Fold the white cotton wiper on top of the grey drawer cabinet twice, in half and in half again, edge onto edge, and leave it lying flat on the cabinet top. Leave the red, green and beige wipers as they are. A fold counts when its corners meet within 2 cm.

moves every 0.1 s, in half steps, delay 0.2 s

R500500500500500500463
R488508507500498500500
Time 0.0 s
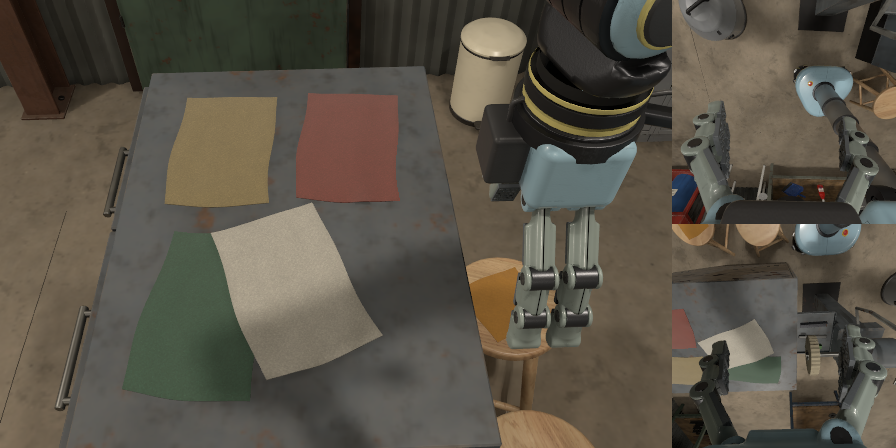C551 R532594318500600499504499400104e607520341 L522631139501600500497500600104e584529118

R472524518500492500500
R450542530500488500500
R434558541502488501500
R427568544502486501500
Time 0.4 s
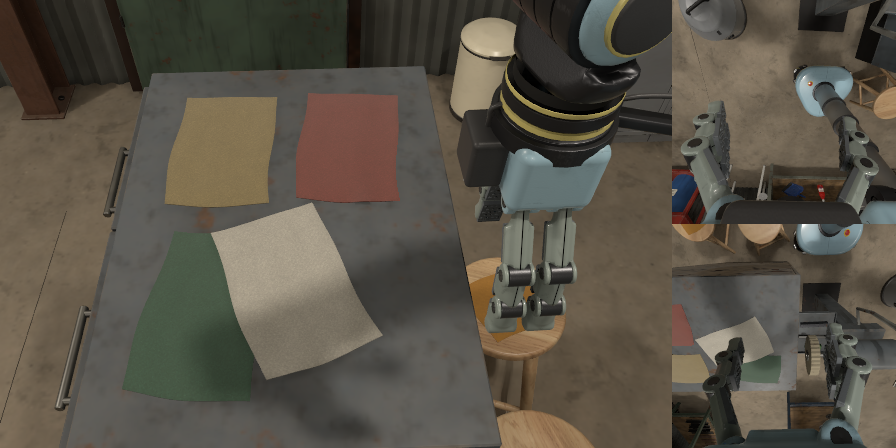C551 R529597320500600499508499400075e604521343 L522631139501600500497500600104e584529118

R428572542502486501500
R432576540502486501500
R436580537502486501500
R441586536503486502500
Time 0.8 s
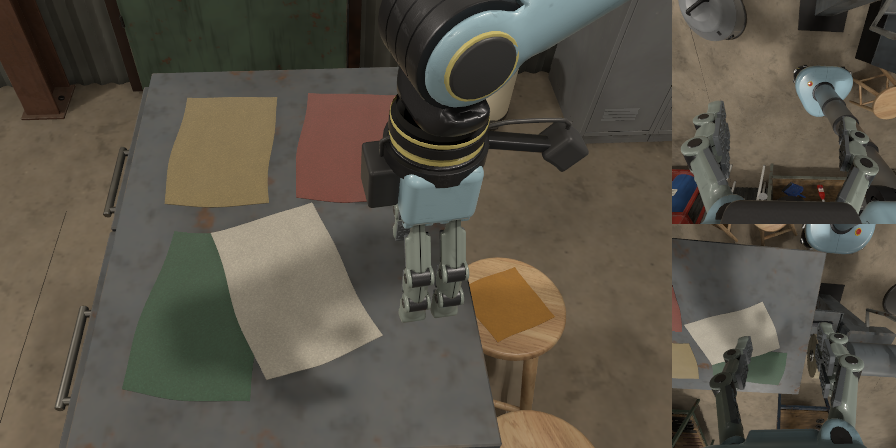C551 R514612328501600499517499401067e589526348 L521631139501600500497500600104e584529118

R446590532502486504500
R455596526501486503500
R465600521501486503500
R477592514503486502500
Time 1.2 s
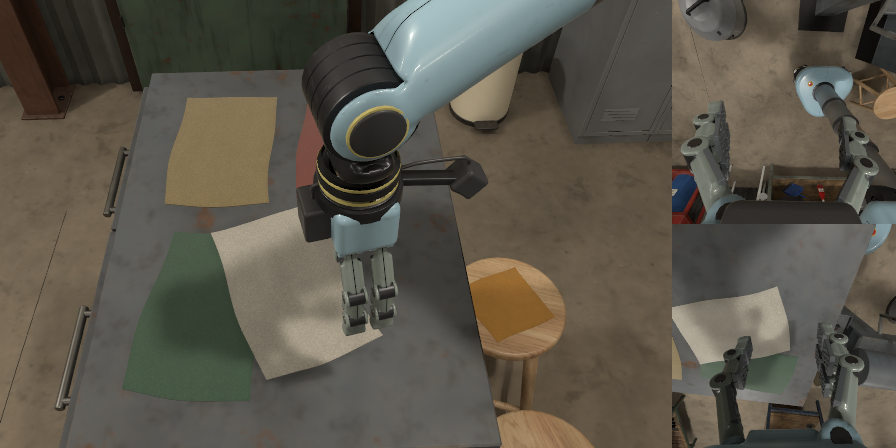C551 R503630335501600500527500404067e573532349 L521631139501600500497500600104e584529118

R487572506503488502500
R494544501501492503500
R500518500
hold
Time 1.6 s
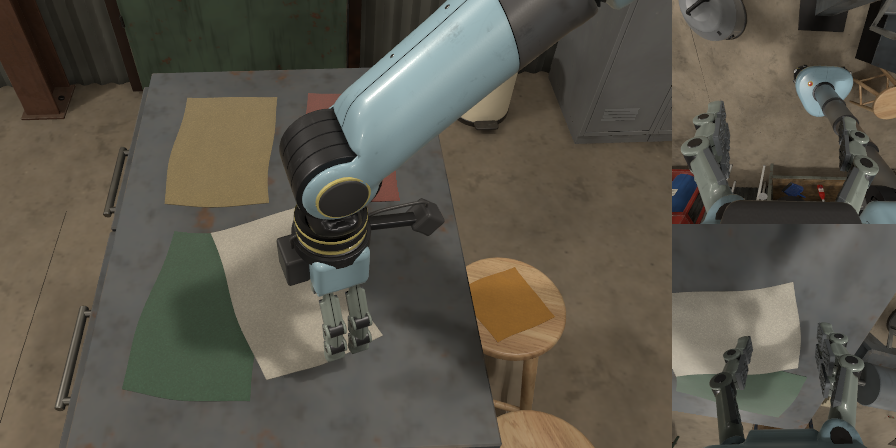C551 R499647338501600501535501406067e561539349 L521631139501600500497500600104e584529118

hold
R498500499
R487508494500498500500
R478518490503498499500
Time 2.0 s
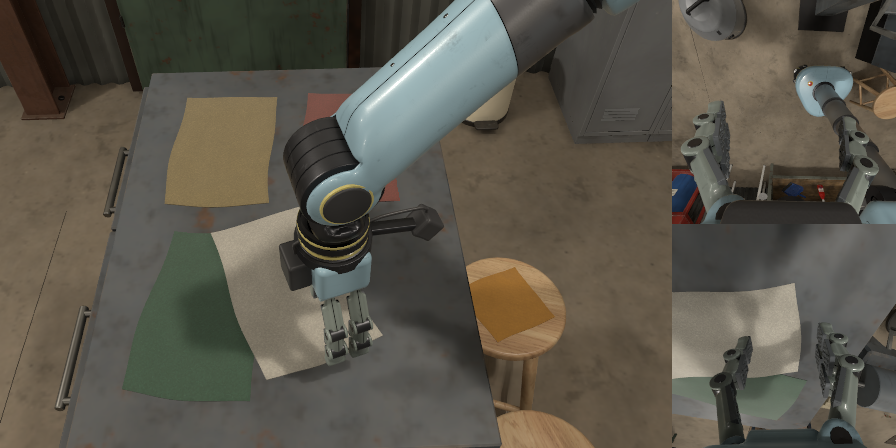C551 R499648338499600500536500407067e560540349 L522631139501600500497500600104e584529118

R477526492503498499500
R485528493
R494518498
hold
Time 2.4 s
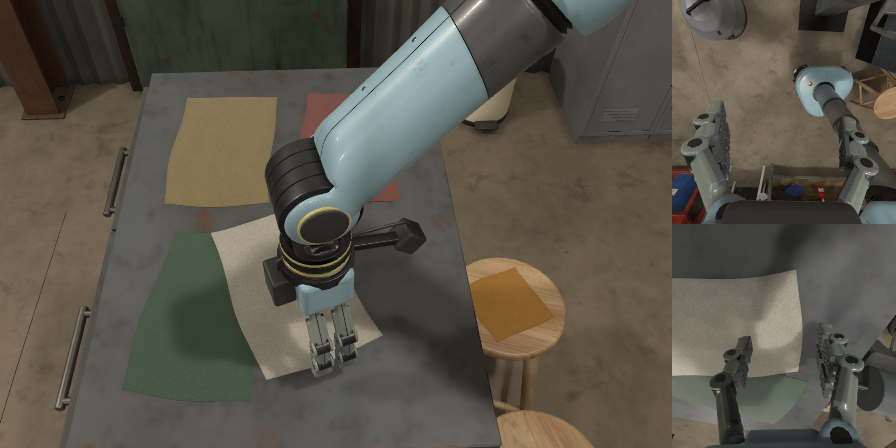C551 R495653337500600502537502407067e554540344 L521631139501600500497500600104e584529119

R502498501499498502500
hold
hold
R500500500
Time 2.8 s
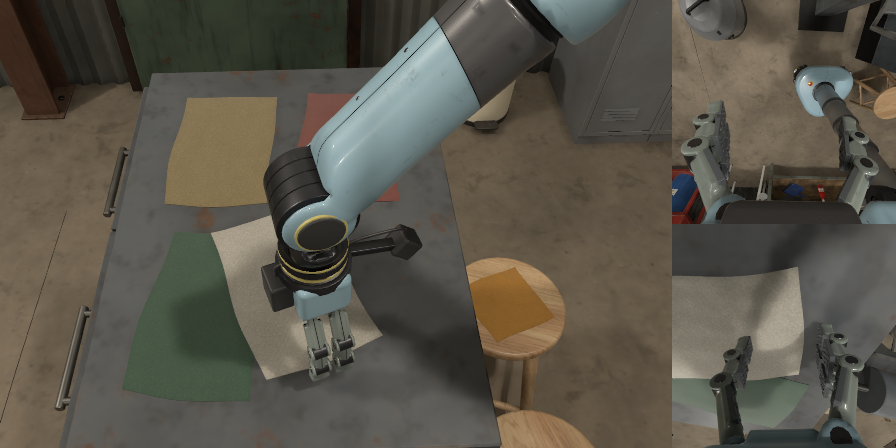C551 R495654337500600501537501407067e552541343 L522631139501600500497500600104e584529118

R500504500
R502508501
R502512501
R500512500
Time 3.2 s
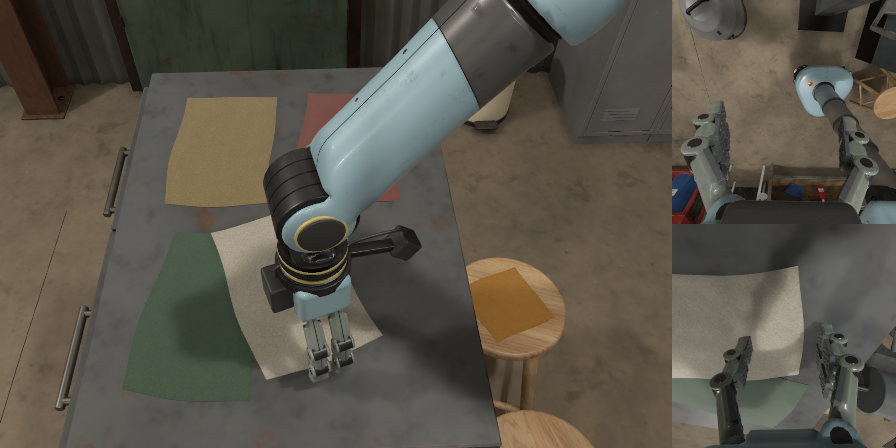C551 R495655337500600501537501407067e552542344 L521631139501600500497500600104e584529118

R500512500
R501510498
R501510498
R500512500
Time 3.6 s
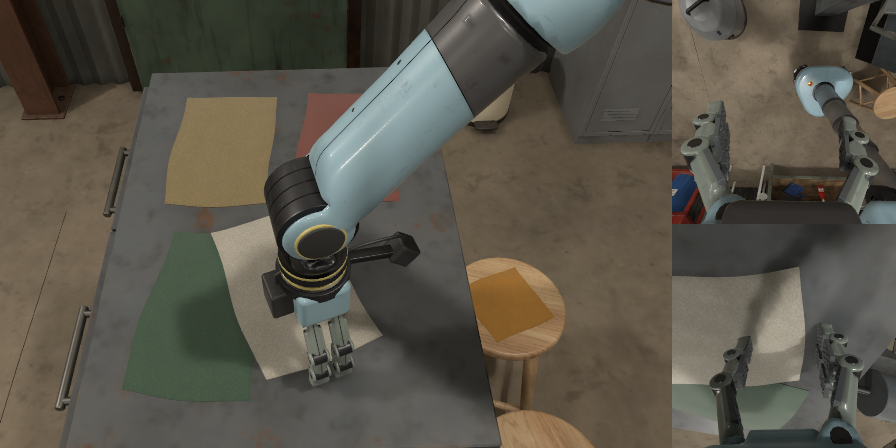C551 R495657337500600501537501407067e551543343 L521631139501600500497500600104e584529118

R500500500
hold
hold
R502500501
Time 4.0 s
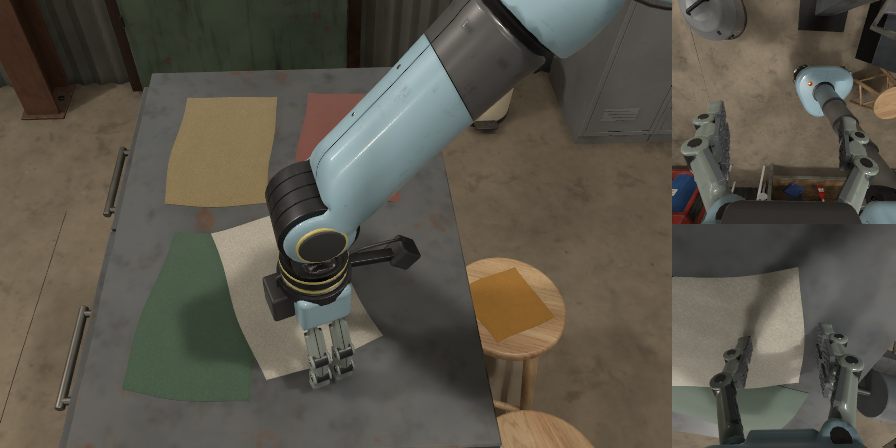C551 R495658336500600501537501407067e550543343 L522631139501600500497500600104e584529118

hold
hold
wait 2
R502502501500500500492
R500504500
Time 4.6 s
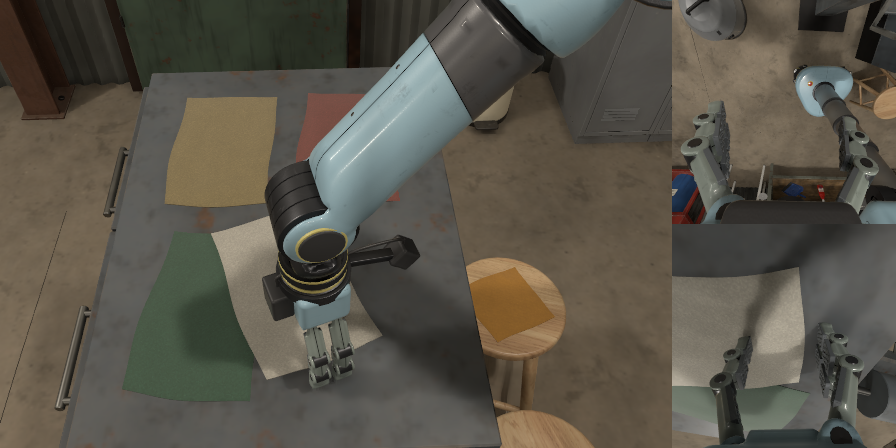C551 R495658336500600501537501407067e550543343 L521631139501600500497500600104e584529118

hold
R500504500
R502506501500500500492
hold
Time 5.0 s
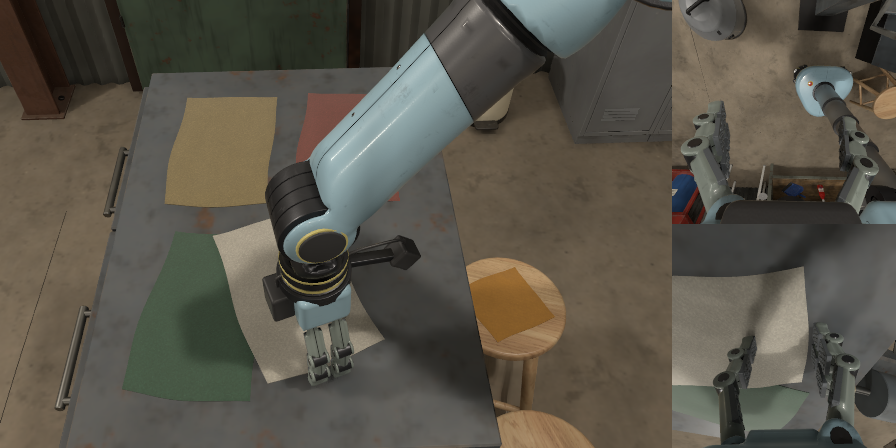C551 R495658336500600501537501407059e550543343 L522631139501600500497500600104e584529118

R502506501500500500489
R500506500
R500506500
R501506498
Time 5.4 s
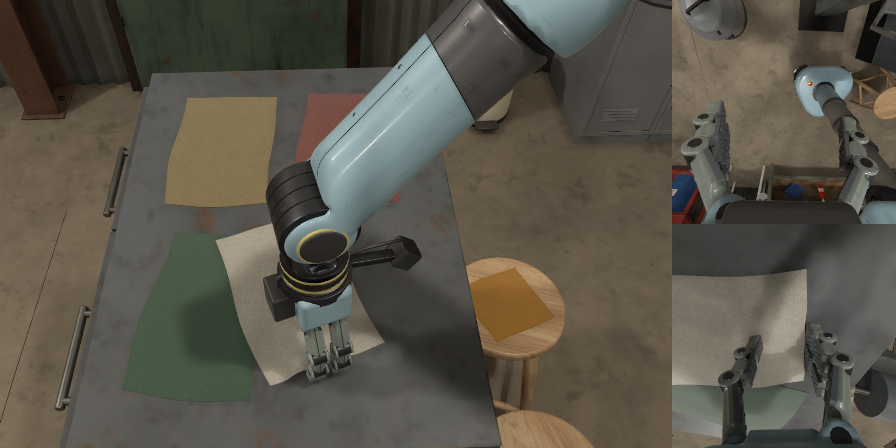C551 R495658336500600501537501407044e550543343 L522631139501600500497500600104e584529118

R501506498500500500490
hold
hold
R503506499500500500497
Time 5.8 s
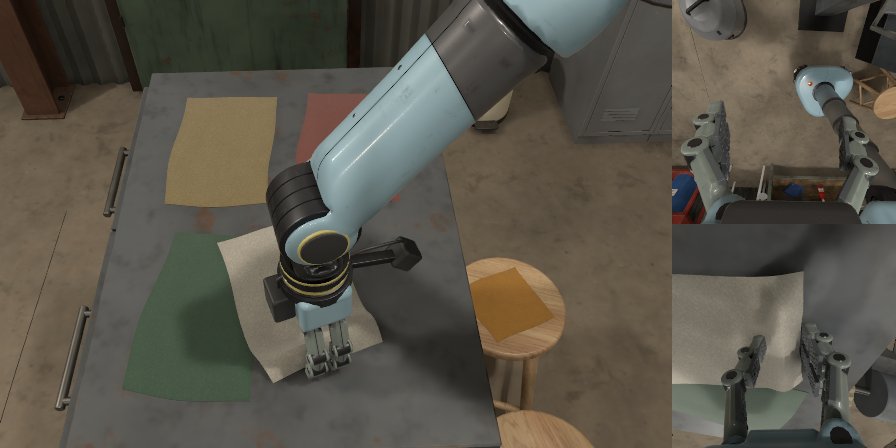C551 R495658336500600502537502407035e550543343 L522631139501600500497500600104e584529118

hold
hold
R500506500498500499500
hold
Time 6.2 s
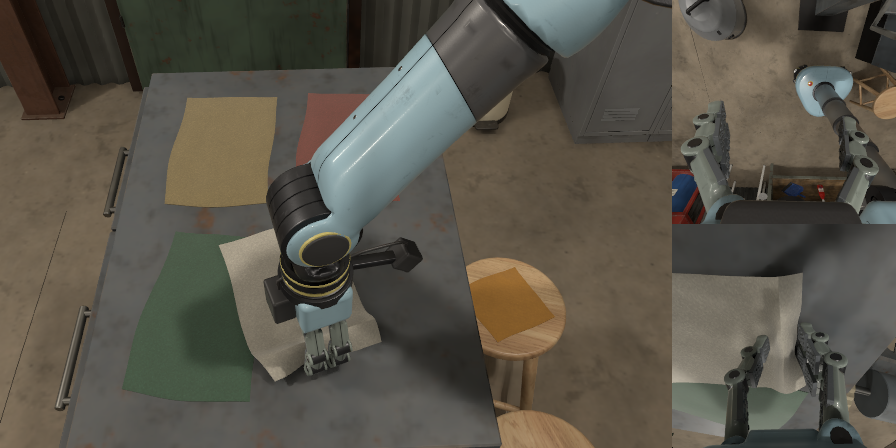C551 R495658336499600502537502407032e550543343 L522631139501600500497500600104e584529118

R500506500500500500490
R503506499
hold
R504506498498500499500
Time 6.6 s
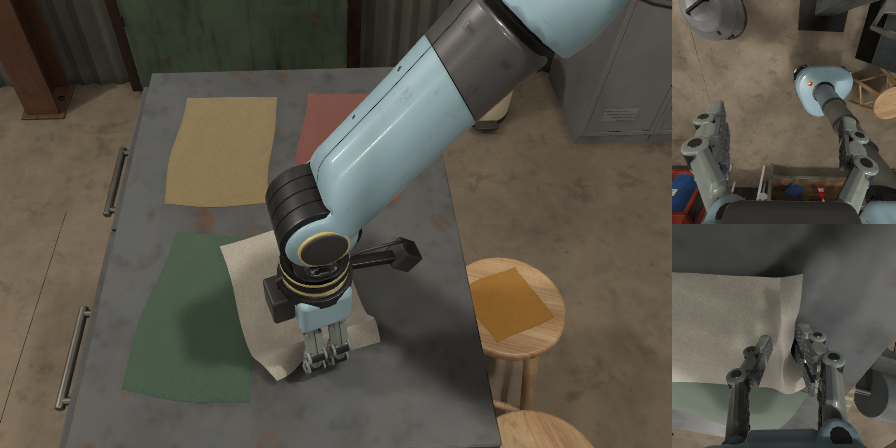C551 R495658336499600502537502407022e550543343 L522631139501600500497500600104e584529118

hold
hold
hold
hold
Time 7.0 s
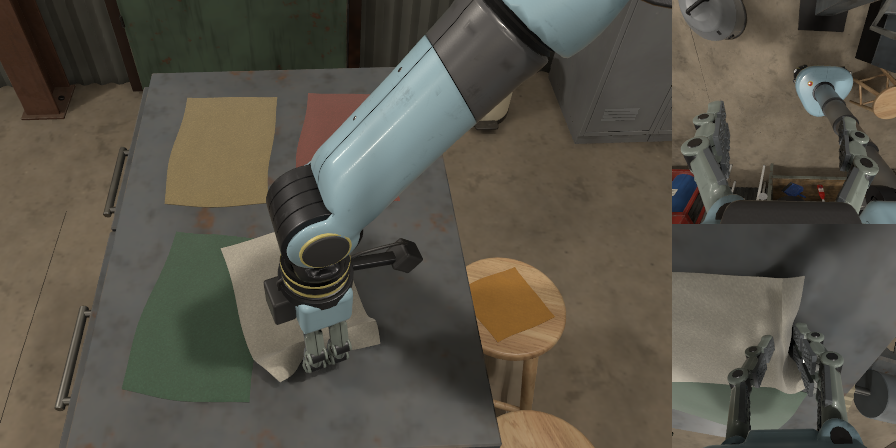C551 R495658335499600502537502407022e550543342 L522631139501600500497500600104e584529118

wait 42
R502504501498500499490
R503506499
R501506498
hold
hold
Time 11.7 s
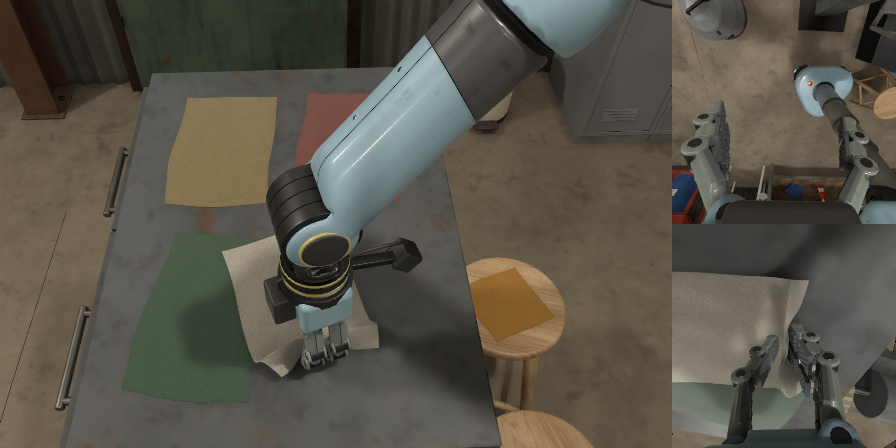C551 R495658335499600502537502407012e550543343 L522631139501600500497500600104e584529118

hold
hold
hold
R501506498
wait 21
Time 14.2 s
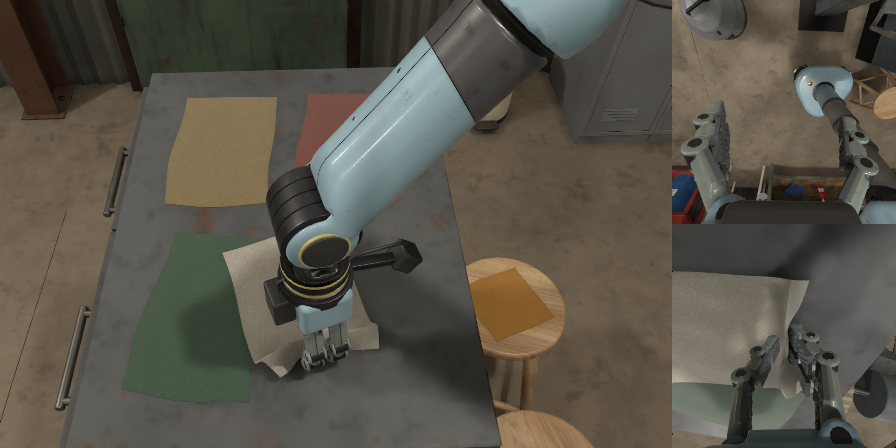C551 R495658335500600502537502407011e550543342 L522631139501600500497500600104e584529118

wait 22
R500502500498500499494
R502500501498502499494
R501484503
R499464509497500501500
R493452522
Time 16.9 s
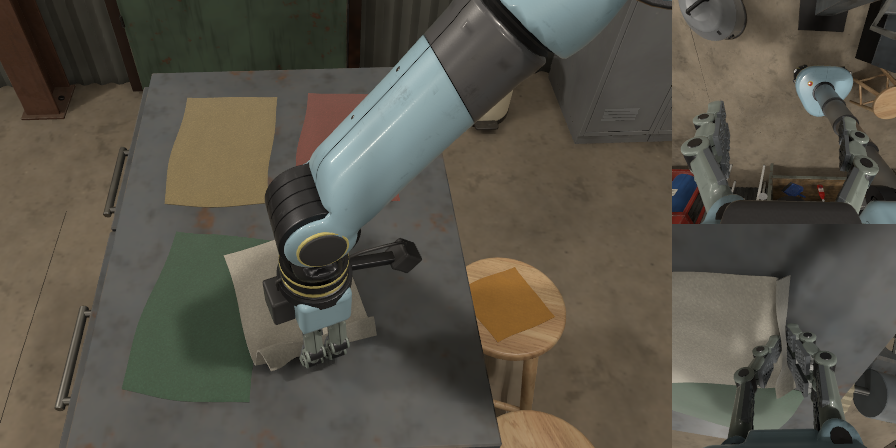C551 R495658335500600501537501407004e550543342 L521631139501600500497500600104e584529118

R490454534
R482464548
R476474556
R475488562
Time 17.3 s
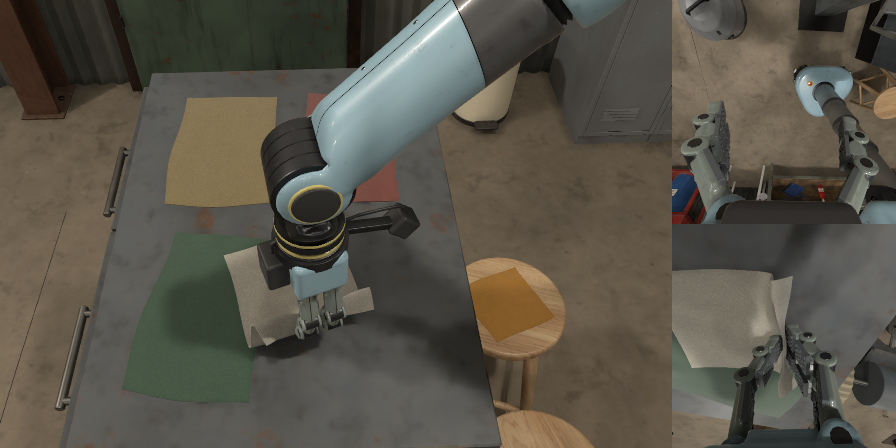C551 R493649340499600500537500407004e555541346 L522631139501600500497500600104e584529118

R476496563
R479504555500500500500
R481506545
R488504526
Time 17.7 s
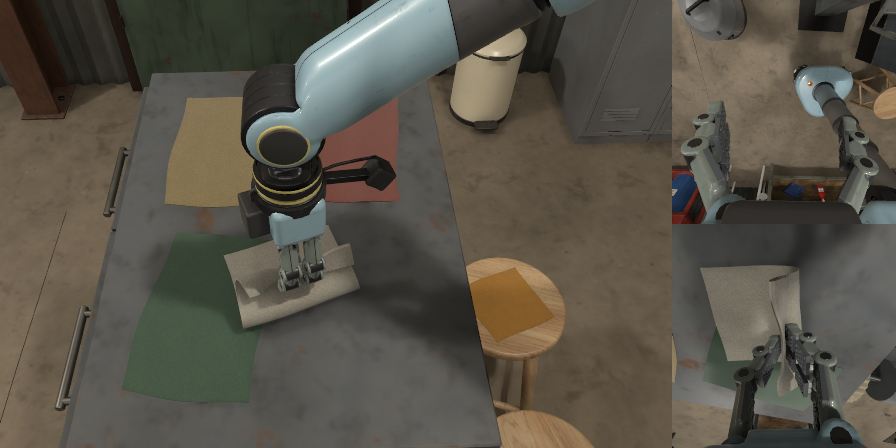C551 R488646353500600500537500407004e556545349 L521631139501600500497500600104e584529118

R496502510
hold
hold
hold
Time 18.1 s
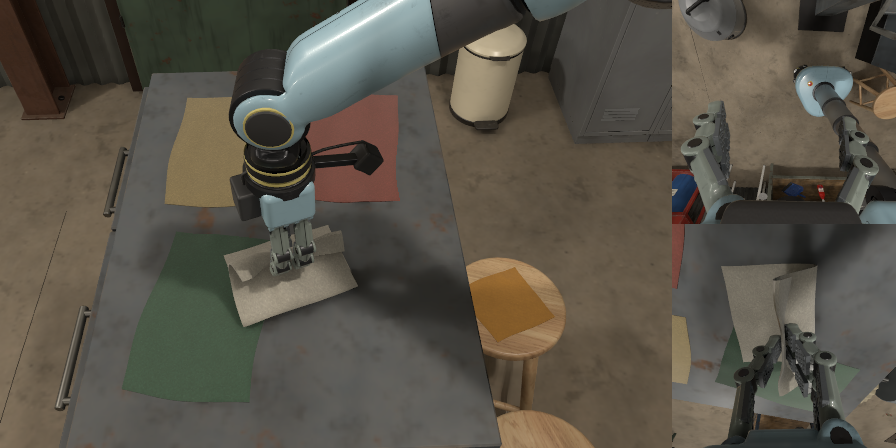C551 R486647358500600500537500407004e554547350 L521631139501600500497500600104e584529118

hold
R495516508
R493530515
R494538513
R497534505500500500514
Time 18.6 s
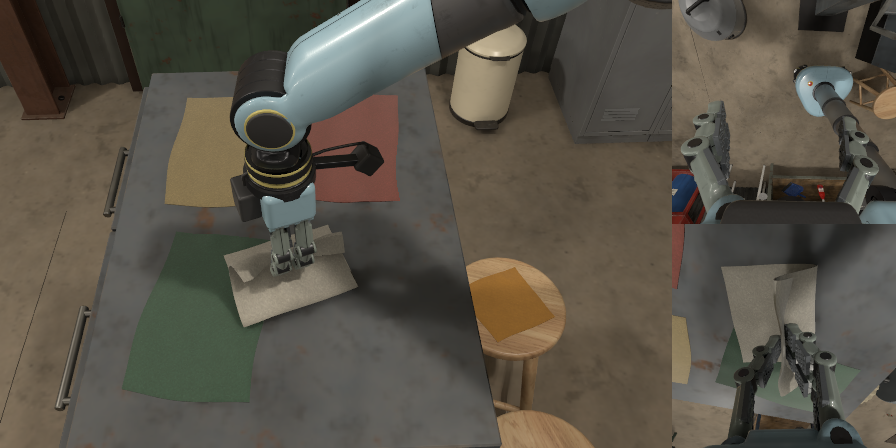C551 R486648358500600500537500407004e553548350 L521631139501600500497500600104e584529118

R500520500
hold
hold
R502500501500500500520
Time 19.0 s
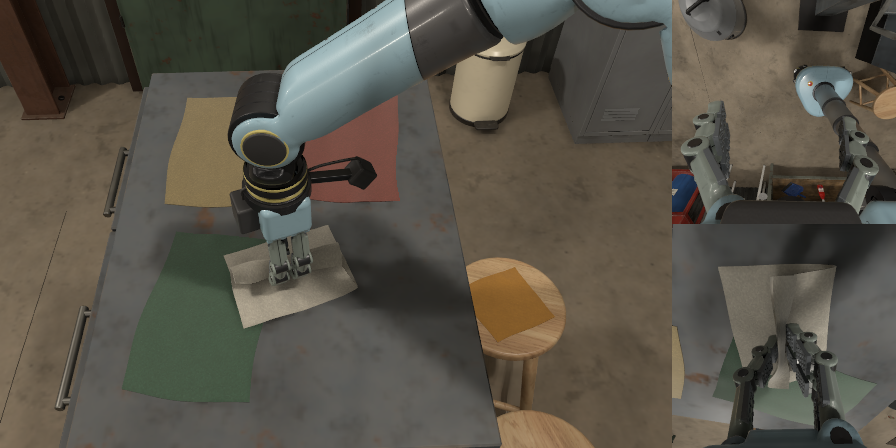C551 R485655360500600500537500407010e550552350 L521631139501600500497500600104e584529118

R496502510504500500500
R493502519506500502531
R490500522508500503500
R492500523507500504500
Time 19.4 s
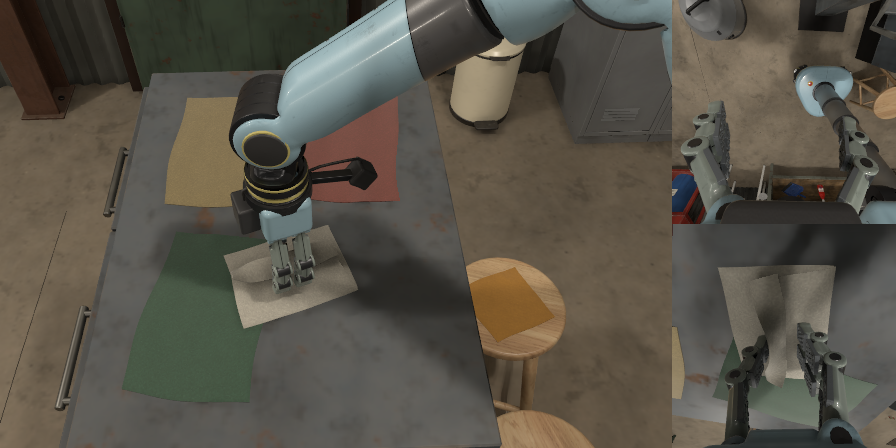C551 R485655361500600501537501407036e550552350 L521631139501600500497500600104e584529118

R490500527508500503500
R488496530508500503500
R486492534
R486490534
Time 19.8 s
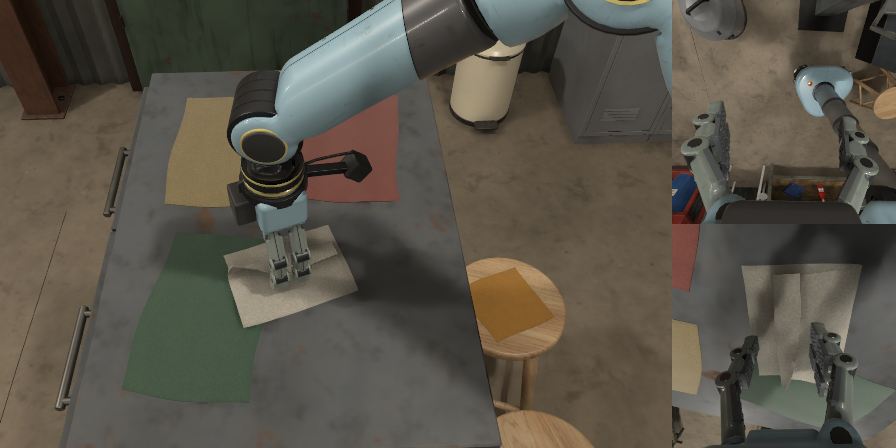C551 R483656366498600506537506407055e549553350 L521631139501600500497500600104e584529118

R487486535
R487482535
R487474532
R492470523500496500517
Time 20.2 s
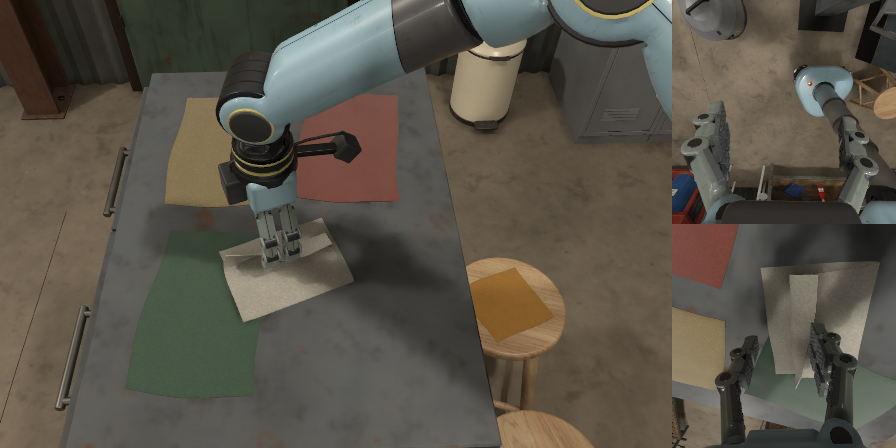C551 R480654373498600508537508407055e548555350 L521631139501600500497500600104e584529118

R503468507500470500500
R515468491500442500500
R526474478498428499500
R532482473498424499500
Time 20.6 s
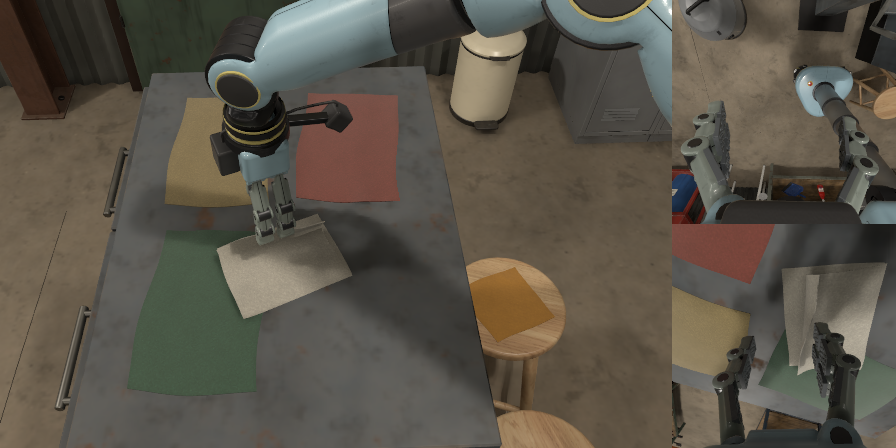C551 R479648378497600507544508410067e548555350 L521631139501600500497500600104e584529118

R534490472499424497500
R535496470499424497500
R535502470499426494500
R535506470499426494500
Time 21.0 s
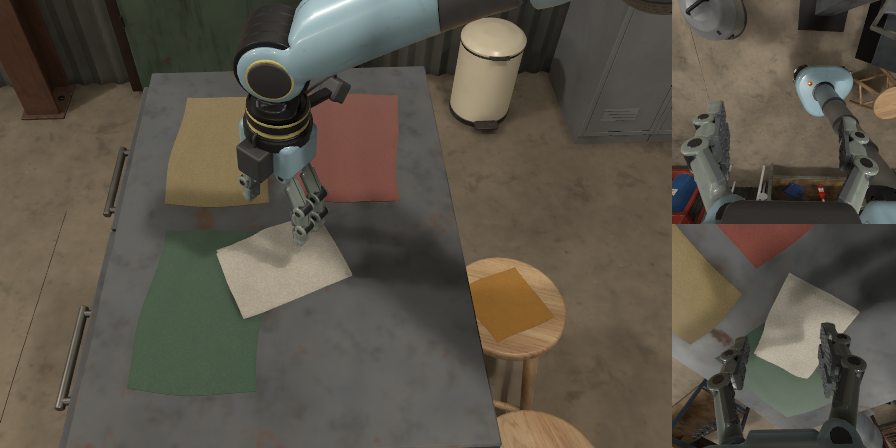C551 R484644372494600504583507445072e557550355 L522631139501600500497500600104e584529118

R533510471500424496500
R532516473499426497500
R523520482499432497500
R514520490499442497500
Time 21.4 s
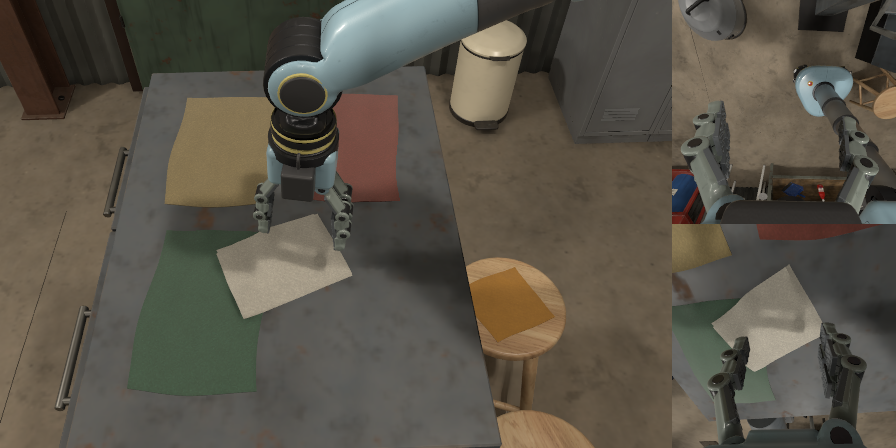C551 R491645366496600501600504496072e564550359 L521631139501600500497500600104e584529118

R505512496499464497500
R501504498501486498500
hold
R500500500500500500500
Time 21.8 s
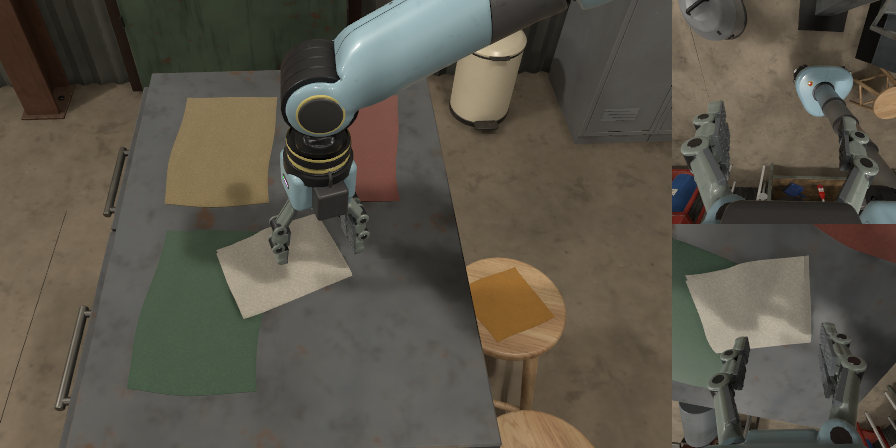C551 R494649363497600499593503536072e565552361 L521631139501600500497500600104e584529118

R500498500
hold
R499500497500500500523
R491502487
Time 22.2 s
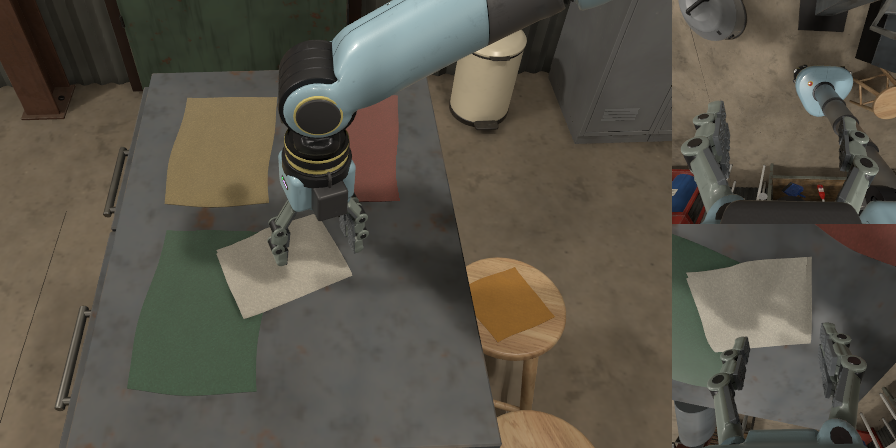C551 R494649363497600499593503537072e565551360 L521631139501600500497500600104e584529118

R480504475501500498500
R470514465
R468524461499498497500
R478530472499498497500
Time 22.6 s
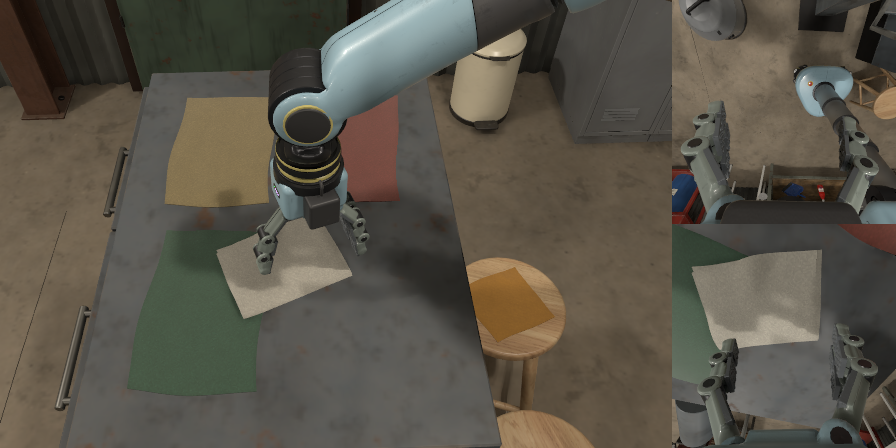C551 R492650360498600500593502537095e561550357 L522631139501600500497500600104e584529118

R490530486
R498530496500500500500
R502526501
R500516500
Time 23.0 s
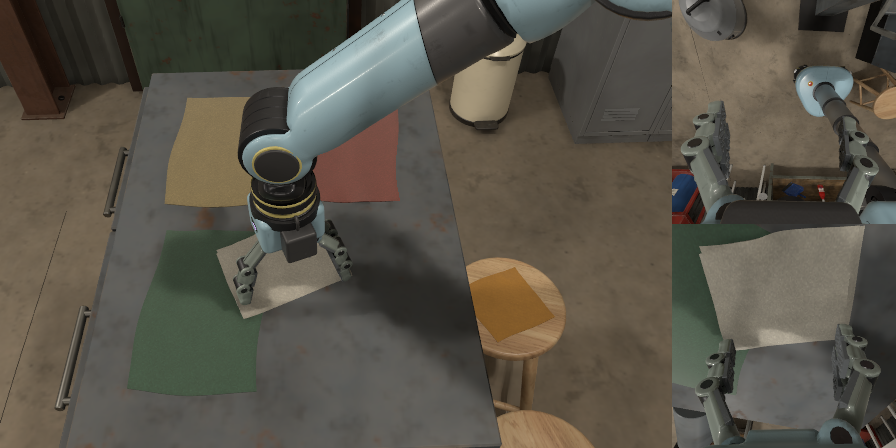C551 R488656355500600500593500538095e552550350 L521631139501600500497500600104e584529119

R500502500
R501478498
R502460501
R502464501
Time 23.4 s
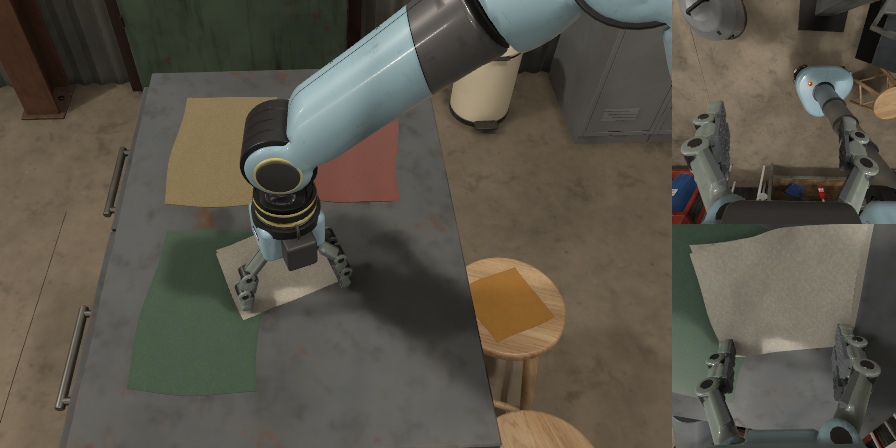C551 R488658355500600500593500538095e550551349 L521631139501600500497500600104e584529118

hold
hold
hold
R515506524499500502477
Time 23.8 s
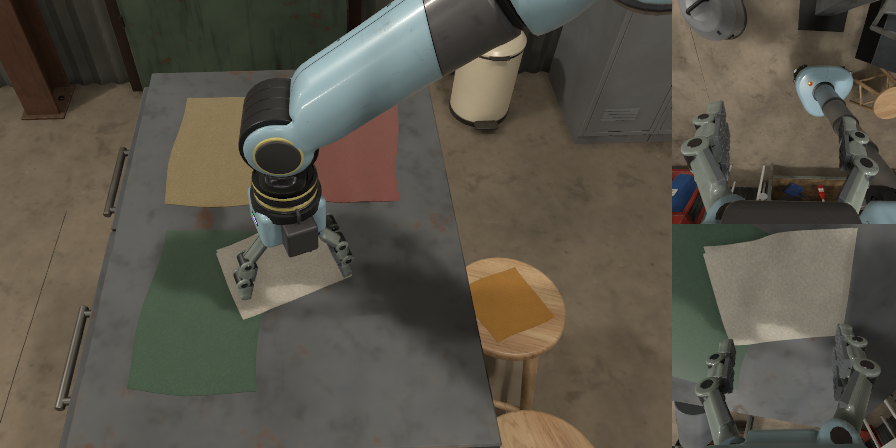C551 R488653355500600500593500538095e552549350 L522631139501600500497500600104e584529118

R530512545
R537520554498500503500
R530524545
R517516525501500503500
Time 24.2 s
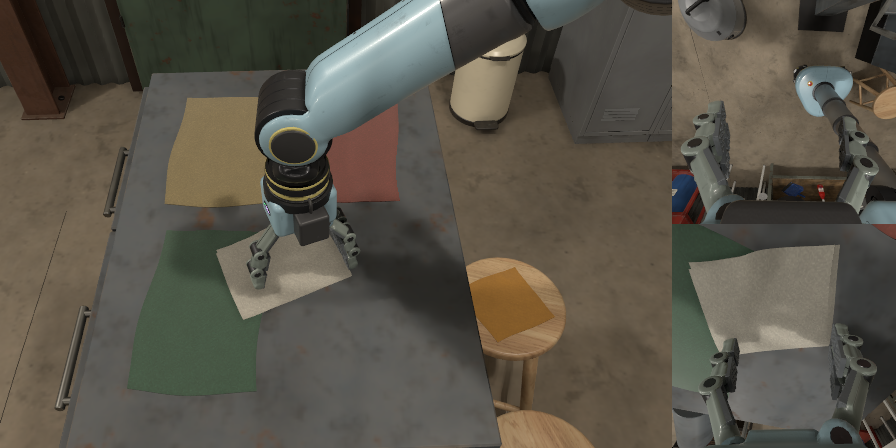C551 R491655361499600499593501538084e556551355 L521631139501600500497500600104e584529118

R505506508
hold
hold
hold
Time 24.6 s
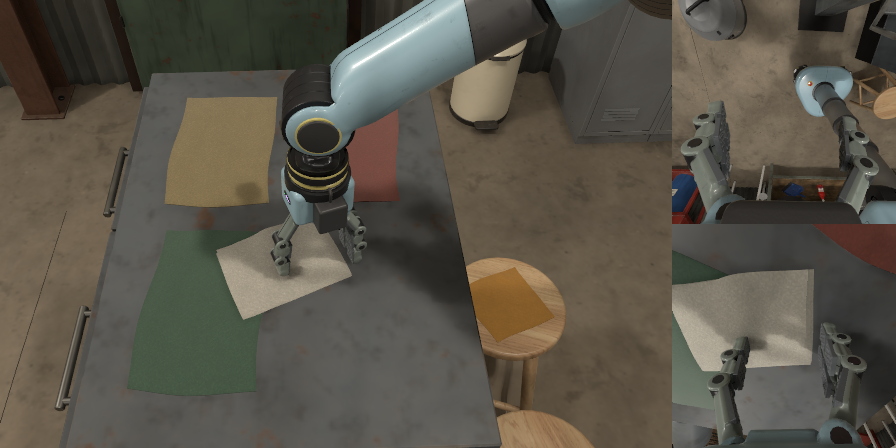C551 R494657366497600499592503538072e562555361 L521631139501600500497500600104e584529118

hold
R503498502
hold
R502498501
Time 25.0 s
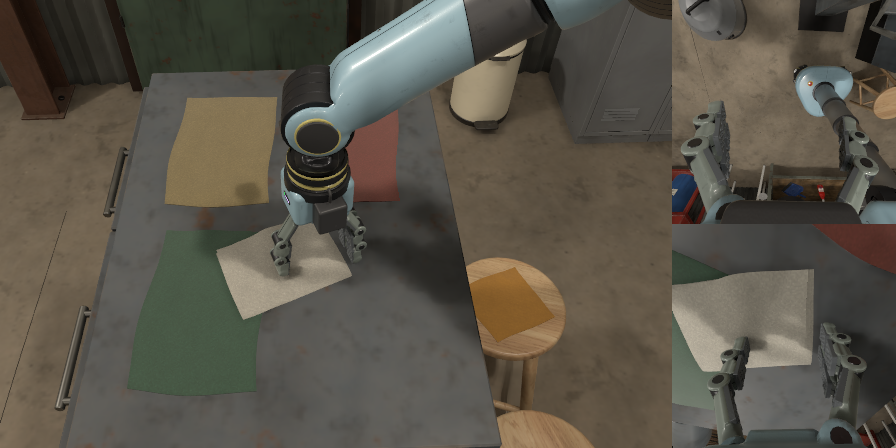C551 R494657366497600499593503538072e562555361 L521631139501600500497500600104e584529118

hold
hold
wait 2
R500504500
R500506500
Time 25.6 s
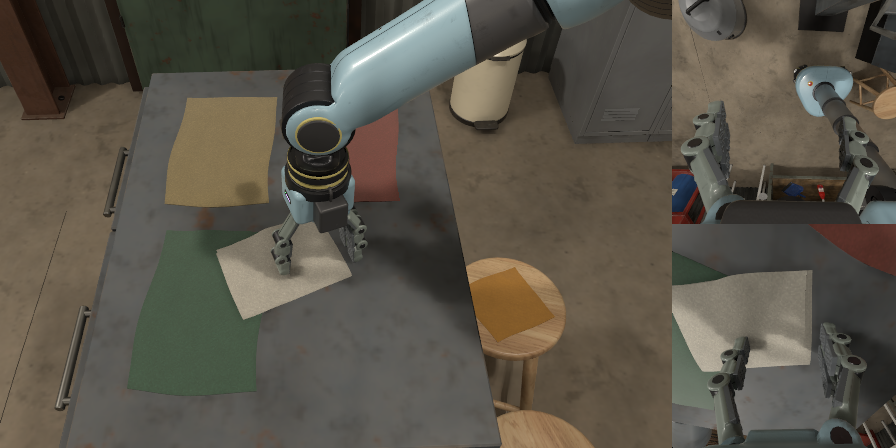C551 R494657366497600499593503538072e562555361 L521631139501600500497500600104e584529118

R500506500
R503504499500500500492
hold
hold
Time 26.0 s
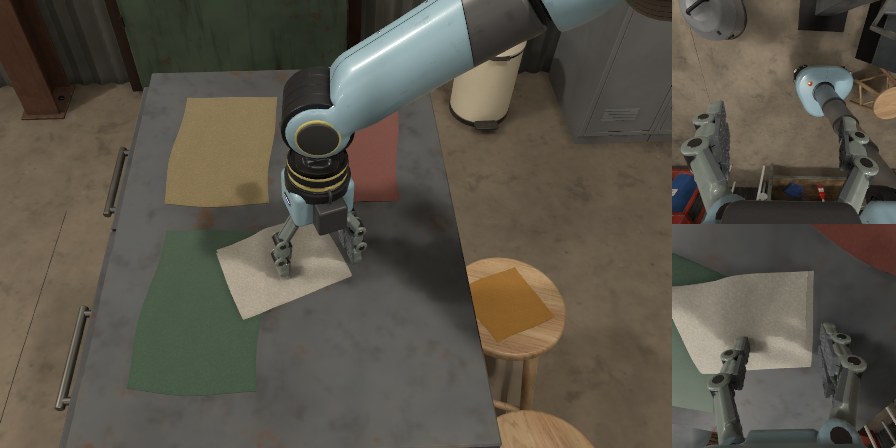C551 R494658366497600499593503538072e562556361 L521631139501600500497500600104e584529118

hold
R500504500500500500492
R502506501
hold
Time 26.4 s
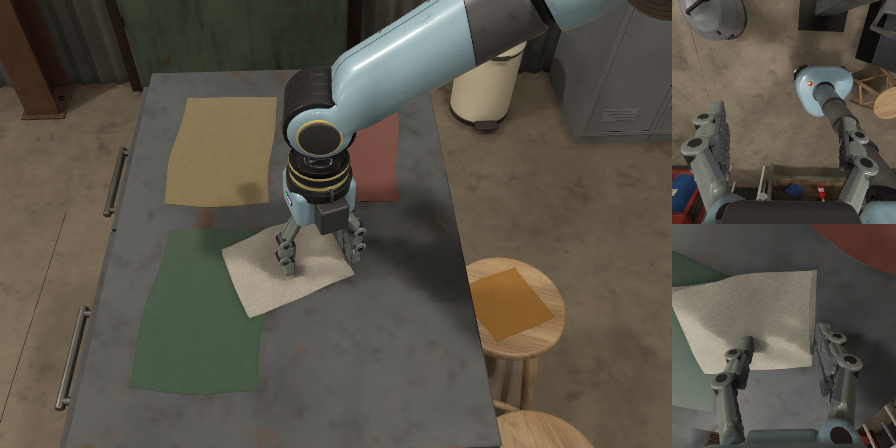C551 R495658366498600499592502538063e562556361 L522631139501600500497500600104e584529118

hold
R502506501500500500493
hold
R502506501
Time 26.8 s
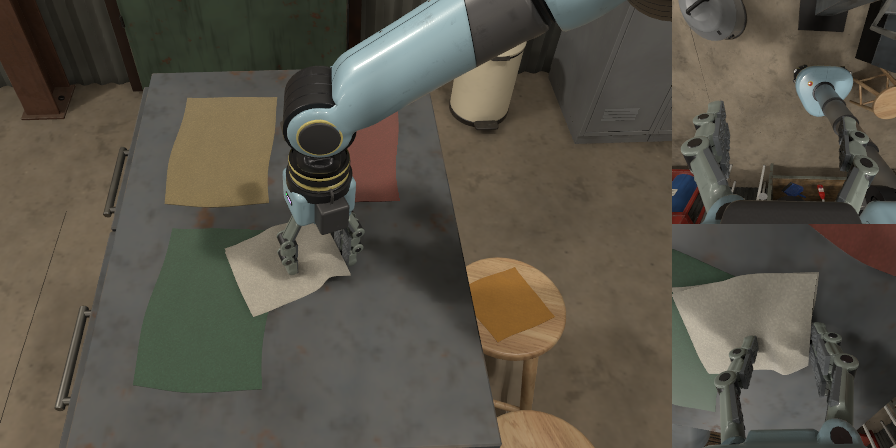C551 R495658366498600499592503538056e562556361 L522631139501600500497500600104e584529118

R502508501500502500497
hold
R502506501
R502506501500500500490
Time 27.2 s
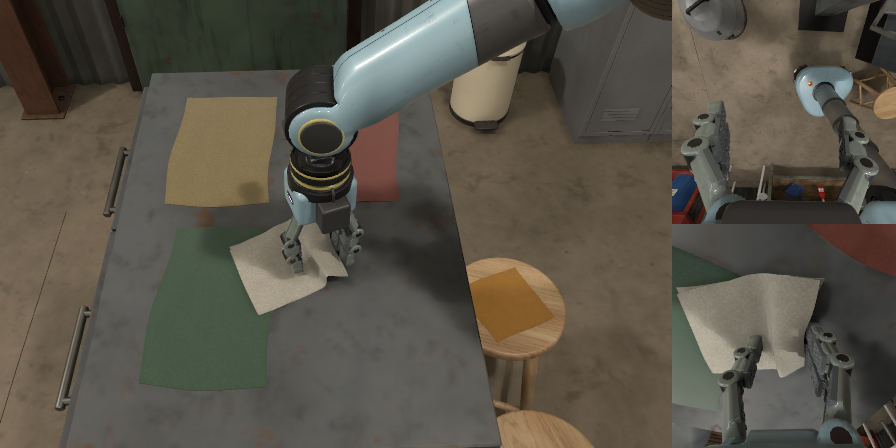C551 R495658366497600499593503538047e562556361 L522631139501600500497500600104e584529118

hold
hold
R502508501501500498497
hold
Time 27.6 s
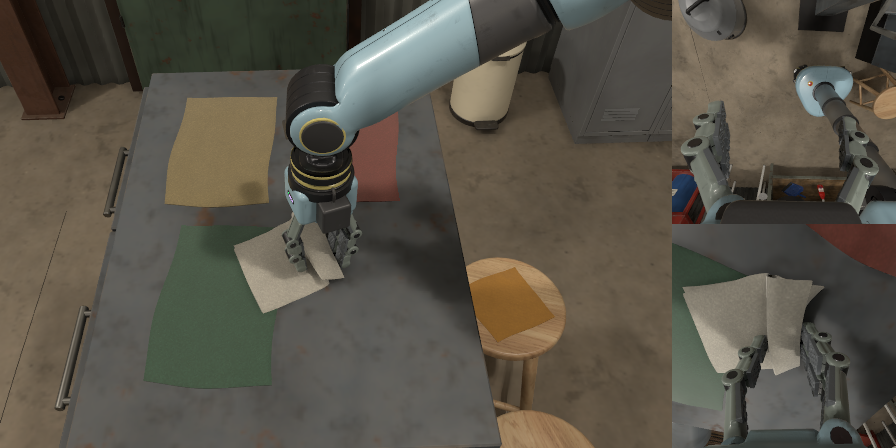C551 R495658366497600499592503538038e563556362 L522631139501600500497500600104e584529118

R502506501
R503506502498500499490
hold
R506508502501500498500
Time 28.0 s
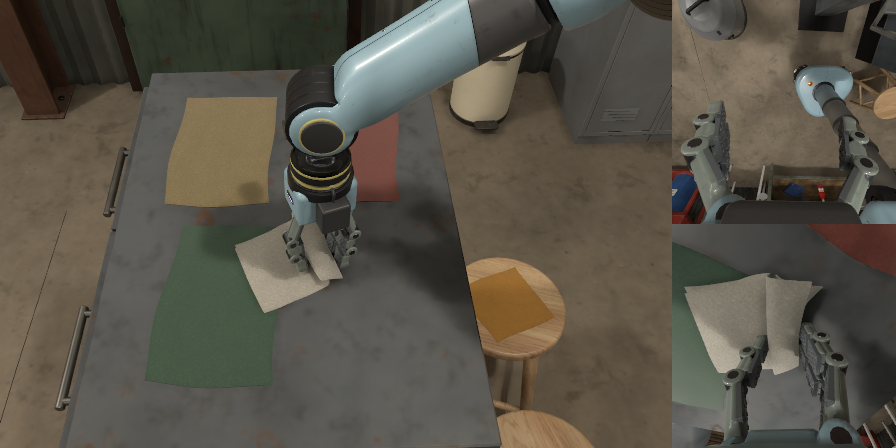C551 R495658366497600499592503538033e563556362 L521631139501600500497500600104e584529118

R504506500501500498497
R504506500501500498500
hold
R503506502501500498490
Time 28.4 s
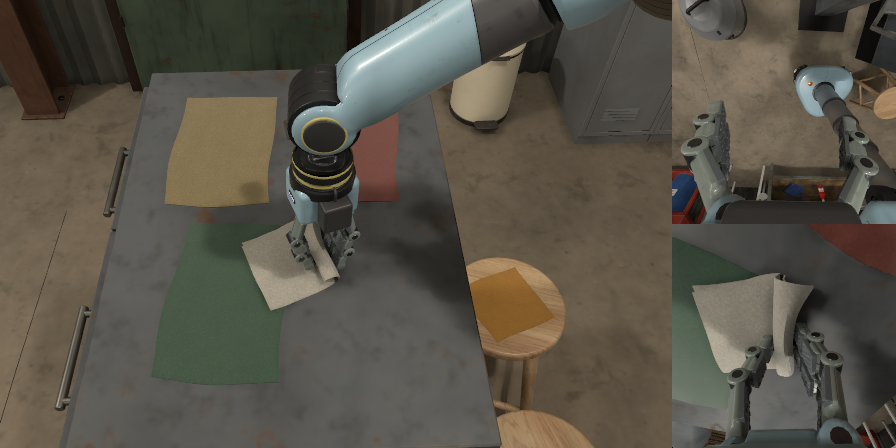C551 R495658366497600498593504538022e563556362 L522631139501600500497500600104e584529118

hold
hold
R502508501
hold
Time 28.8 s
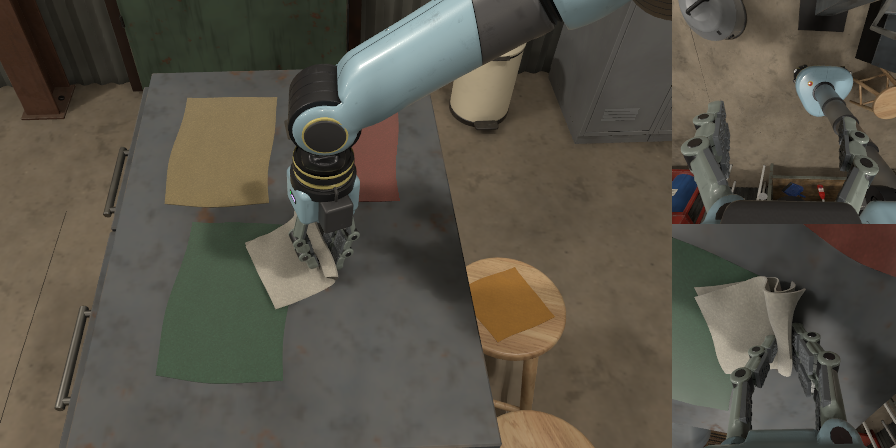C551 R496658366497600499593503538013e564556362 L522631139501600500497500600104e584529118

hold
R502502501501500498493
R502500501
R500486500
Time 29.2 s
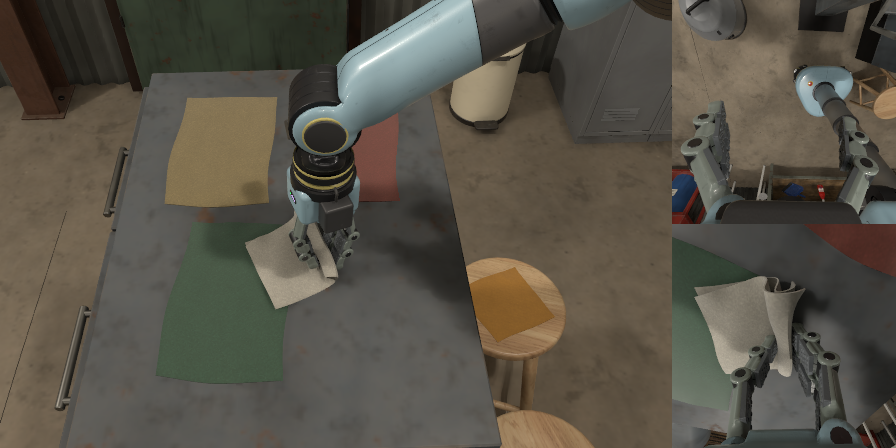C551 R496658366497600499593503538013e564556362 L522631139501600500497500600104e584529118

R500470500
R497456498501500498500
R492454495
R487458491499500497500
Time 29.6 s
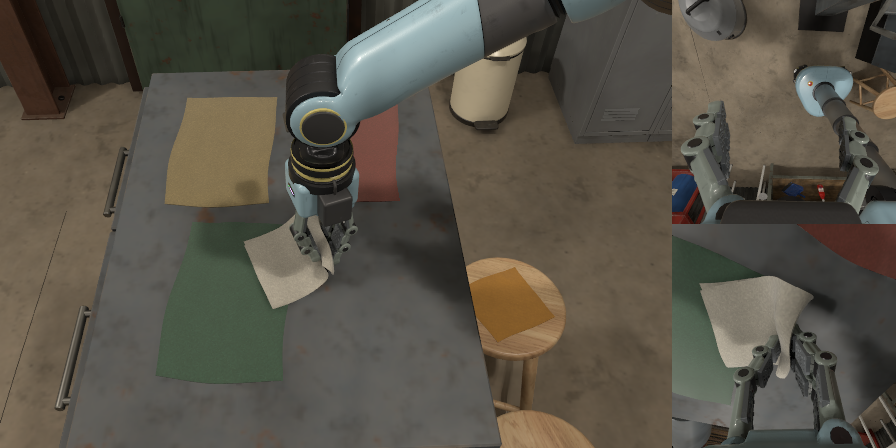C551 R495654366498600499593502538005e565555362 L521631139501600500497500600104e584529118

R485468493500500496500
R487480494
R489488495
hold
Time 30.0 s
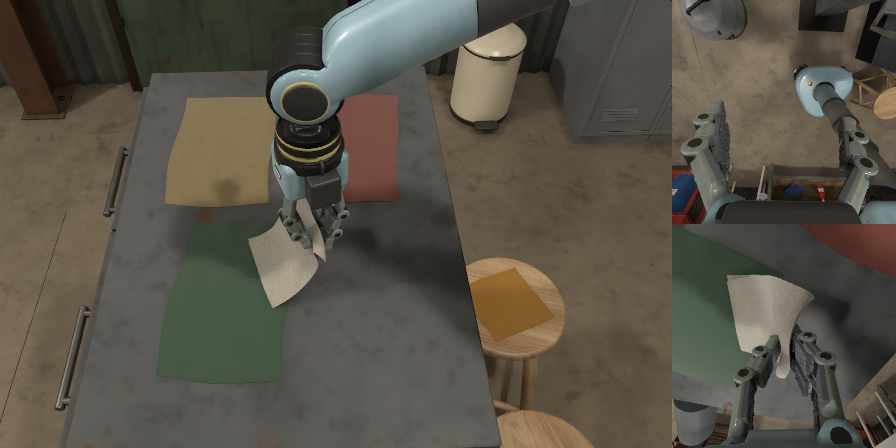C551 R493646365500600500593500538005e563550359 L521631139501600500497500600104e584529118

hold
hold
hold
hold
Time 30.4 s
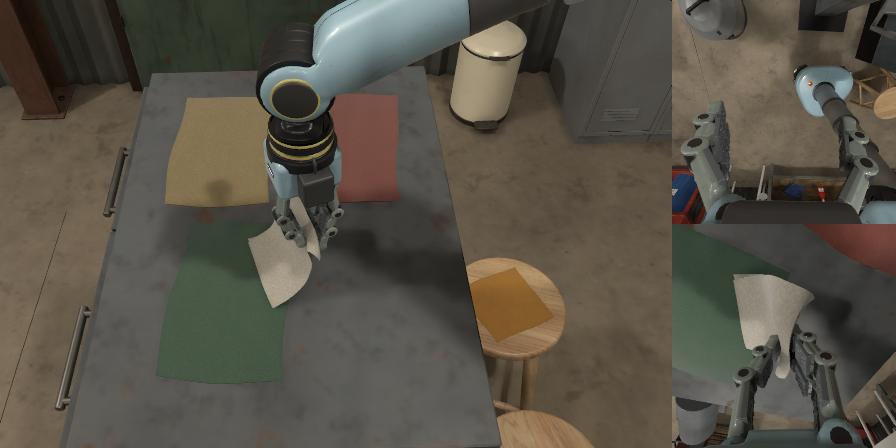C551 R492645365500600500593500538005e561549357 L521631139501600500497500600104e584529118

R501498498
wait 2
R500500500
hold
R500502500
R498510499
R497520498
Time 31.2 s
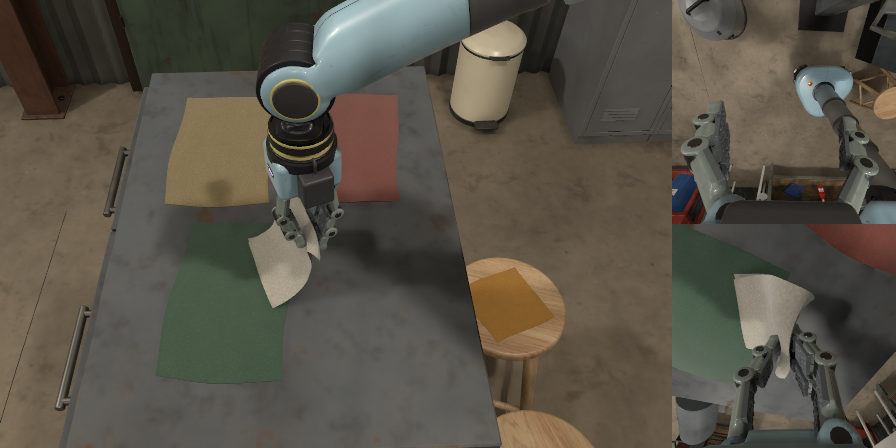C551 R492645364500600500593500538005e561549357 L521631139501600500497500600104e584529118

R502528501
R508530505
R513530506
R511524505502500501500
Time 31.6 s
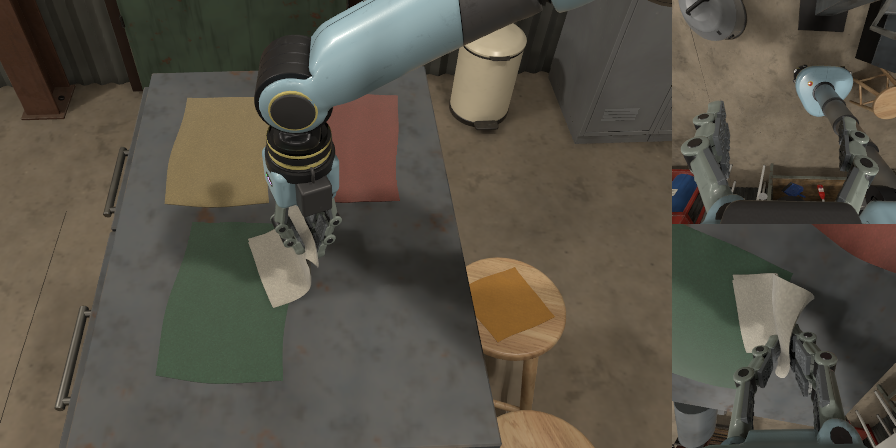C551 R491649364500600500593500538005e559550356 L521631139501600500497500600104e584529118

R504516500
R497510498500500500513
hold
hold
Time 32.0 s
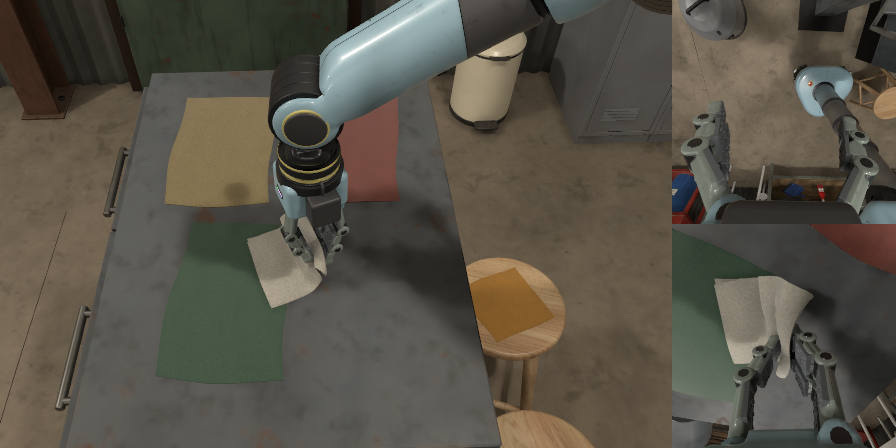C551 R493654365500600500593500538005e560553358 L522631139501600500497500600104e584529118

hold
R501498498500500500520
R492498497500500504500
R483498496498500506528
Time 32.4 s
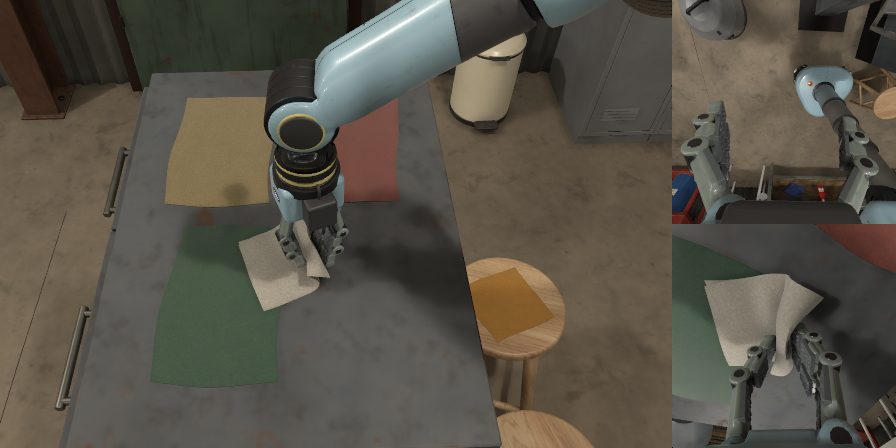C551 R493655365500600500593500538018e559553358 L521631139501600500497500600104e584529118

R477498502497500508500
R474498507497498508506
R471498508497500508500
R467496503496500507500
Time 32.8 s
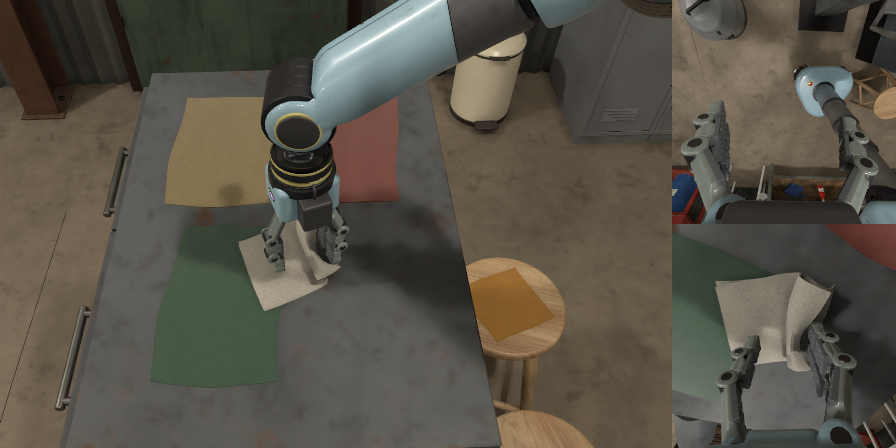C551 R490655365497600499593503538052e558553357 L521631139501600500497500600104e584529118

R466494497497500505500
R467494493
R468492487
R471488482
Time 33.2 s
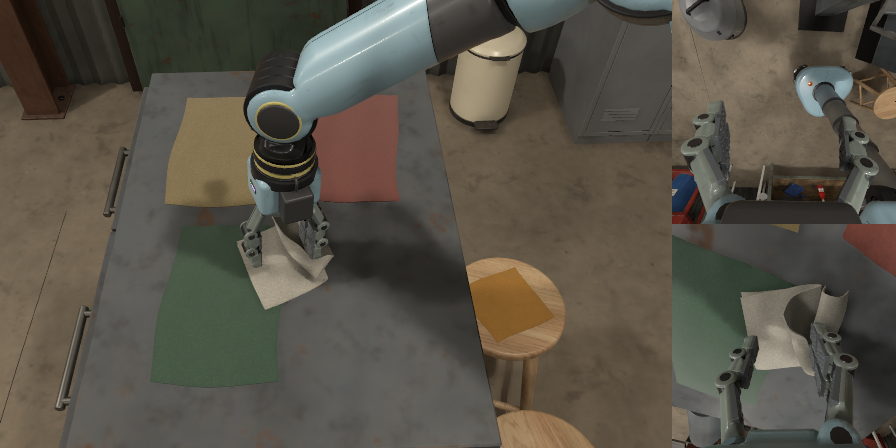C551 R483654366493600497592508538055e554553354 L521631139501600500497500600104e584529118

R477476473
R483468468
R494466458
R502472452
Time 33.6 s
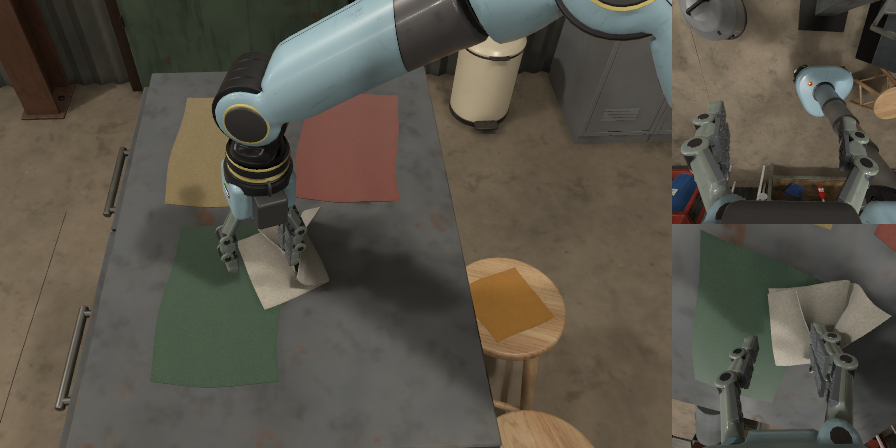C551 R477652362493600497592508538055e548552348 L521631139501600500497500600104e584529118

R504482467
hold
R500500500
hold
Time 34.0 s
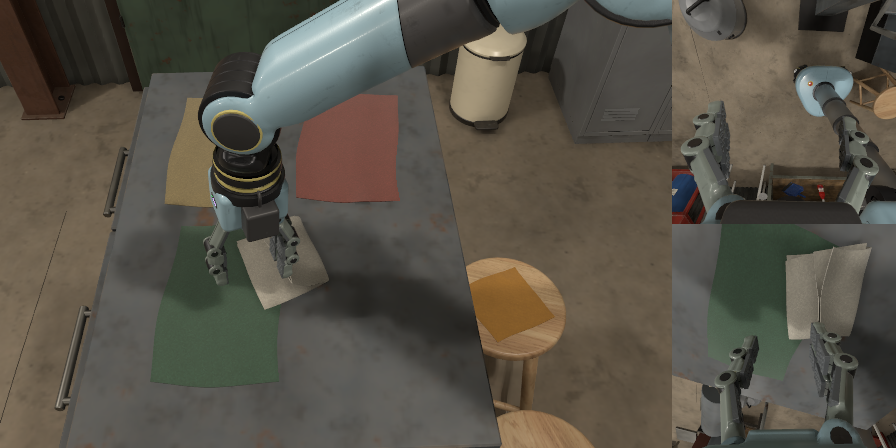C551 R476646354492600497592508538055e548547345 L521631139501600500497500600104e584529119

hold
R520498513502500497507
R538498526503502492500
R549504538504502490500
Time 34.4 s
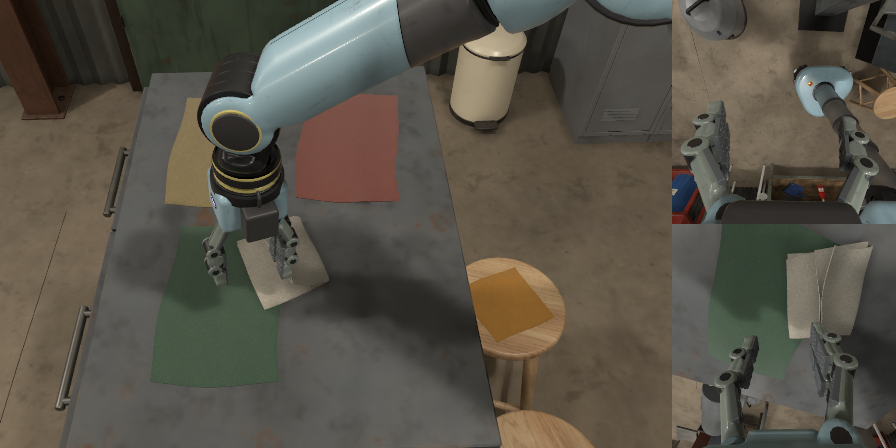C551 R476646354492600497592508538055e548547345 L521631139501600500497500600104e584529118

R550512541505500489500
R538524536503500492500
R528532527
R518538516
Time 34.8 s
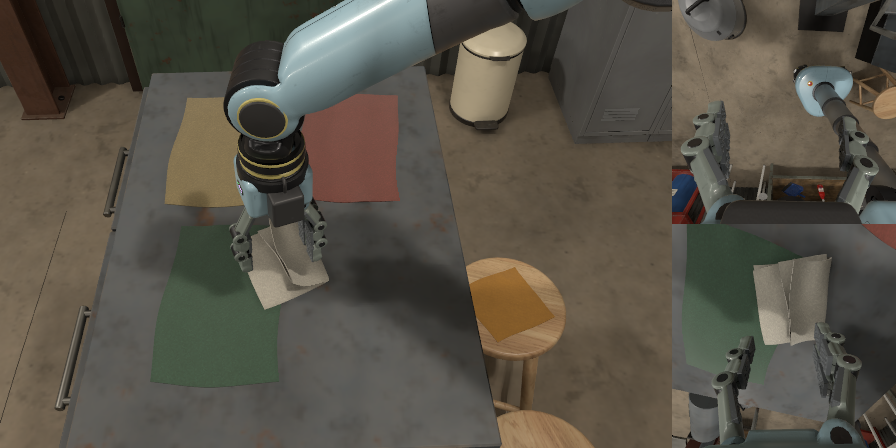C551 R485647360498600499593502538062e554548351 L522631139501600500497500600104e584529118

R512536508
R506528502
R506516502
R510506504
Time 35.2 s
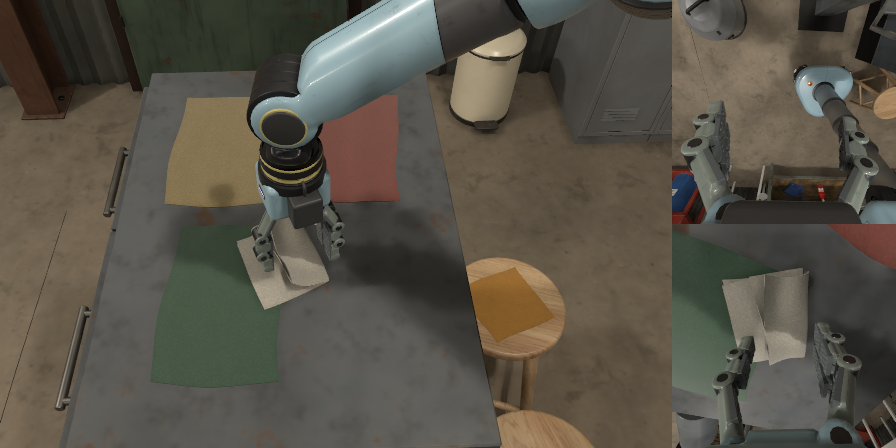C551 R489654364500600499593501537062e555552355 L521631139501600500497500600104e584529118

R515500507
R519490507
R519484507
R517478506
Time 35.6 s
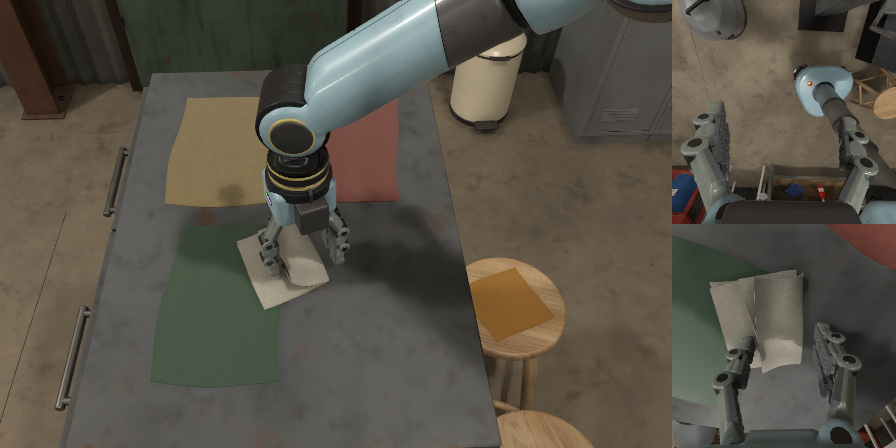C551 R491656365500600500593501537062e557553356 L521631139501600500497500600104e584529118

R517478506
R516480508
R516484508501500498500
R516488505
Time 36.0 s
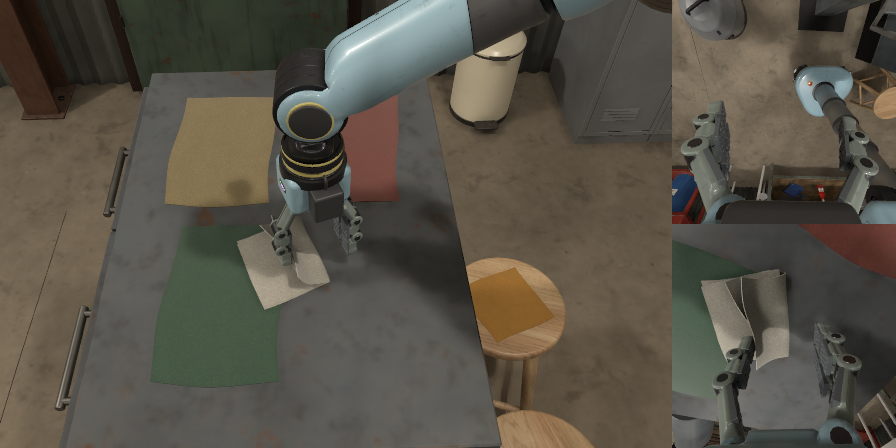C551 R494652366499600500593501538062e563553360 L521631139501600500497500600104e584529118

R514492504
R510496504
hold
hold
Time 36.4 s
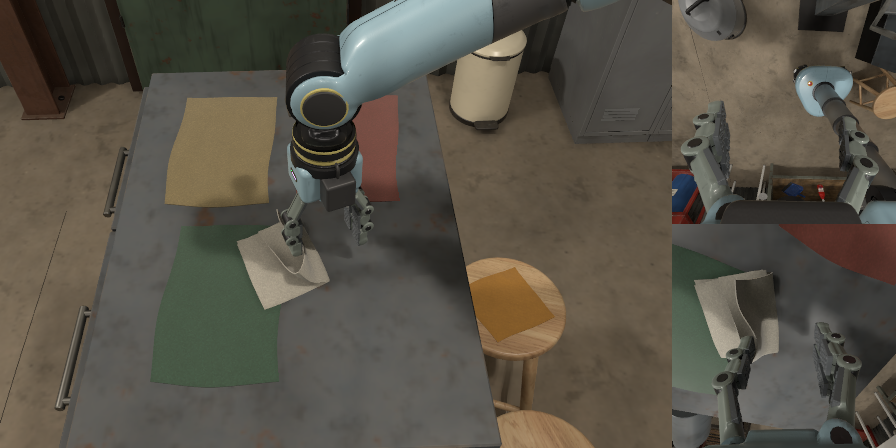C551 R497650368500600500593500538062e567554363 L521631139501600500497500600104e584529118

hold
R497500498500500500485
R493500496500500500470
R489502495
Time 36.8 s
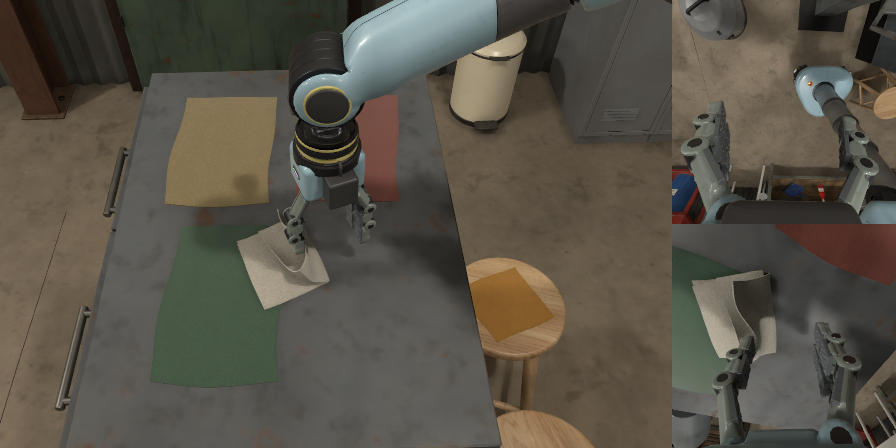C551 R498650368500600500593500538062e568554364 L521631139501600500497500600104e584529118

R487502494500500500467
R487502494
R487502494500500500478
R487500494
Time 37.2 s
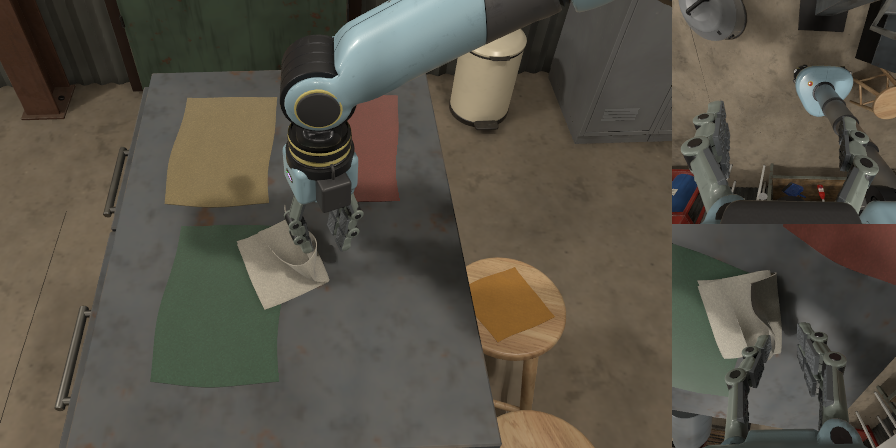C551 R496650367500600500593500537022e565553361 L521631139501600500497500600104e584529118

R487500494
hold
hold
hold
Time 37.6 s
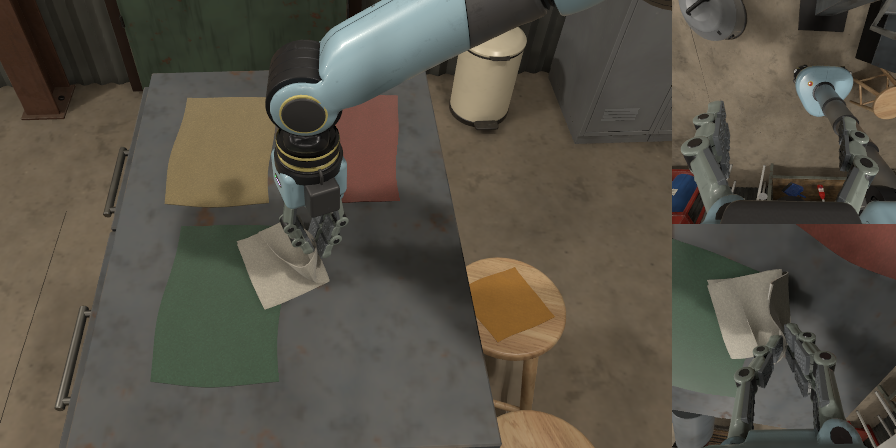C551 R493651366500600500593500537003e561552358 L521631139501600500497500600104e584529118

hold
hold
R498498499
R498496499
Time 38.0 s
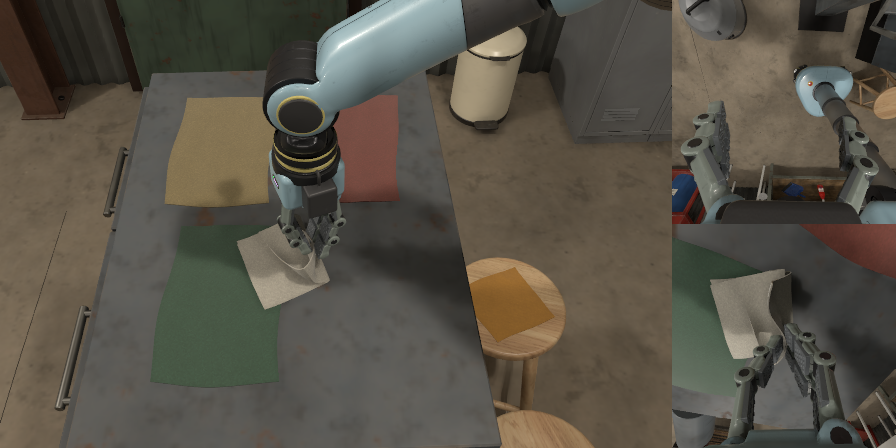C551 R493651366500600500593500537002e560552358 L522631139501600500497500600104e584529118

R498490499
R495480497
R489478495
R482482491
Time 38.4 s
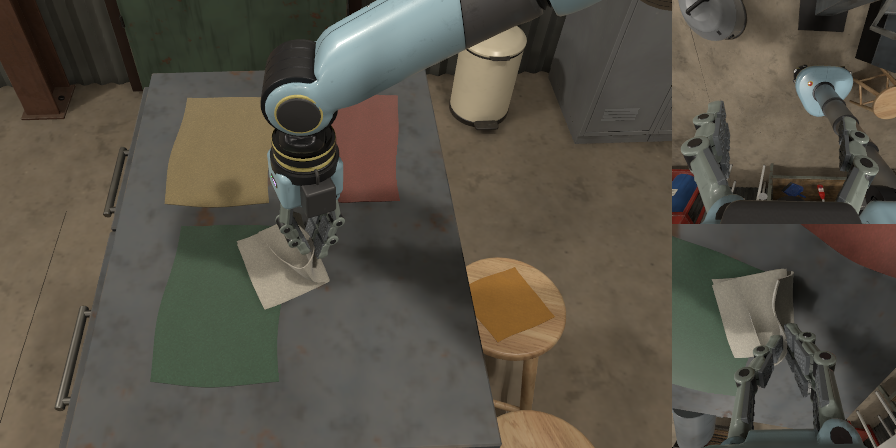C551 R492650366500600500593500537002e560551358 L521631139501600500497500600104e584529118

R477492488
R471500486
R470508488
R470516488
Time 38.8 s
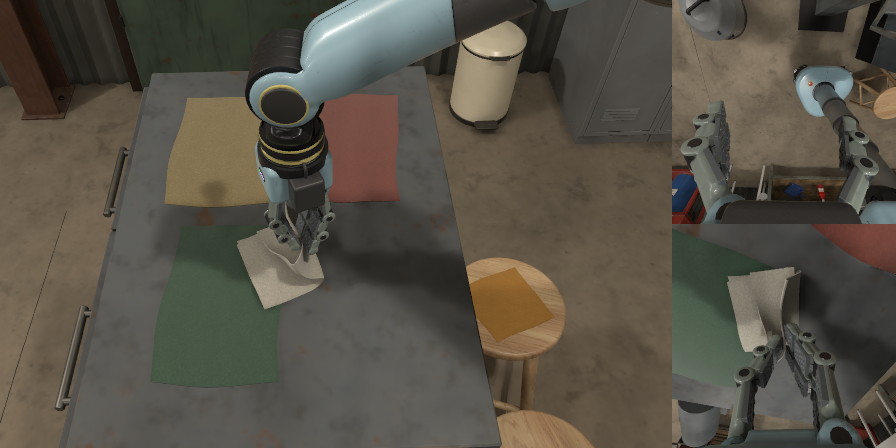C551 R489647364500600500593500537002e557549354 L522631139501600500497500600104e584529118

R474522488
R478524490
R485520493
hold
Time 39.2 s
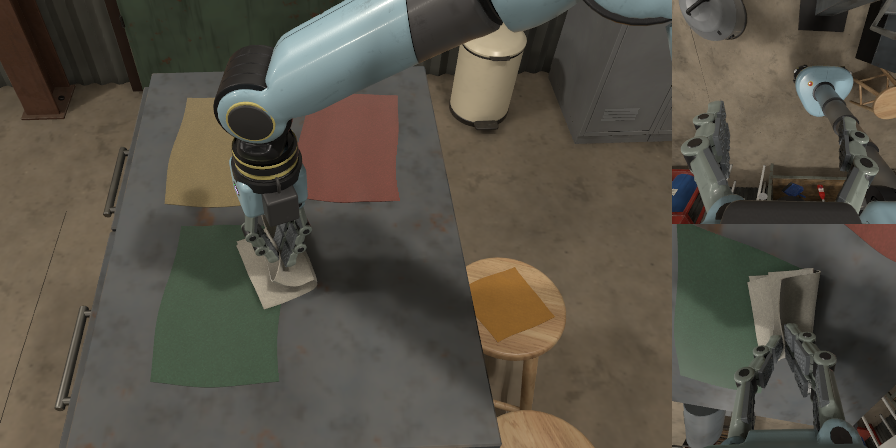C551 R483650362501600500593499537003e549550348 L521631139501600500497500600104e584529119

hold
R502498501
hold
hold
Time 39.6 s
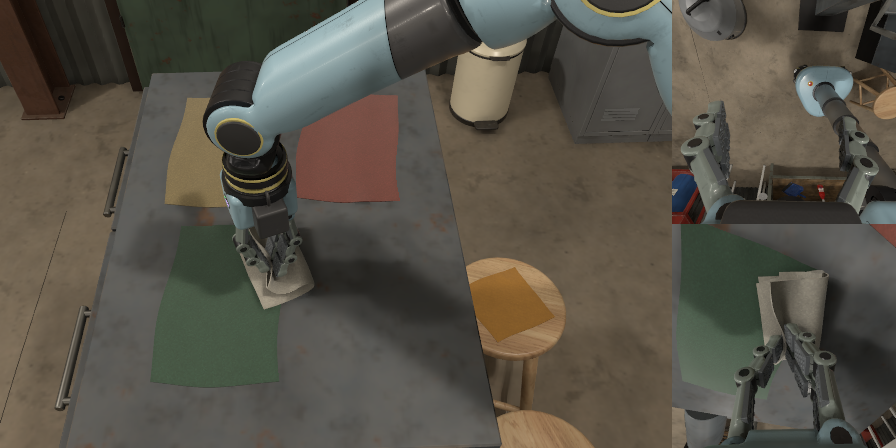C551 R481652361500600500593500537003e547552347 L521631139501600500497500600104e584529118

hold
hold
hold
hold
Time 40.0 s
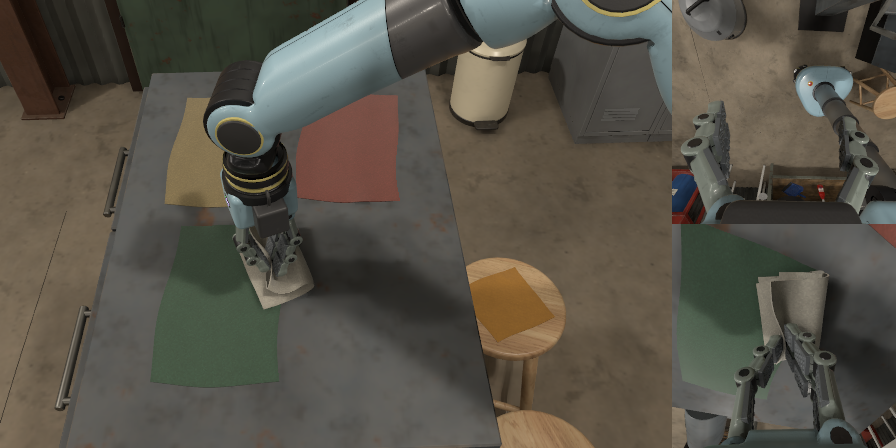C551 R481652361500600500593500537003e547552347 L521631139501600500497500600104e584529118

hold
hold
hold
hold
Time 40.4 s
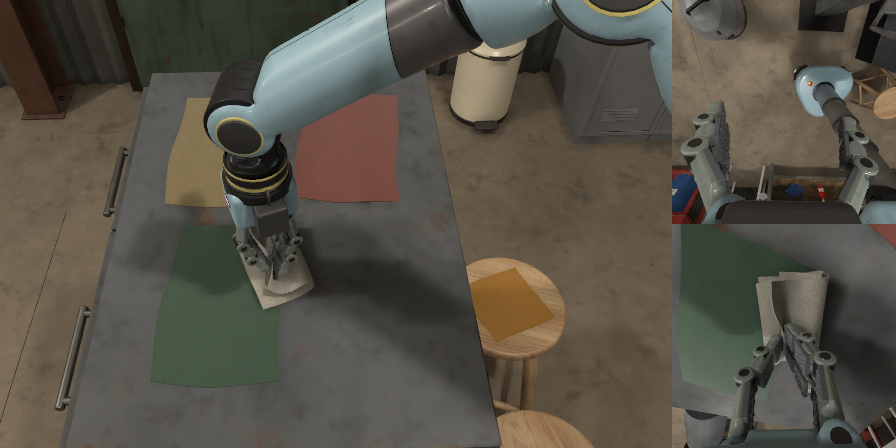C551 R481652361500600500593500537003e547552347 L521631139501600500497500600104e584529118

hold
hold
hold
hold
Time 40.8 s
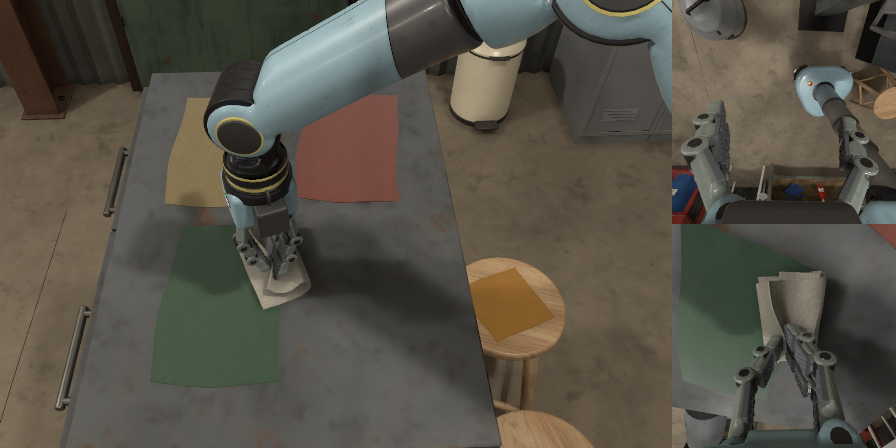C551 R481652361500600500593500537003e547552347 L521631139501600500497500600104e584529118

hold
hold
hold
hold
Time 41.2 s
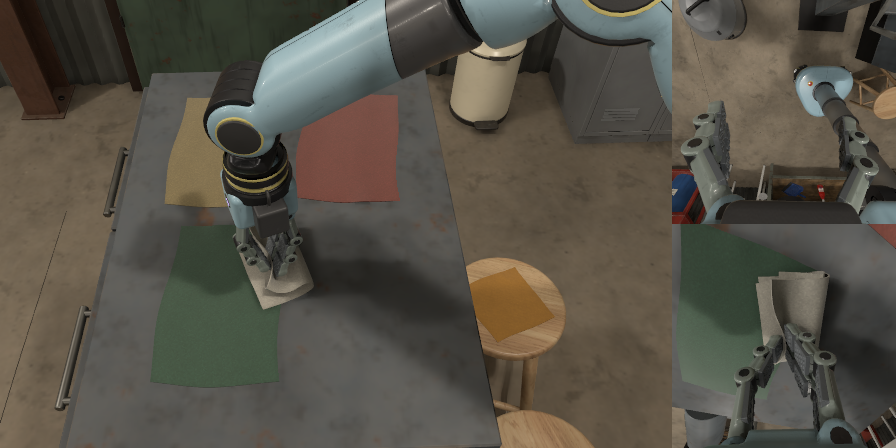C551 R481652361500600500593500537003e547552347 L521631139501600500497500600104e584529118

hold
hold
hold
hold
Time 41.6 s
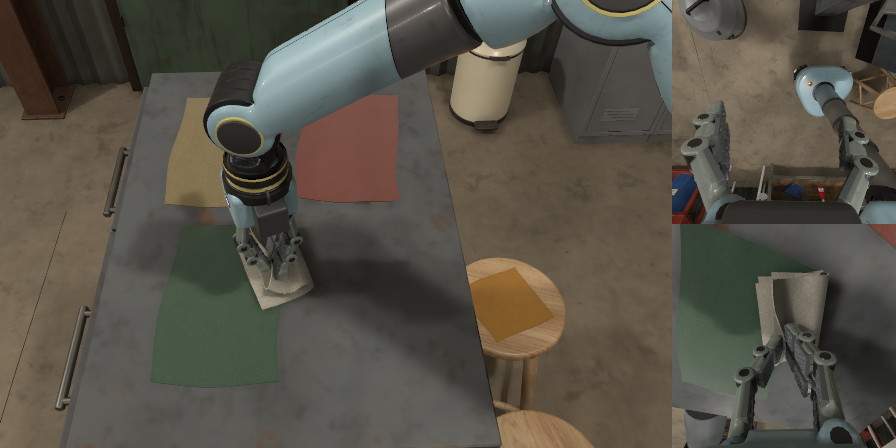C551 R481652361500600500593500537003e547552347 L521631139501600500497500600104e584529118

hold
hold
hold
hold
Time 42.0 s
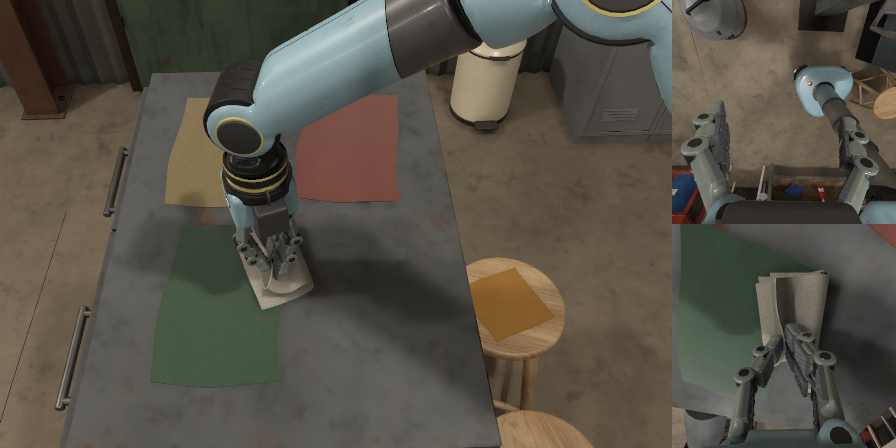C551 R481652361500600500593500537003e546552347 L521631139501600500497500600104e584529118

hold
hold
hold
hold
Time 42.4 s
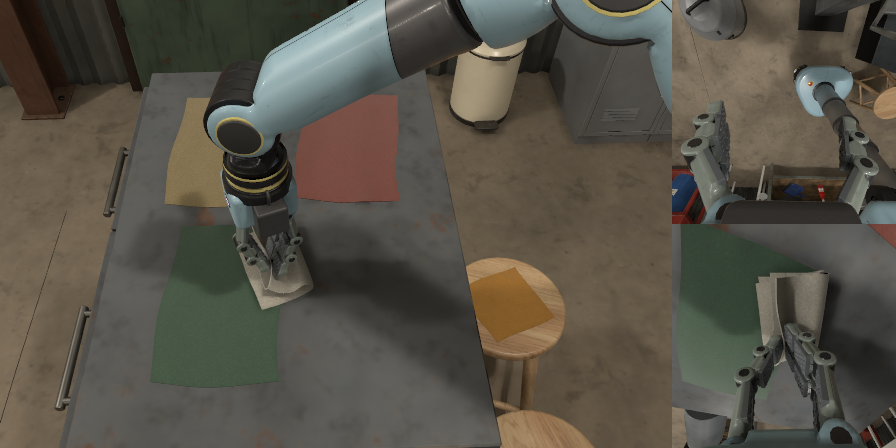C551 R481652361500600500593500537003e547552347 L521631139501600500497500600104e584529118

hold
hold
hold
hold
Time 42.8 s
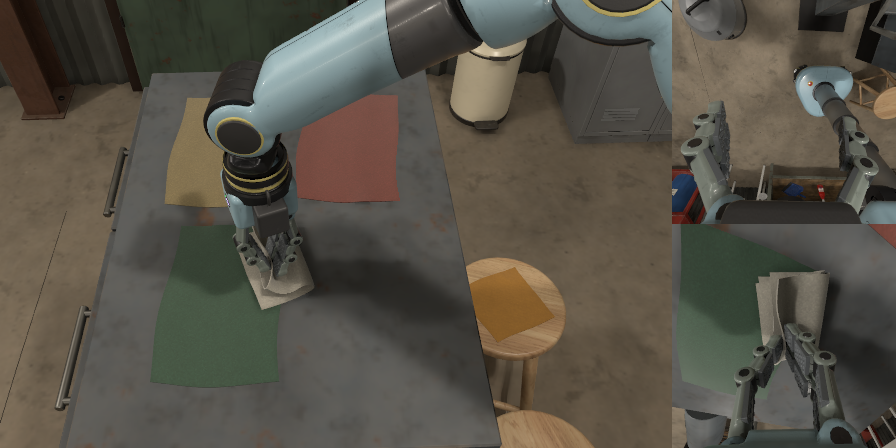C551 R481652361500600500593500537003e547552347 L521631139501600500497500600104e584529118

hold
hold
hold
hold
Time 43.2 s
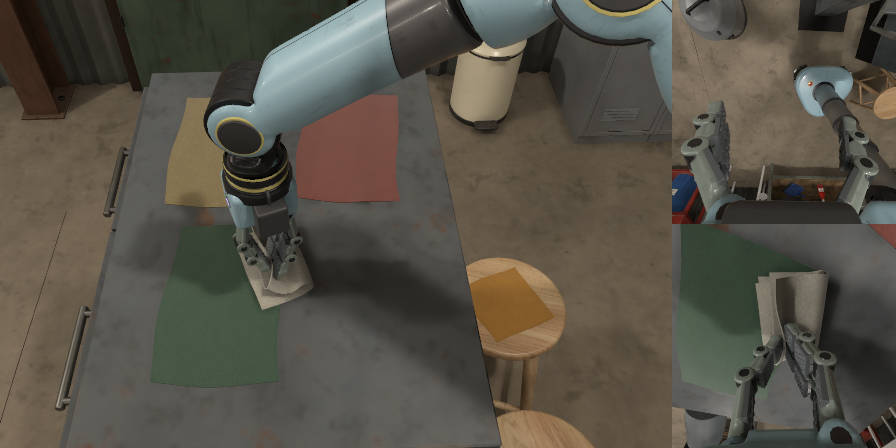C551 R481652361500600500593500537003e547552347 L521631139501600500497500600104e584529118

hold
hold
hold
hold
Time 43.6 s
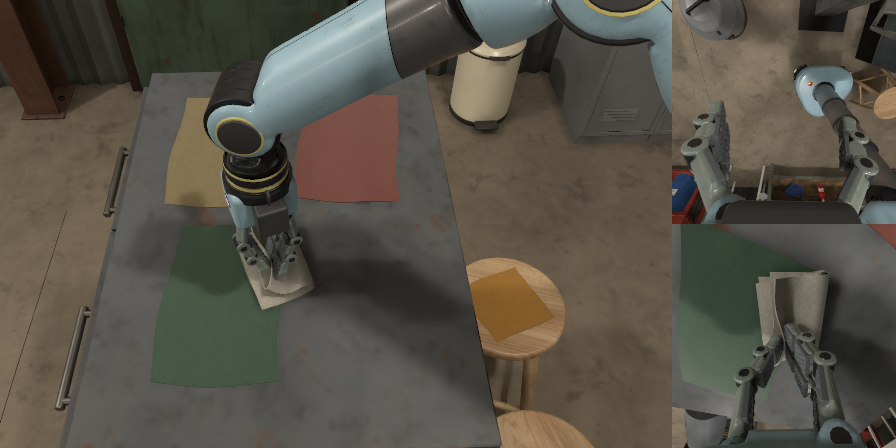C551 R481652361500600500593500537003e547552347 L521631139501600500497500600104e584529118

hold
hold
hold
hold
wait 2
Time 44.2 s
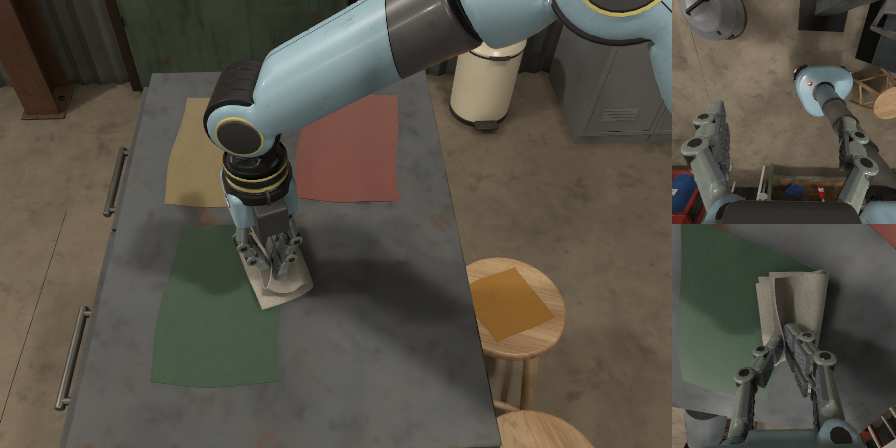C551 R481652361500600500593500537003e547552347 L521631139501600500497500600104e584529118

hold
hold
hold
hold
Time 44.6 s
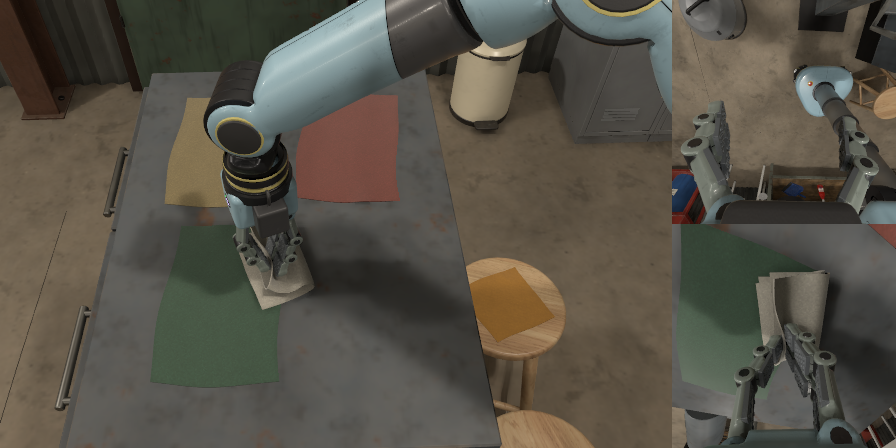C551 R481652361500600500593500537003e547552347 L521631139501600500497500600104e584529118

hold
hold
hold
hold
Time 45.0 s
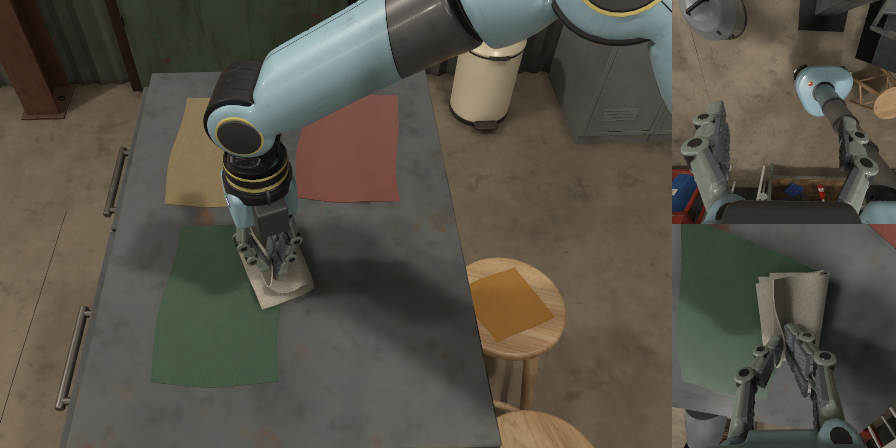C551 R481652361500600500593500537003e547552347 L521631139501600500497500600104e584529118

hold
hold
hold
hold
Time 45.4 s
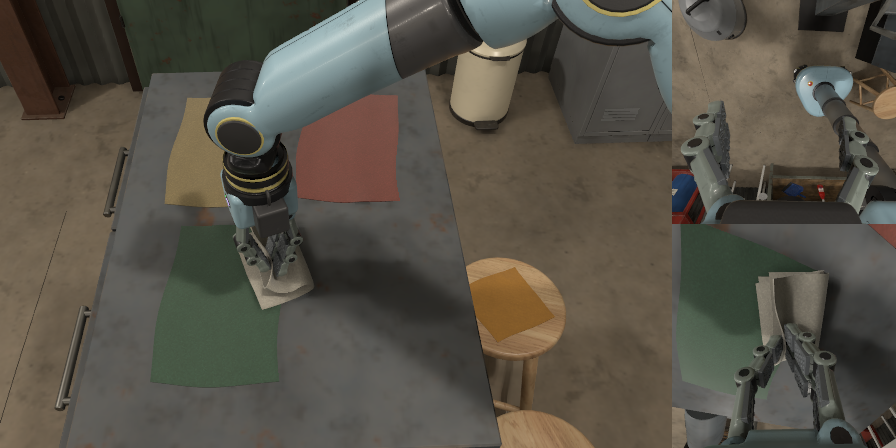C551 R481652361500600500593500537003e547552347 L521631139501600500497500600104e584529118

hold
R493502496
R484504492
R480508490
R484508492499500502500
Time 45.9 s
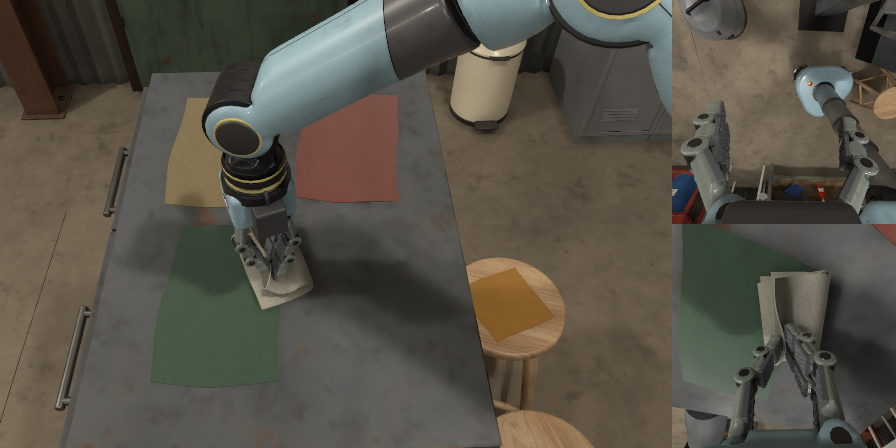C551 R480652361500600500593500537003e546552346 L522631139501600500497500600104e584529118

R490506496
hold
hold
hold
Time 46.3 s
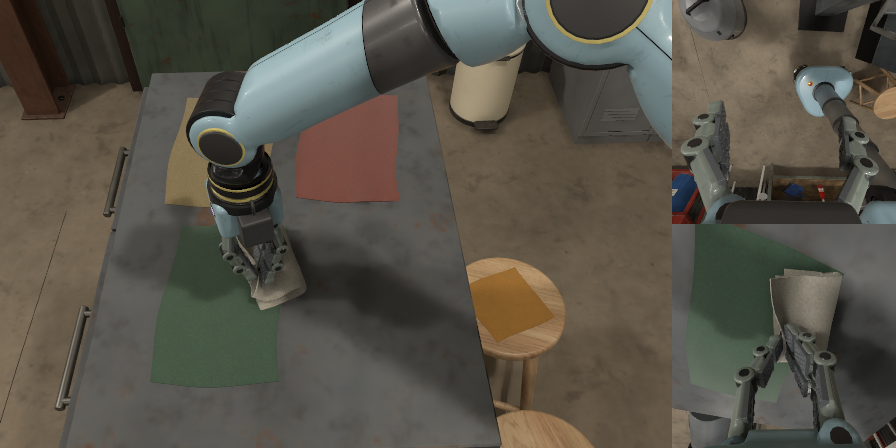C551 R477654359500600500593500537003e543553343 L521631139501600500497500600104e584529118

hold
hold
hold
hold
hold
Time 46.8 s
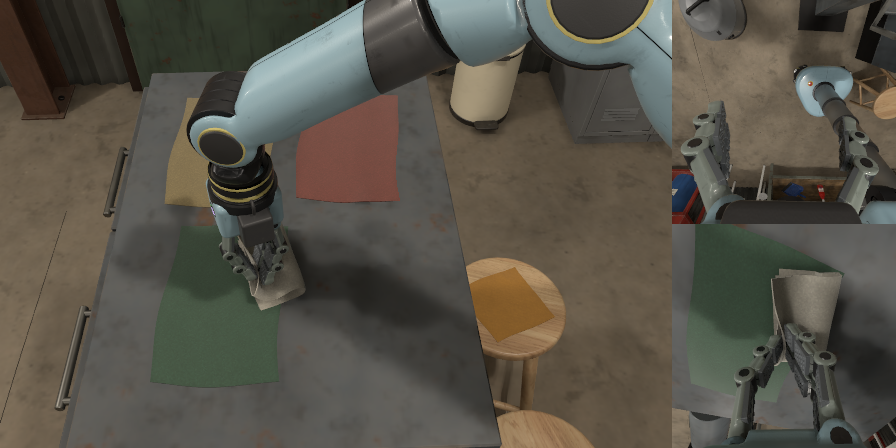C551 R477654359500600500593500537003e543553343 L521631139501600500497500600104e584529118

hold
hold
hold
hold
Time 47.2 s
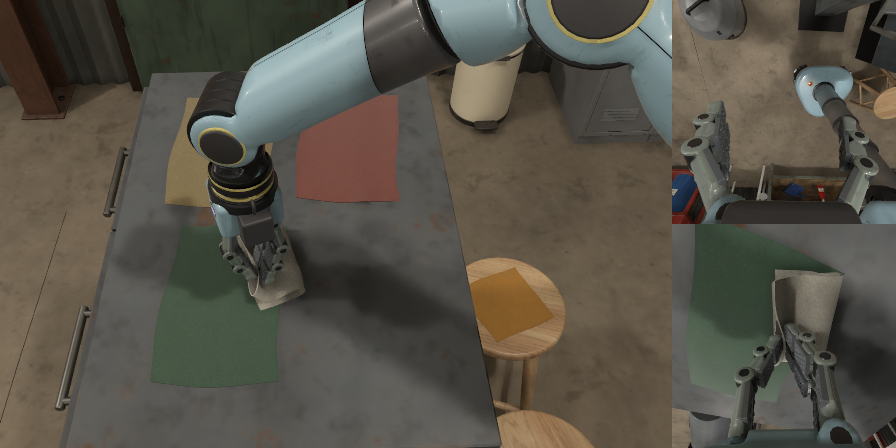C551 R477654359500600500593500537003e543553343 L521631139501600500497500600104e584529118

hold
hold
hold
hold
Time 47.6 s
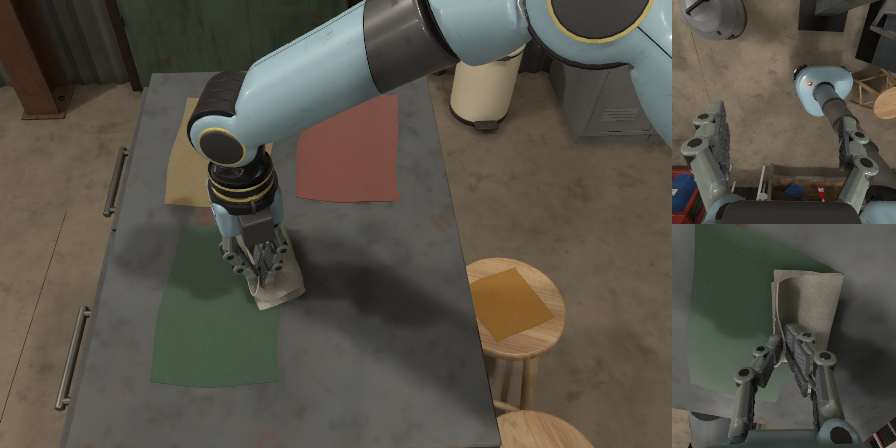C551 R477654359500600500593500537003e543553343 L521631139501600500497500600104e584529118

R502502501500498500500
R502506501501498498513
hold
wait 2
R501498498500500500518
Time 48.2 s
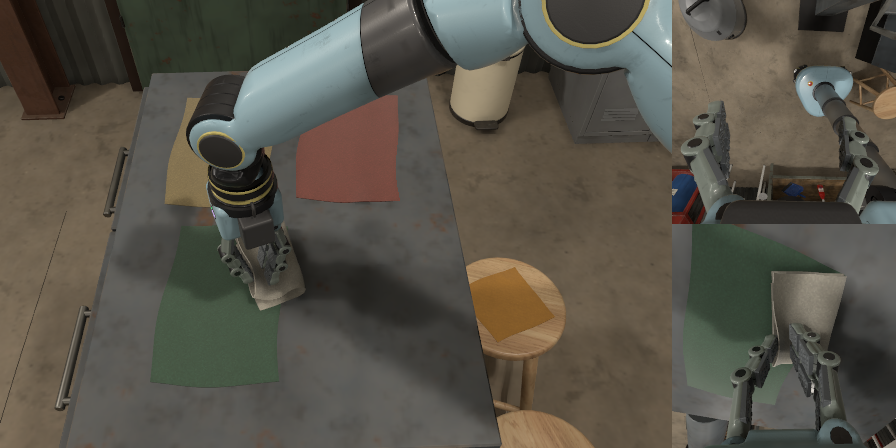C551 R477655360501600500593499538016e542554343 L521631139501600500497500600104e584529118

R493494496
R485490493499500502518
R485482493
R493474496500500500500
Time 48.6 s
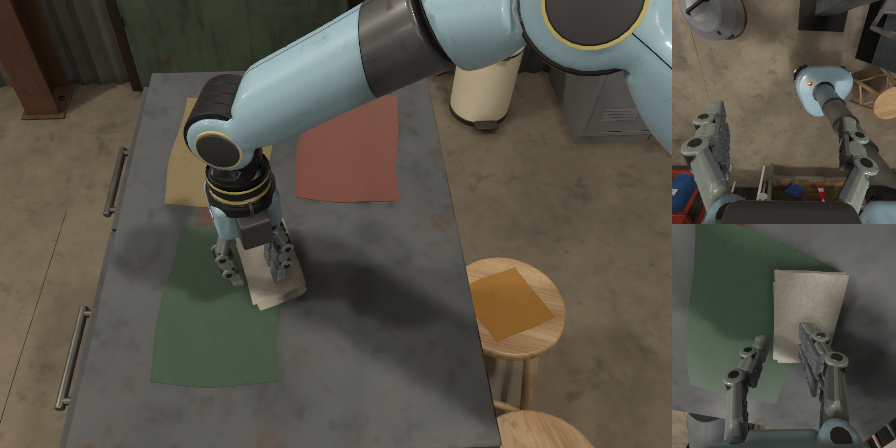C551 R476654359501600500593499538038e542554343 L522631139501600500497500600104e584529118

R508466495
R521466492
R529474492
R527484496
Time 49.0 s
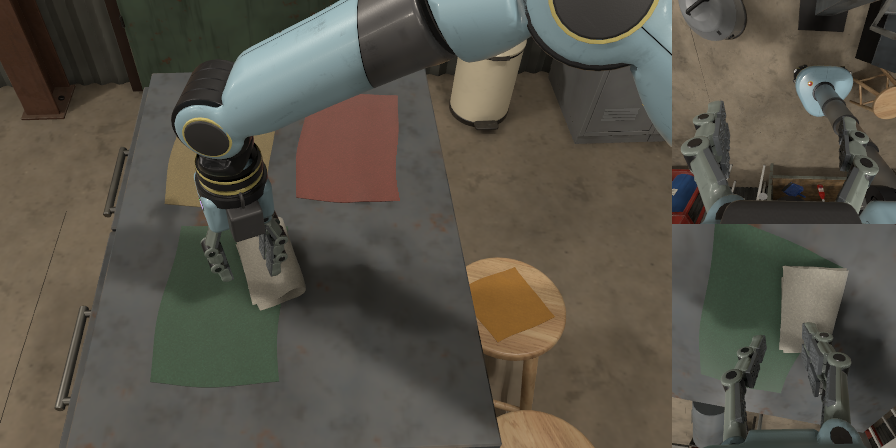C551 R475649358500600500593500538040e542552341 L521631139501600500497500600104e584529118

R517494499
R507498500
hold
hold
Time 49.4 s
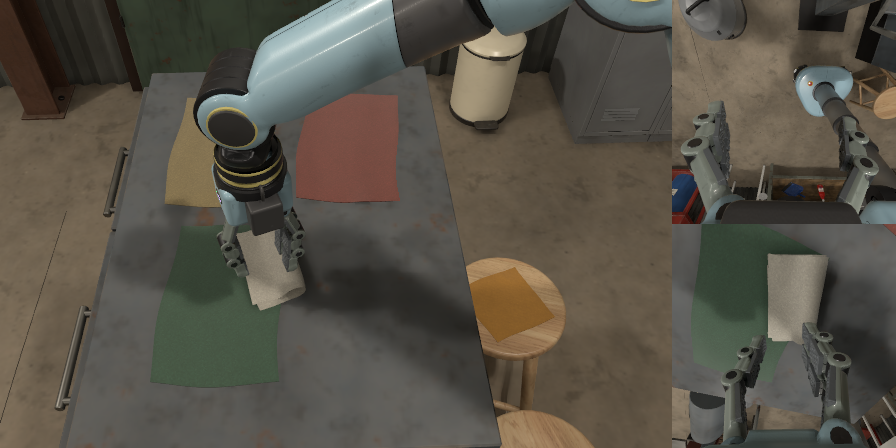C551 R480646357500600500592500538040e547548344 L522631139501600500497500600104e584529118

R512512503500502504492
R525526506498502506500
R522534507
R508530503499500502500
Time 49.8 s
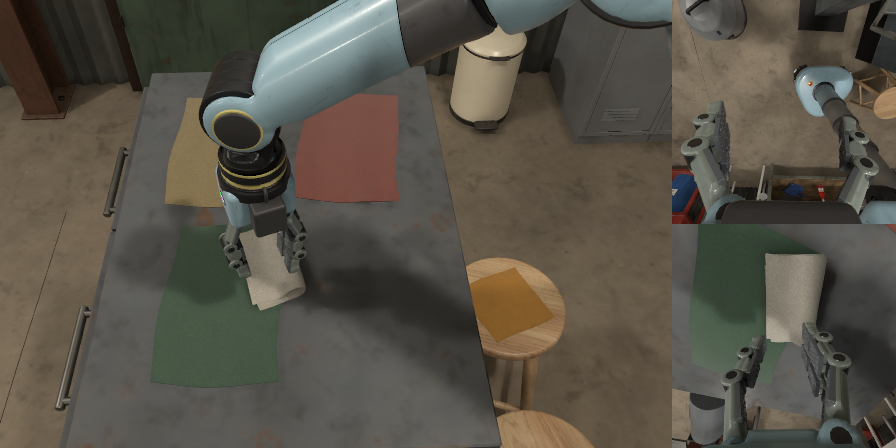C551 R481648357498600500593502537037e548548345 L521631139501600500497500600104e584529118

R501528498
R499524497
R500518500
R502512501
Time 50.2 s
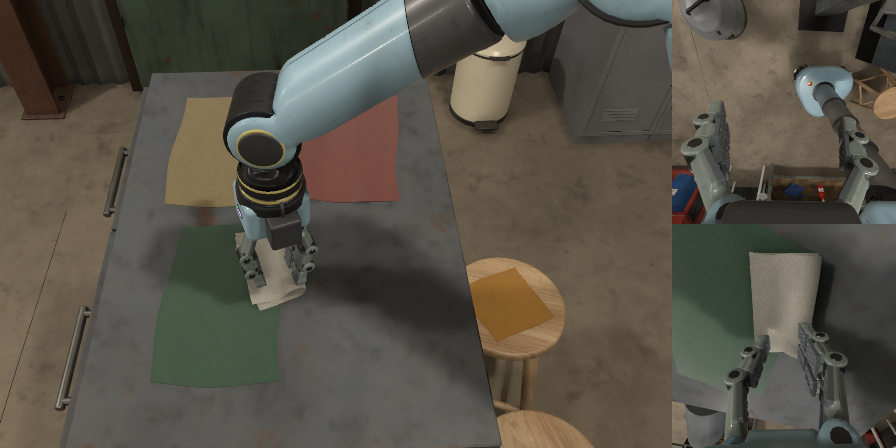C551 R483654357497600499593503537032e550550349 L521631139501600500497500600104e584529118

R502508501
R500502500
R500492500
R500484500
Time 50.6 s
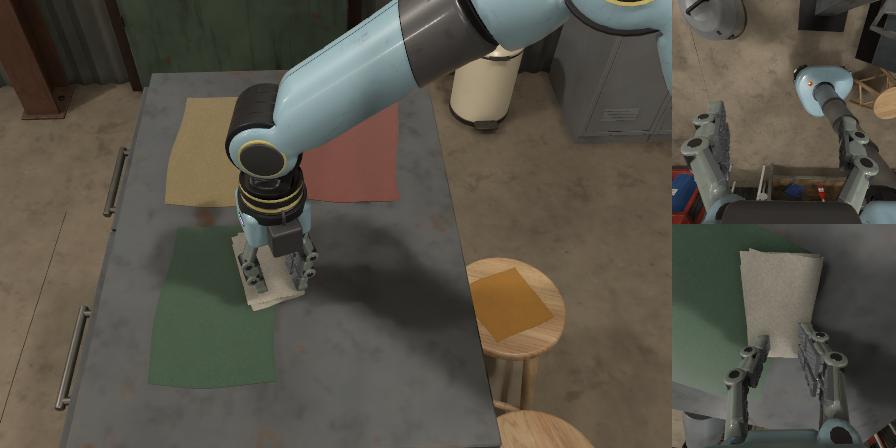C551 R483656358497600499593503537032e548551348 L522631139501600500497500600104e584529118

R501474503
R498466506
R496464510
R495470511
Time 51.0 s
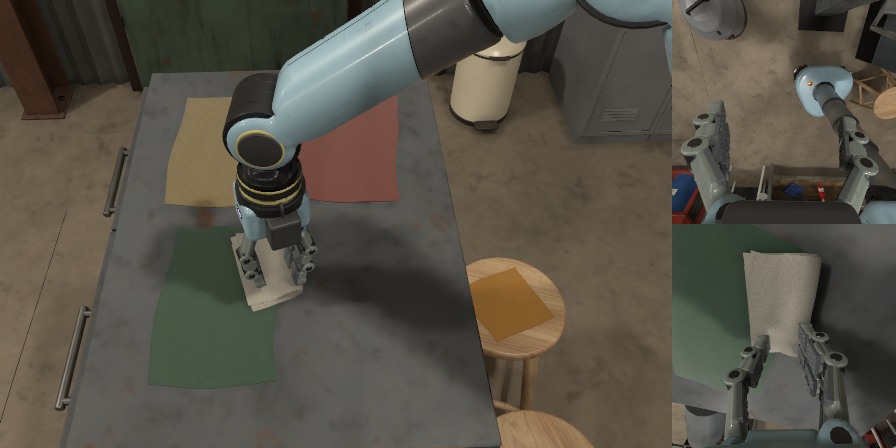C551 R483653358497600499593503537032e550550349 L521631139501600500497500600104e584529118

R496480510
hold
hold
hold
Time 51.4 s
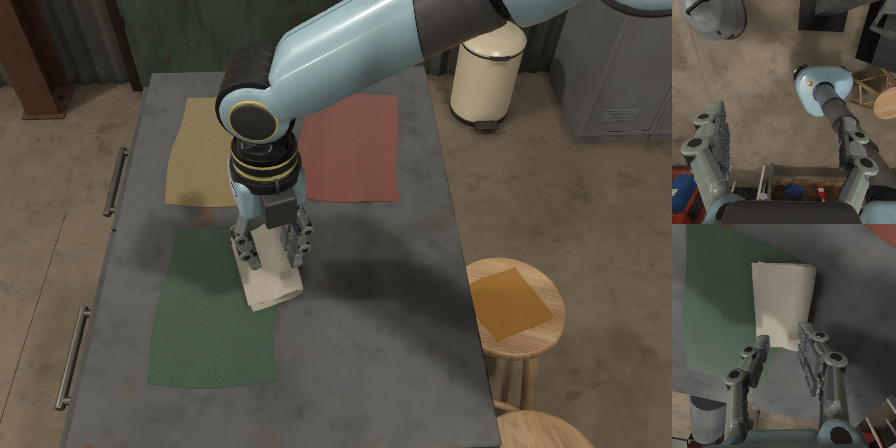C551 R482647360497600499593503537032e551549349 L521631139501600500497500600104e584529118

R504472498500500500540
R507440497500500500540
R515410495500500500540
R525396490500500500540
R535390487500500500540
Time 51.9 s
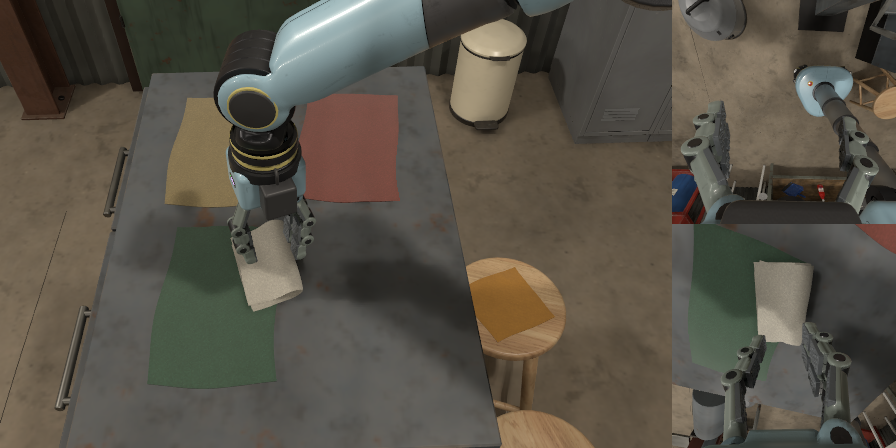C551 R482642360497600499593503537046e554546349 L521631139501600500497500600104e584529118

R541394484500500500531
R539414484
R532440487
R519470493
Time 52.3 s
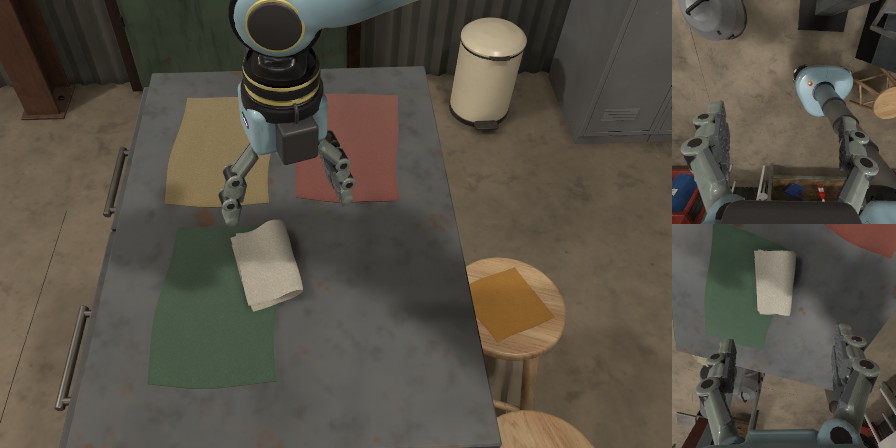C551 R488621357496600499593504537101e566538350 L521631139501600500497500600104e584529118

R507490497
hold
hold
hold
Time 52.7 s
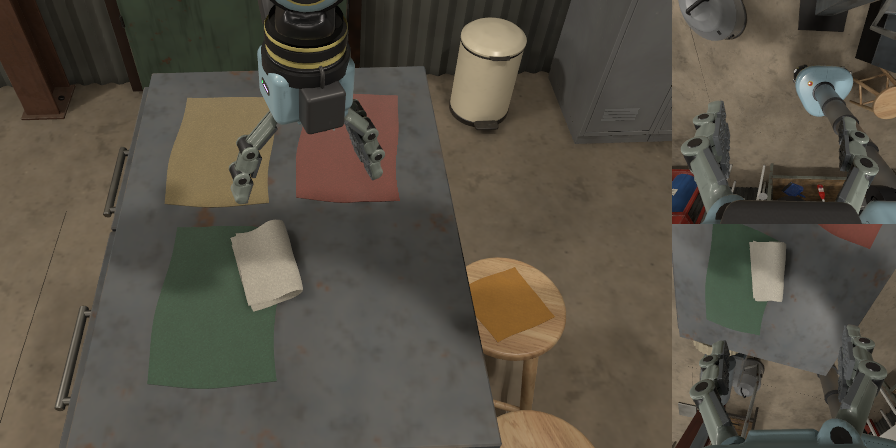C551 R492612355496600499593504537104e572535351 L522631139501600500497500600104e584529118

hold
hold
hold
hold
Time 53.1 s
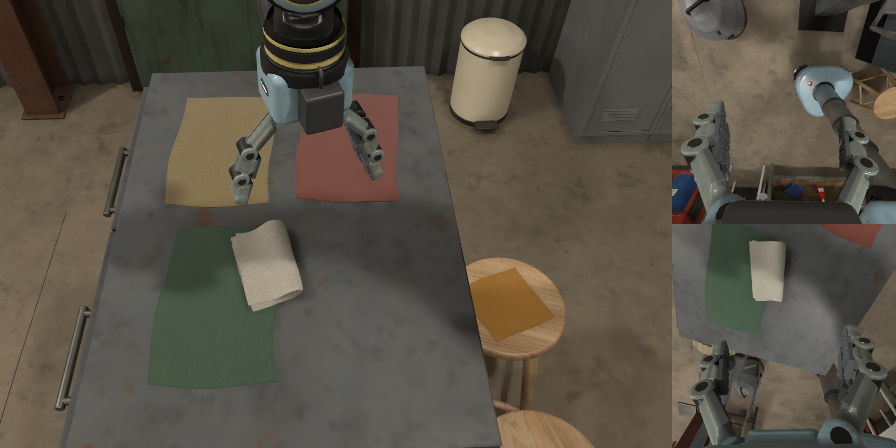C551 R492613355497600499593503537104e571535351 L521631139501600500497500600104e584529118

hold
hold
hold
hold
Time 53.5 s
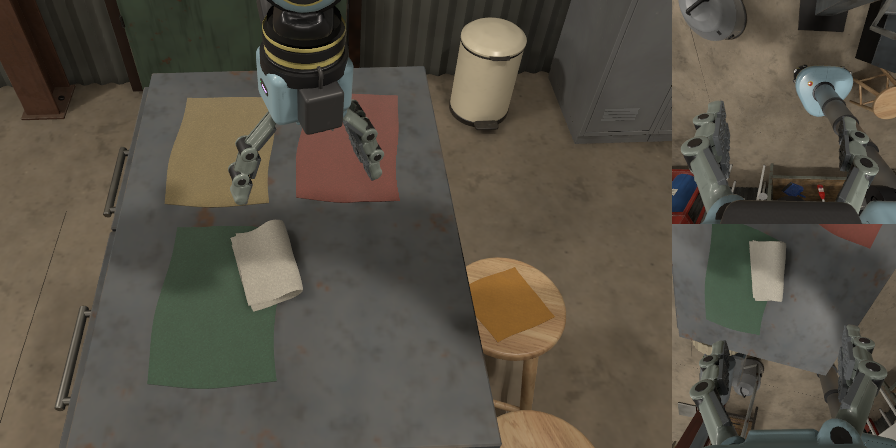C551 R492613355497600499593503537104e571535351 L521631139501600500497500600104e584529118

hold
hold
hold
hold
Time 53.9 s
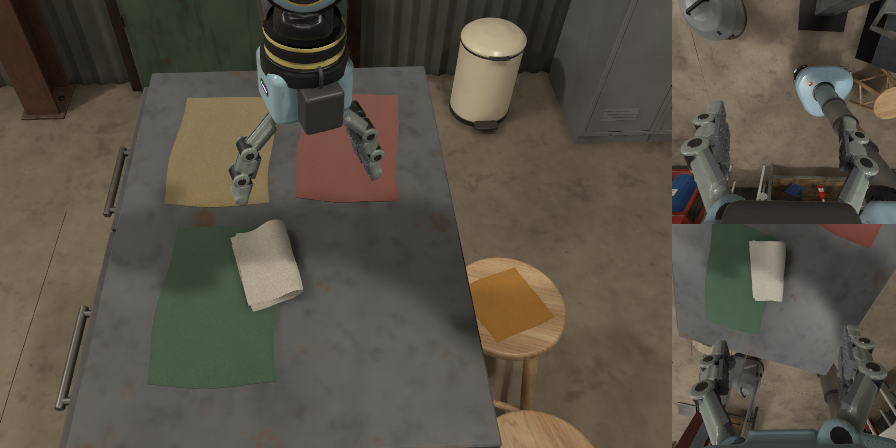C551 R492613355497600499593503537104e571535351 L521631139501600500497500600104e584529118

done
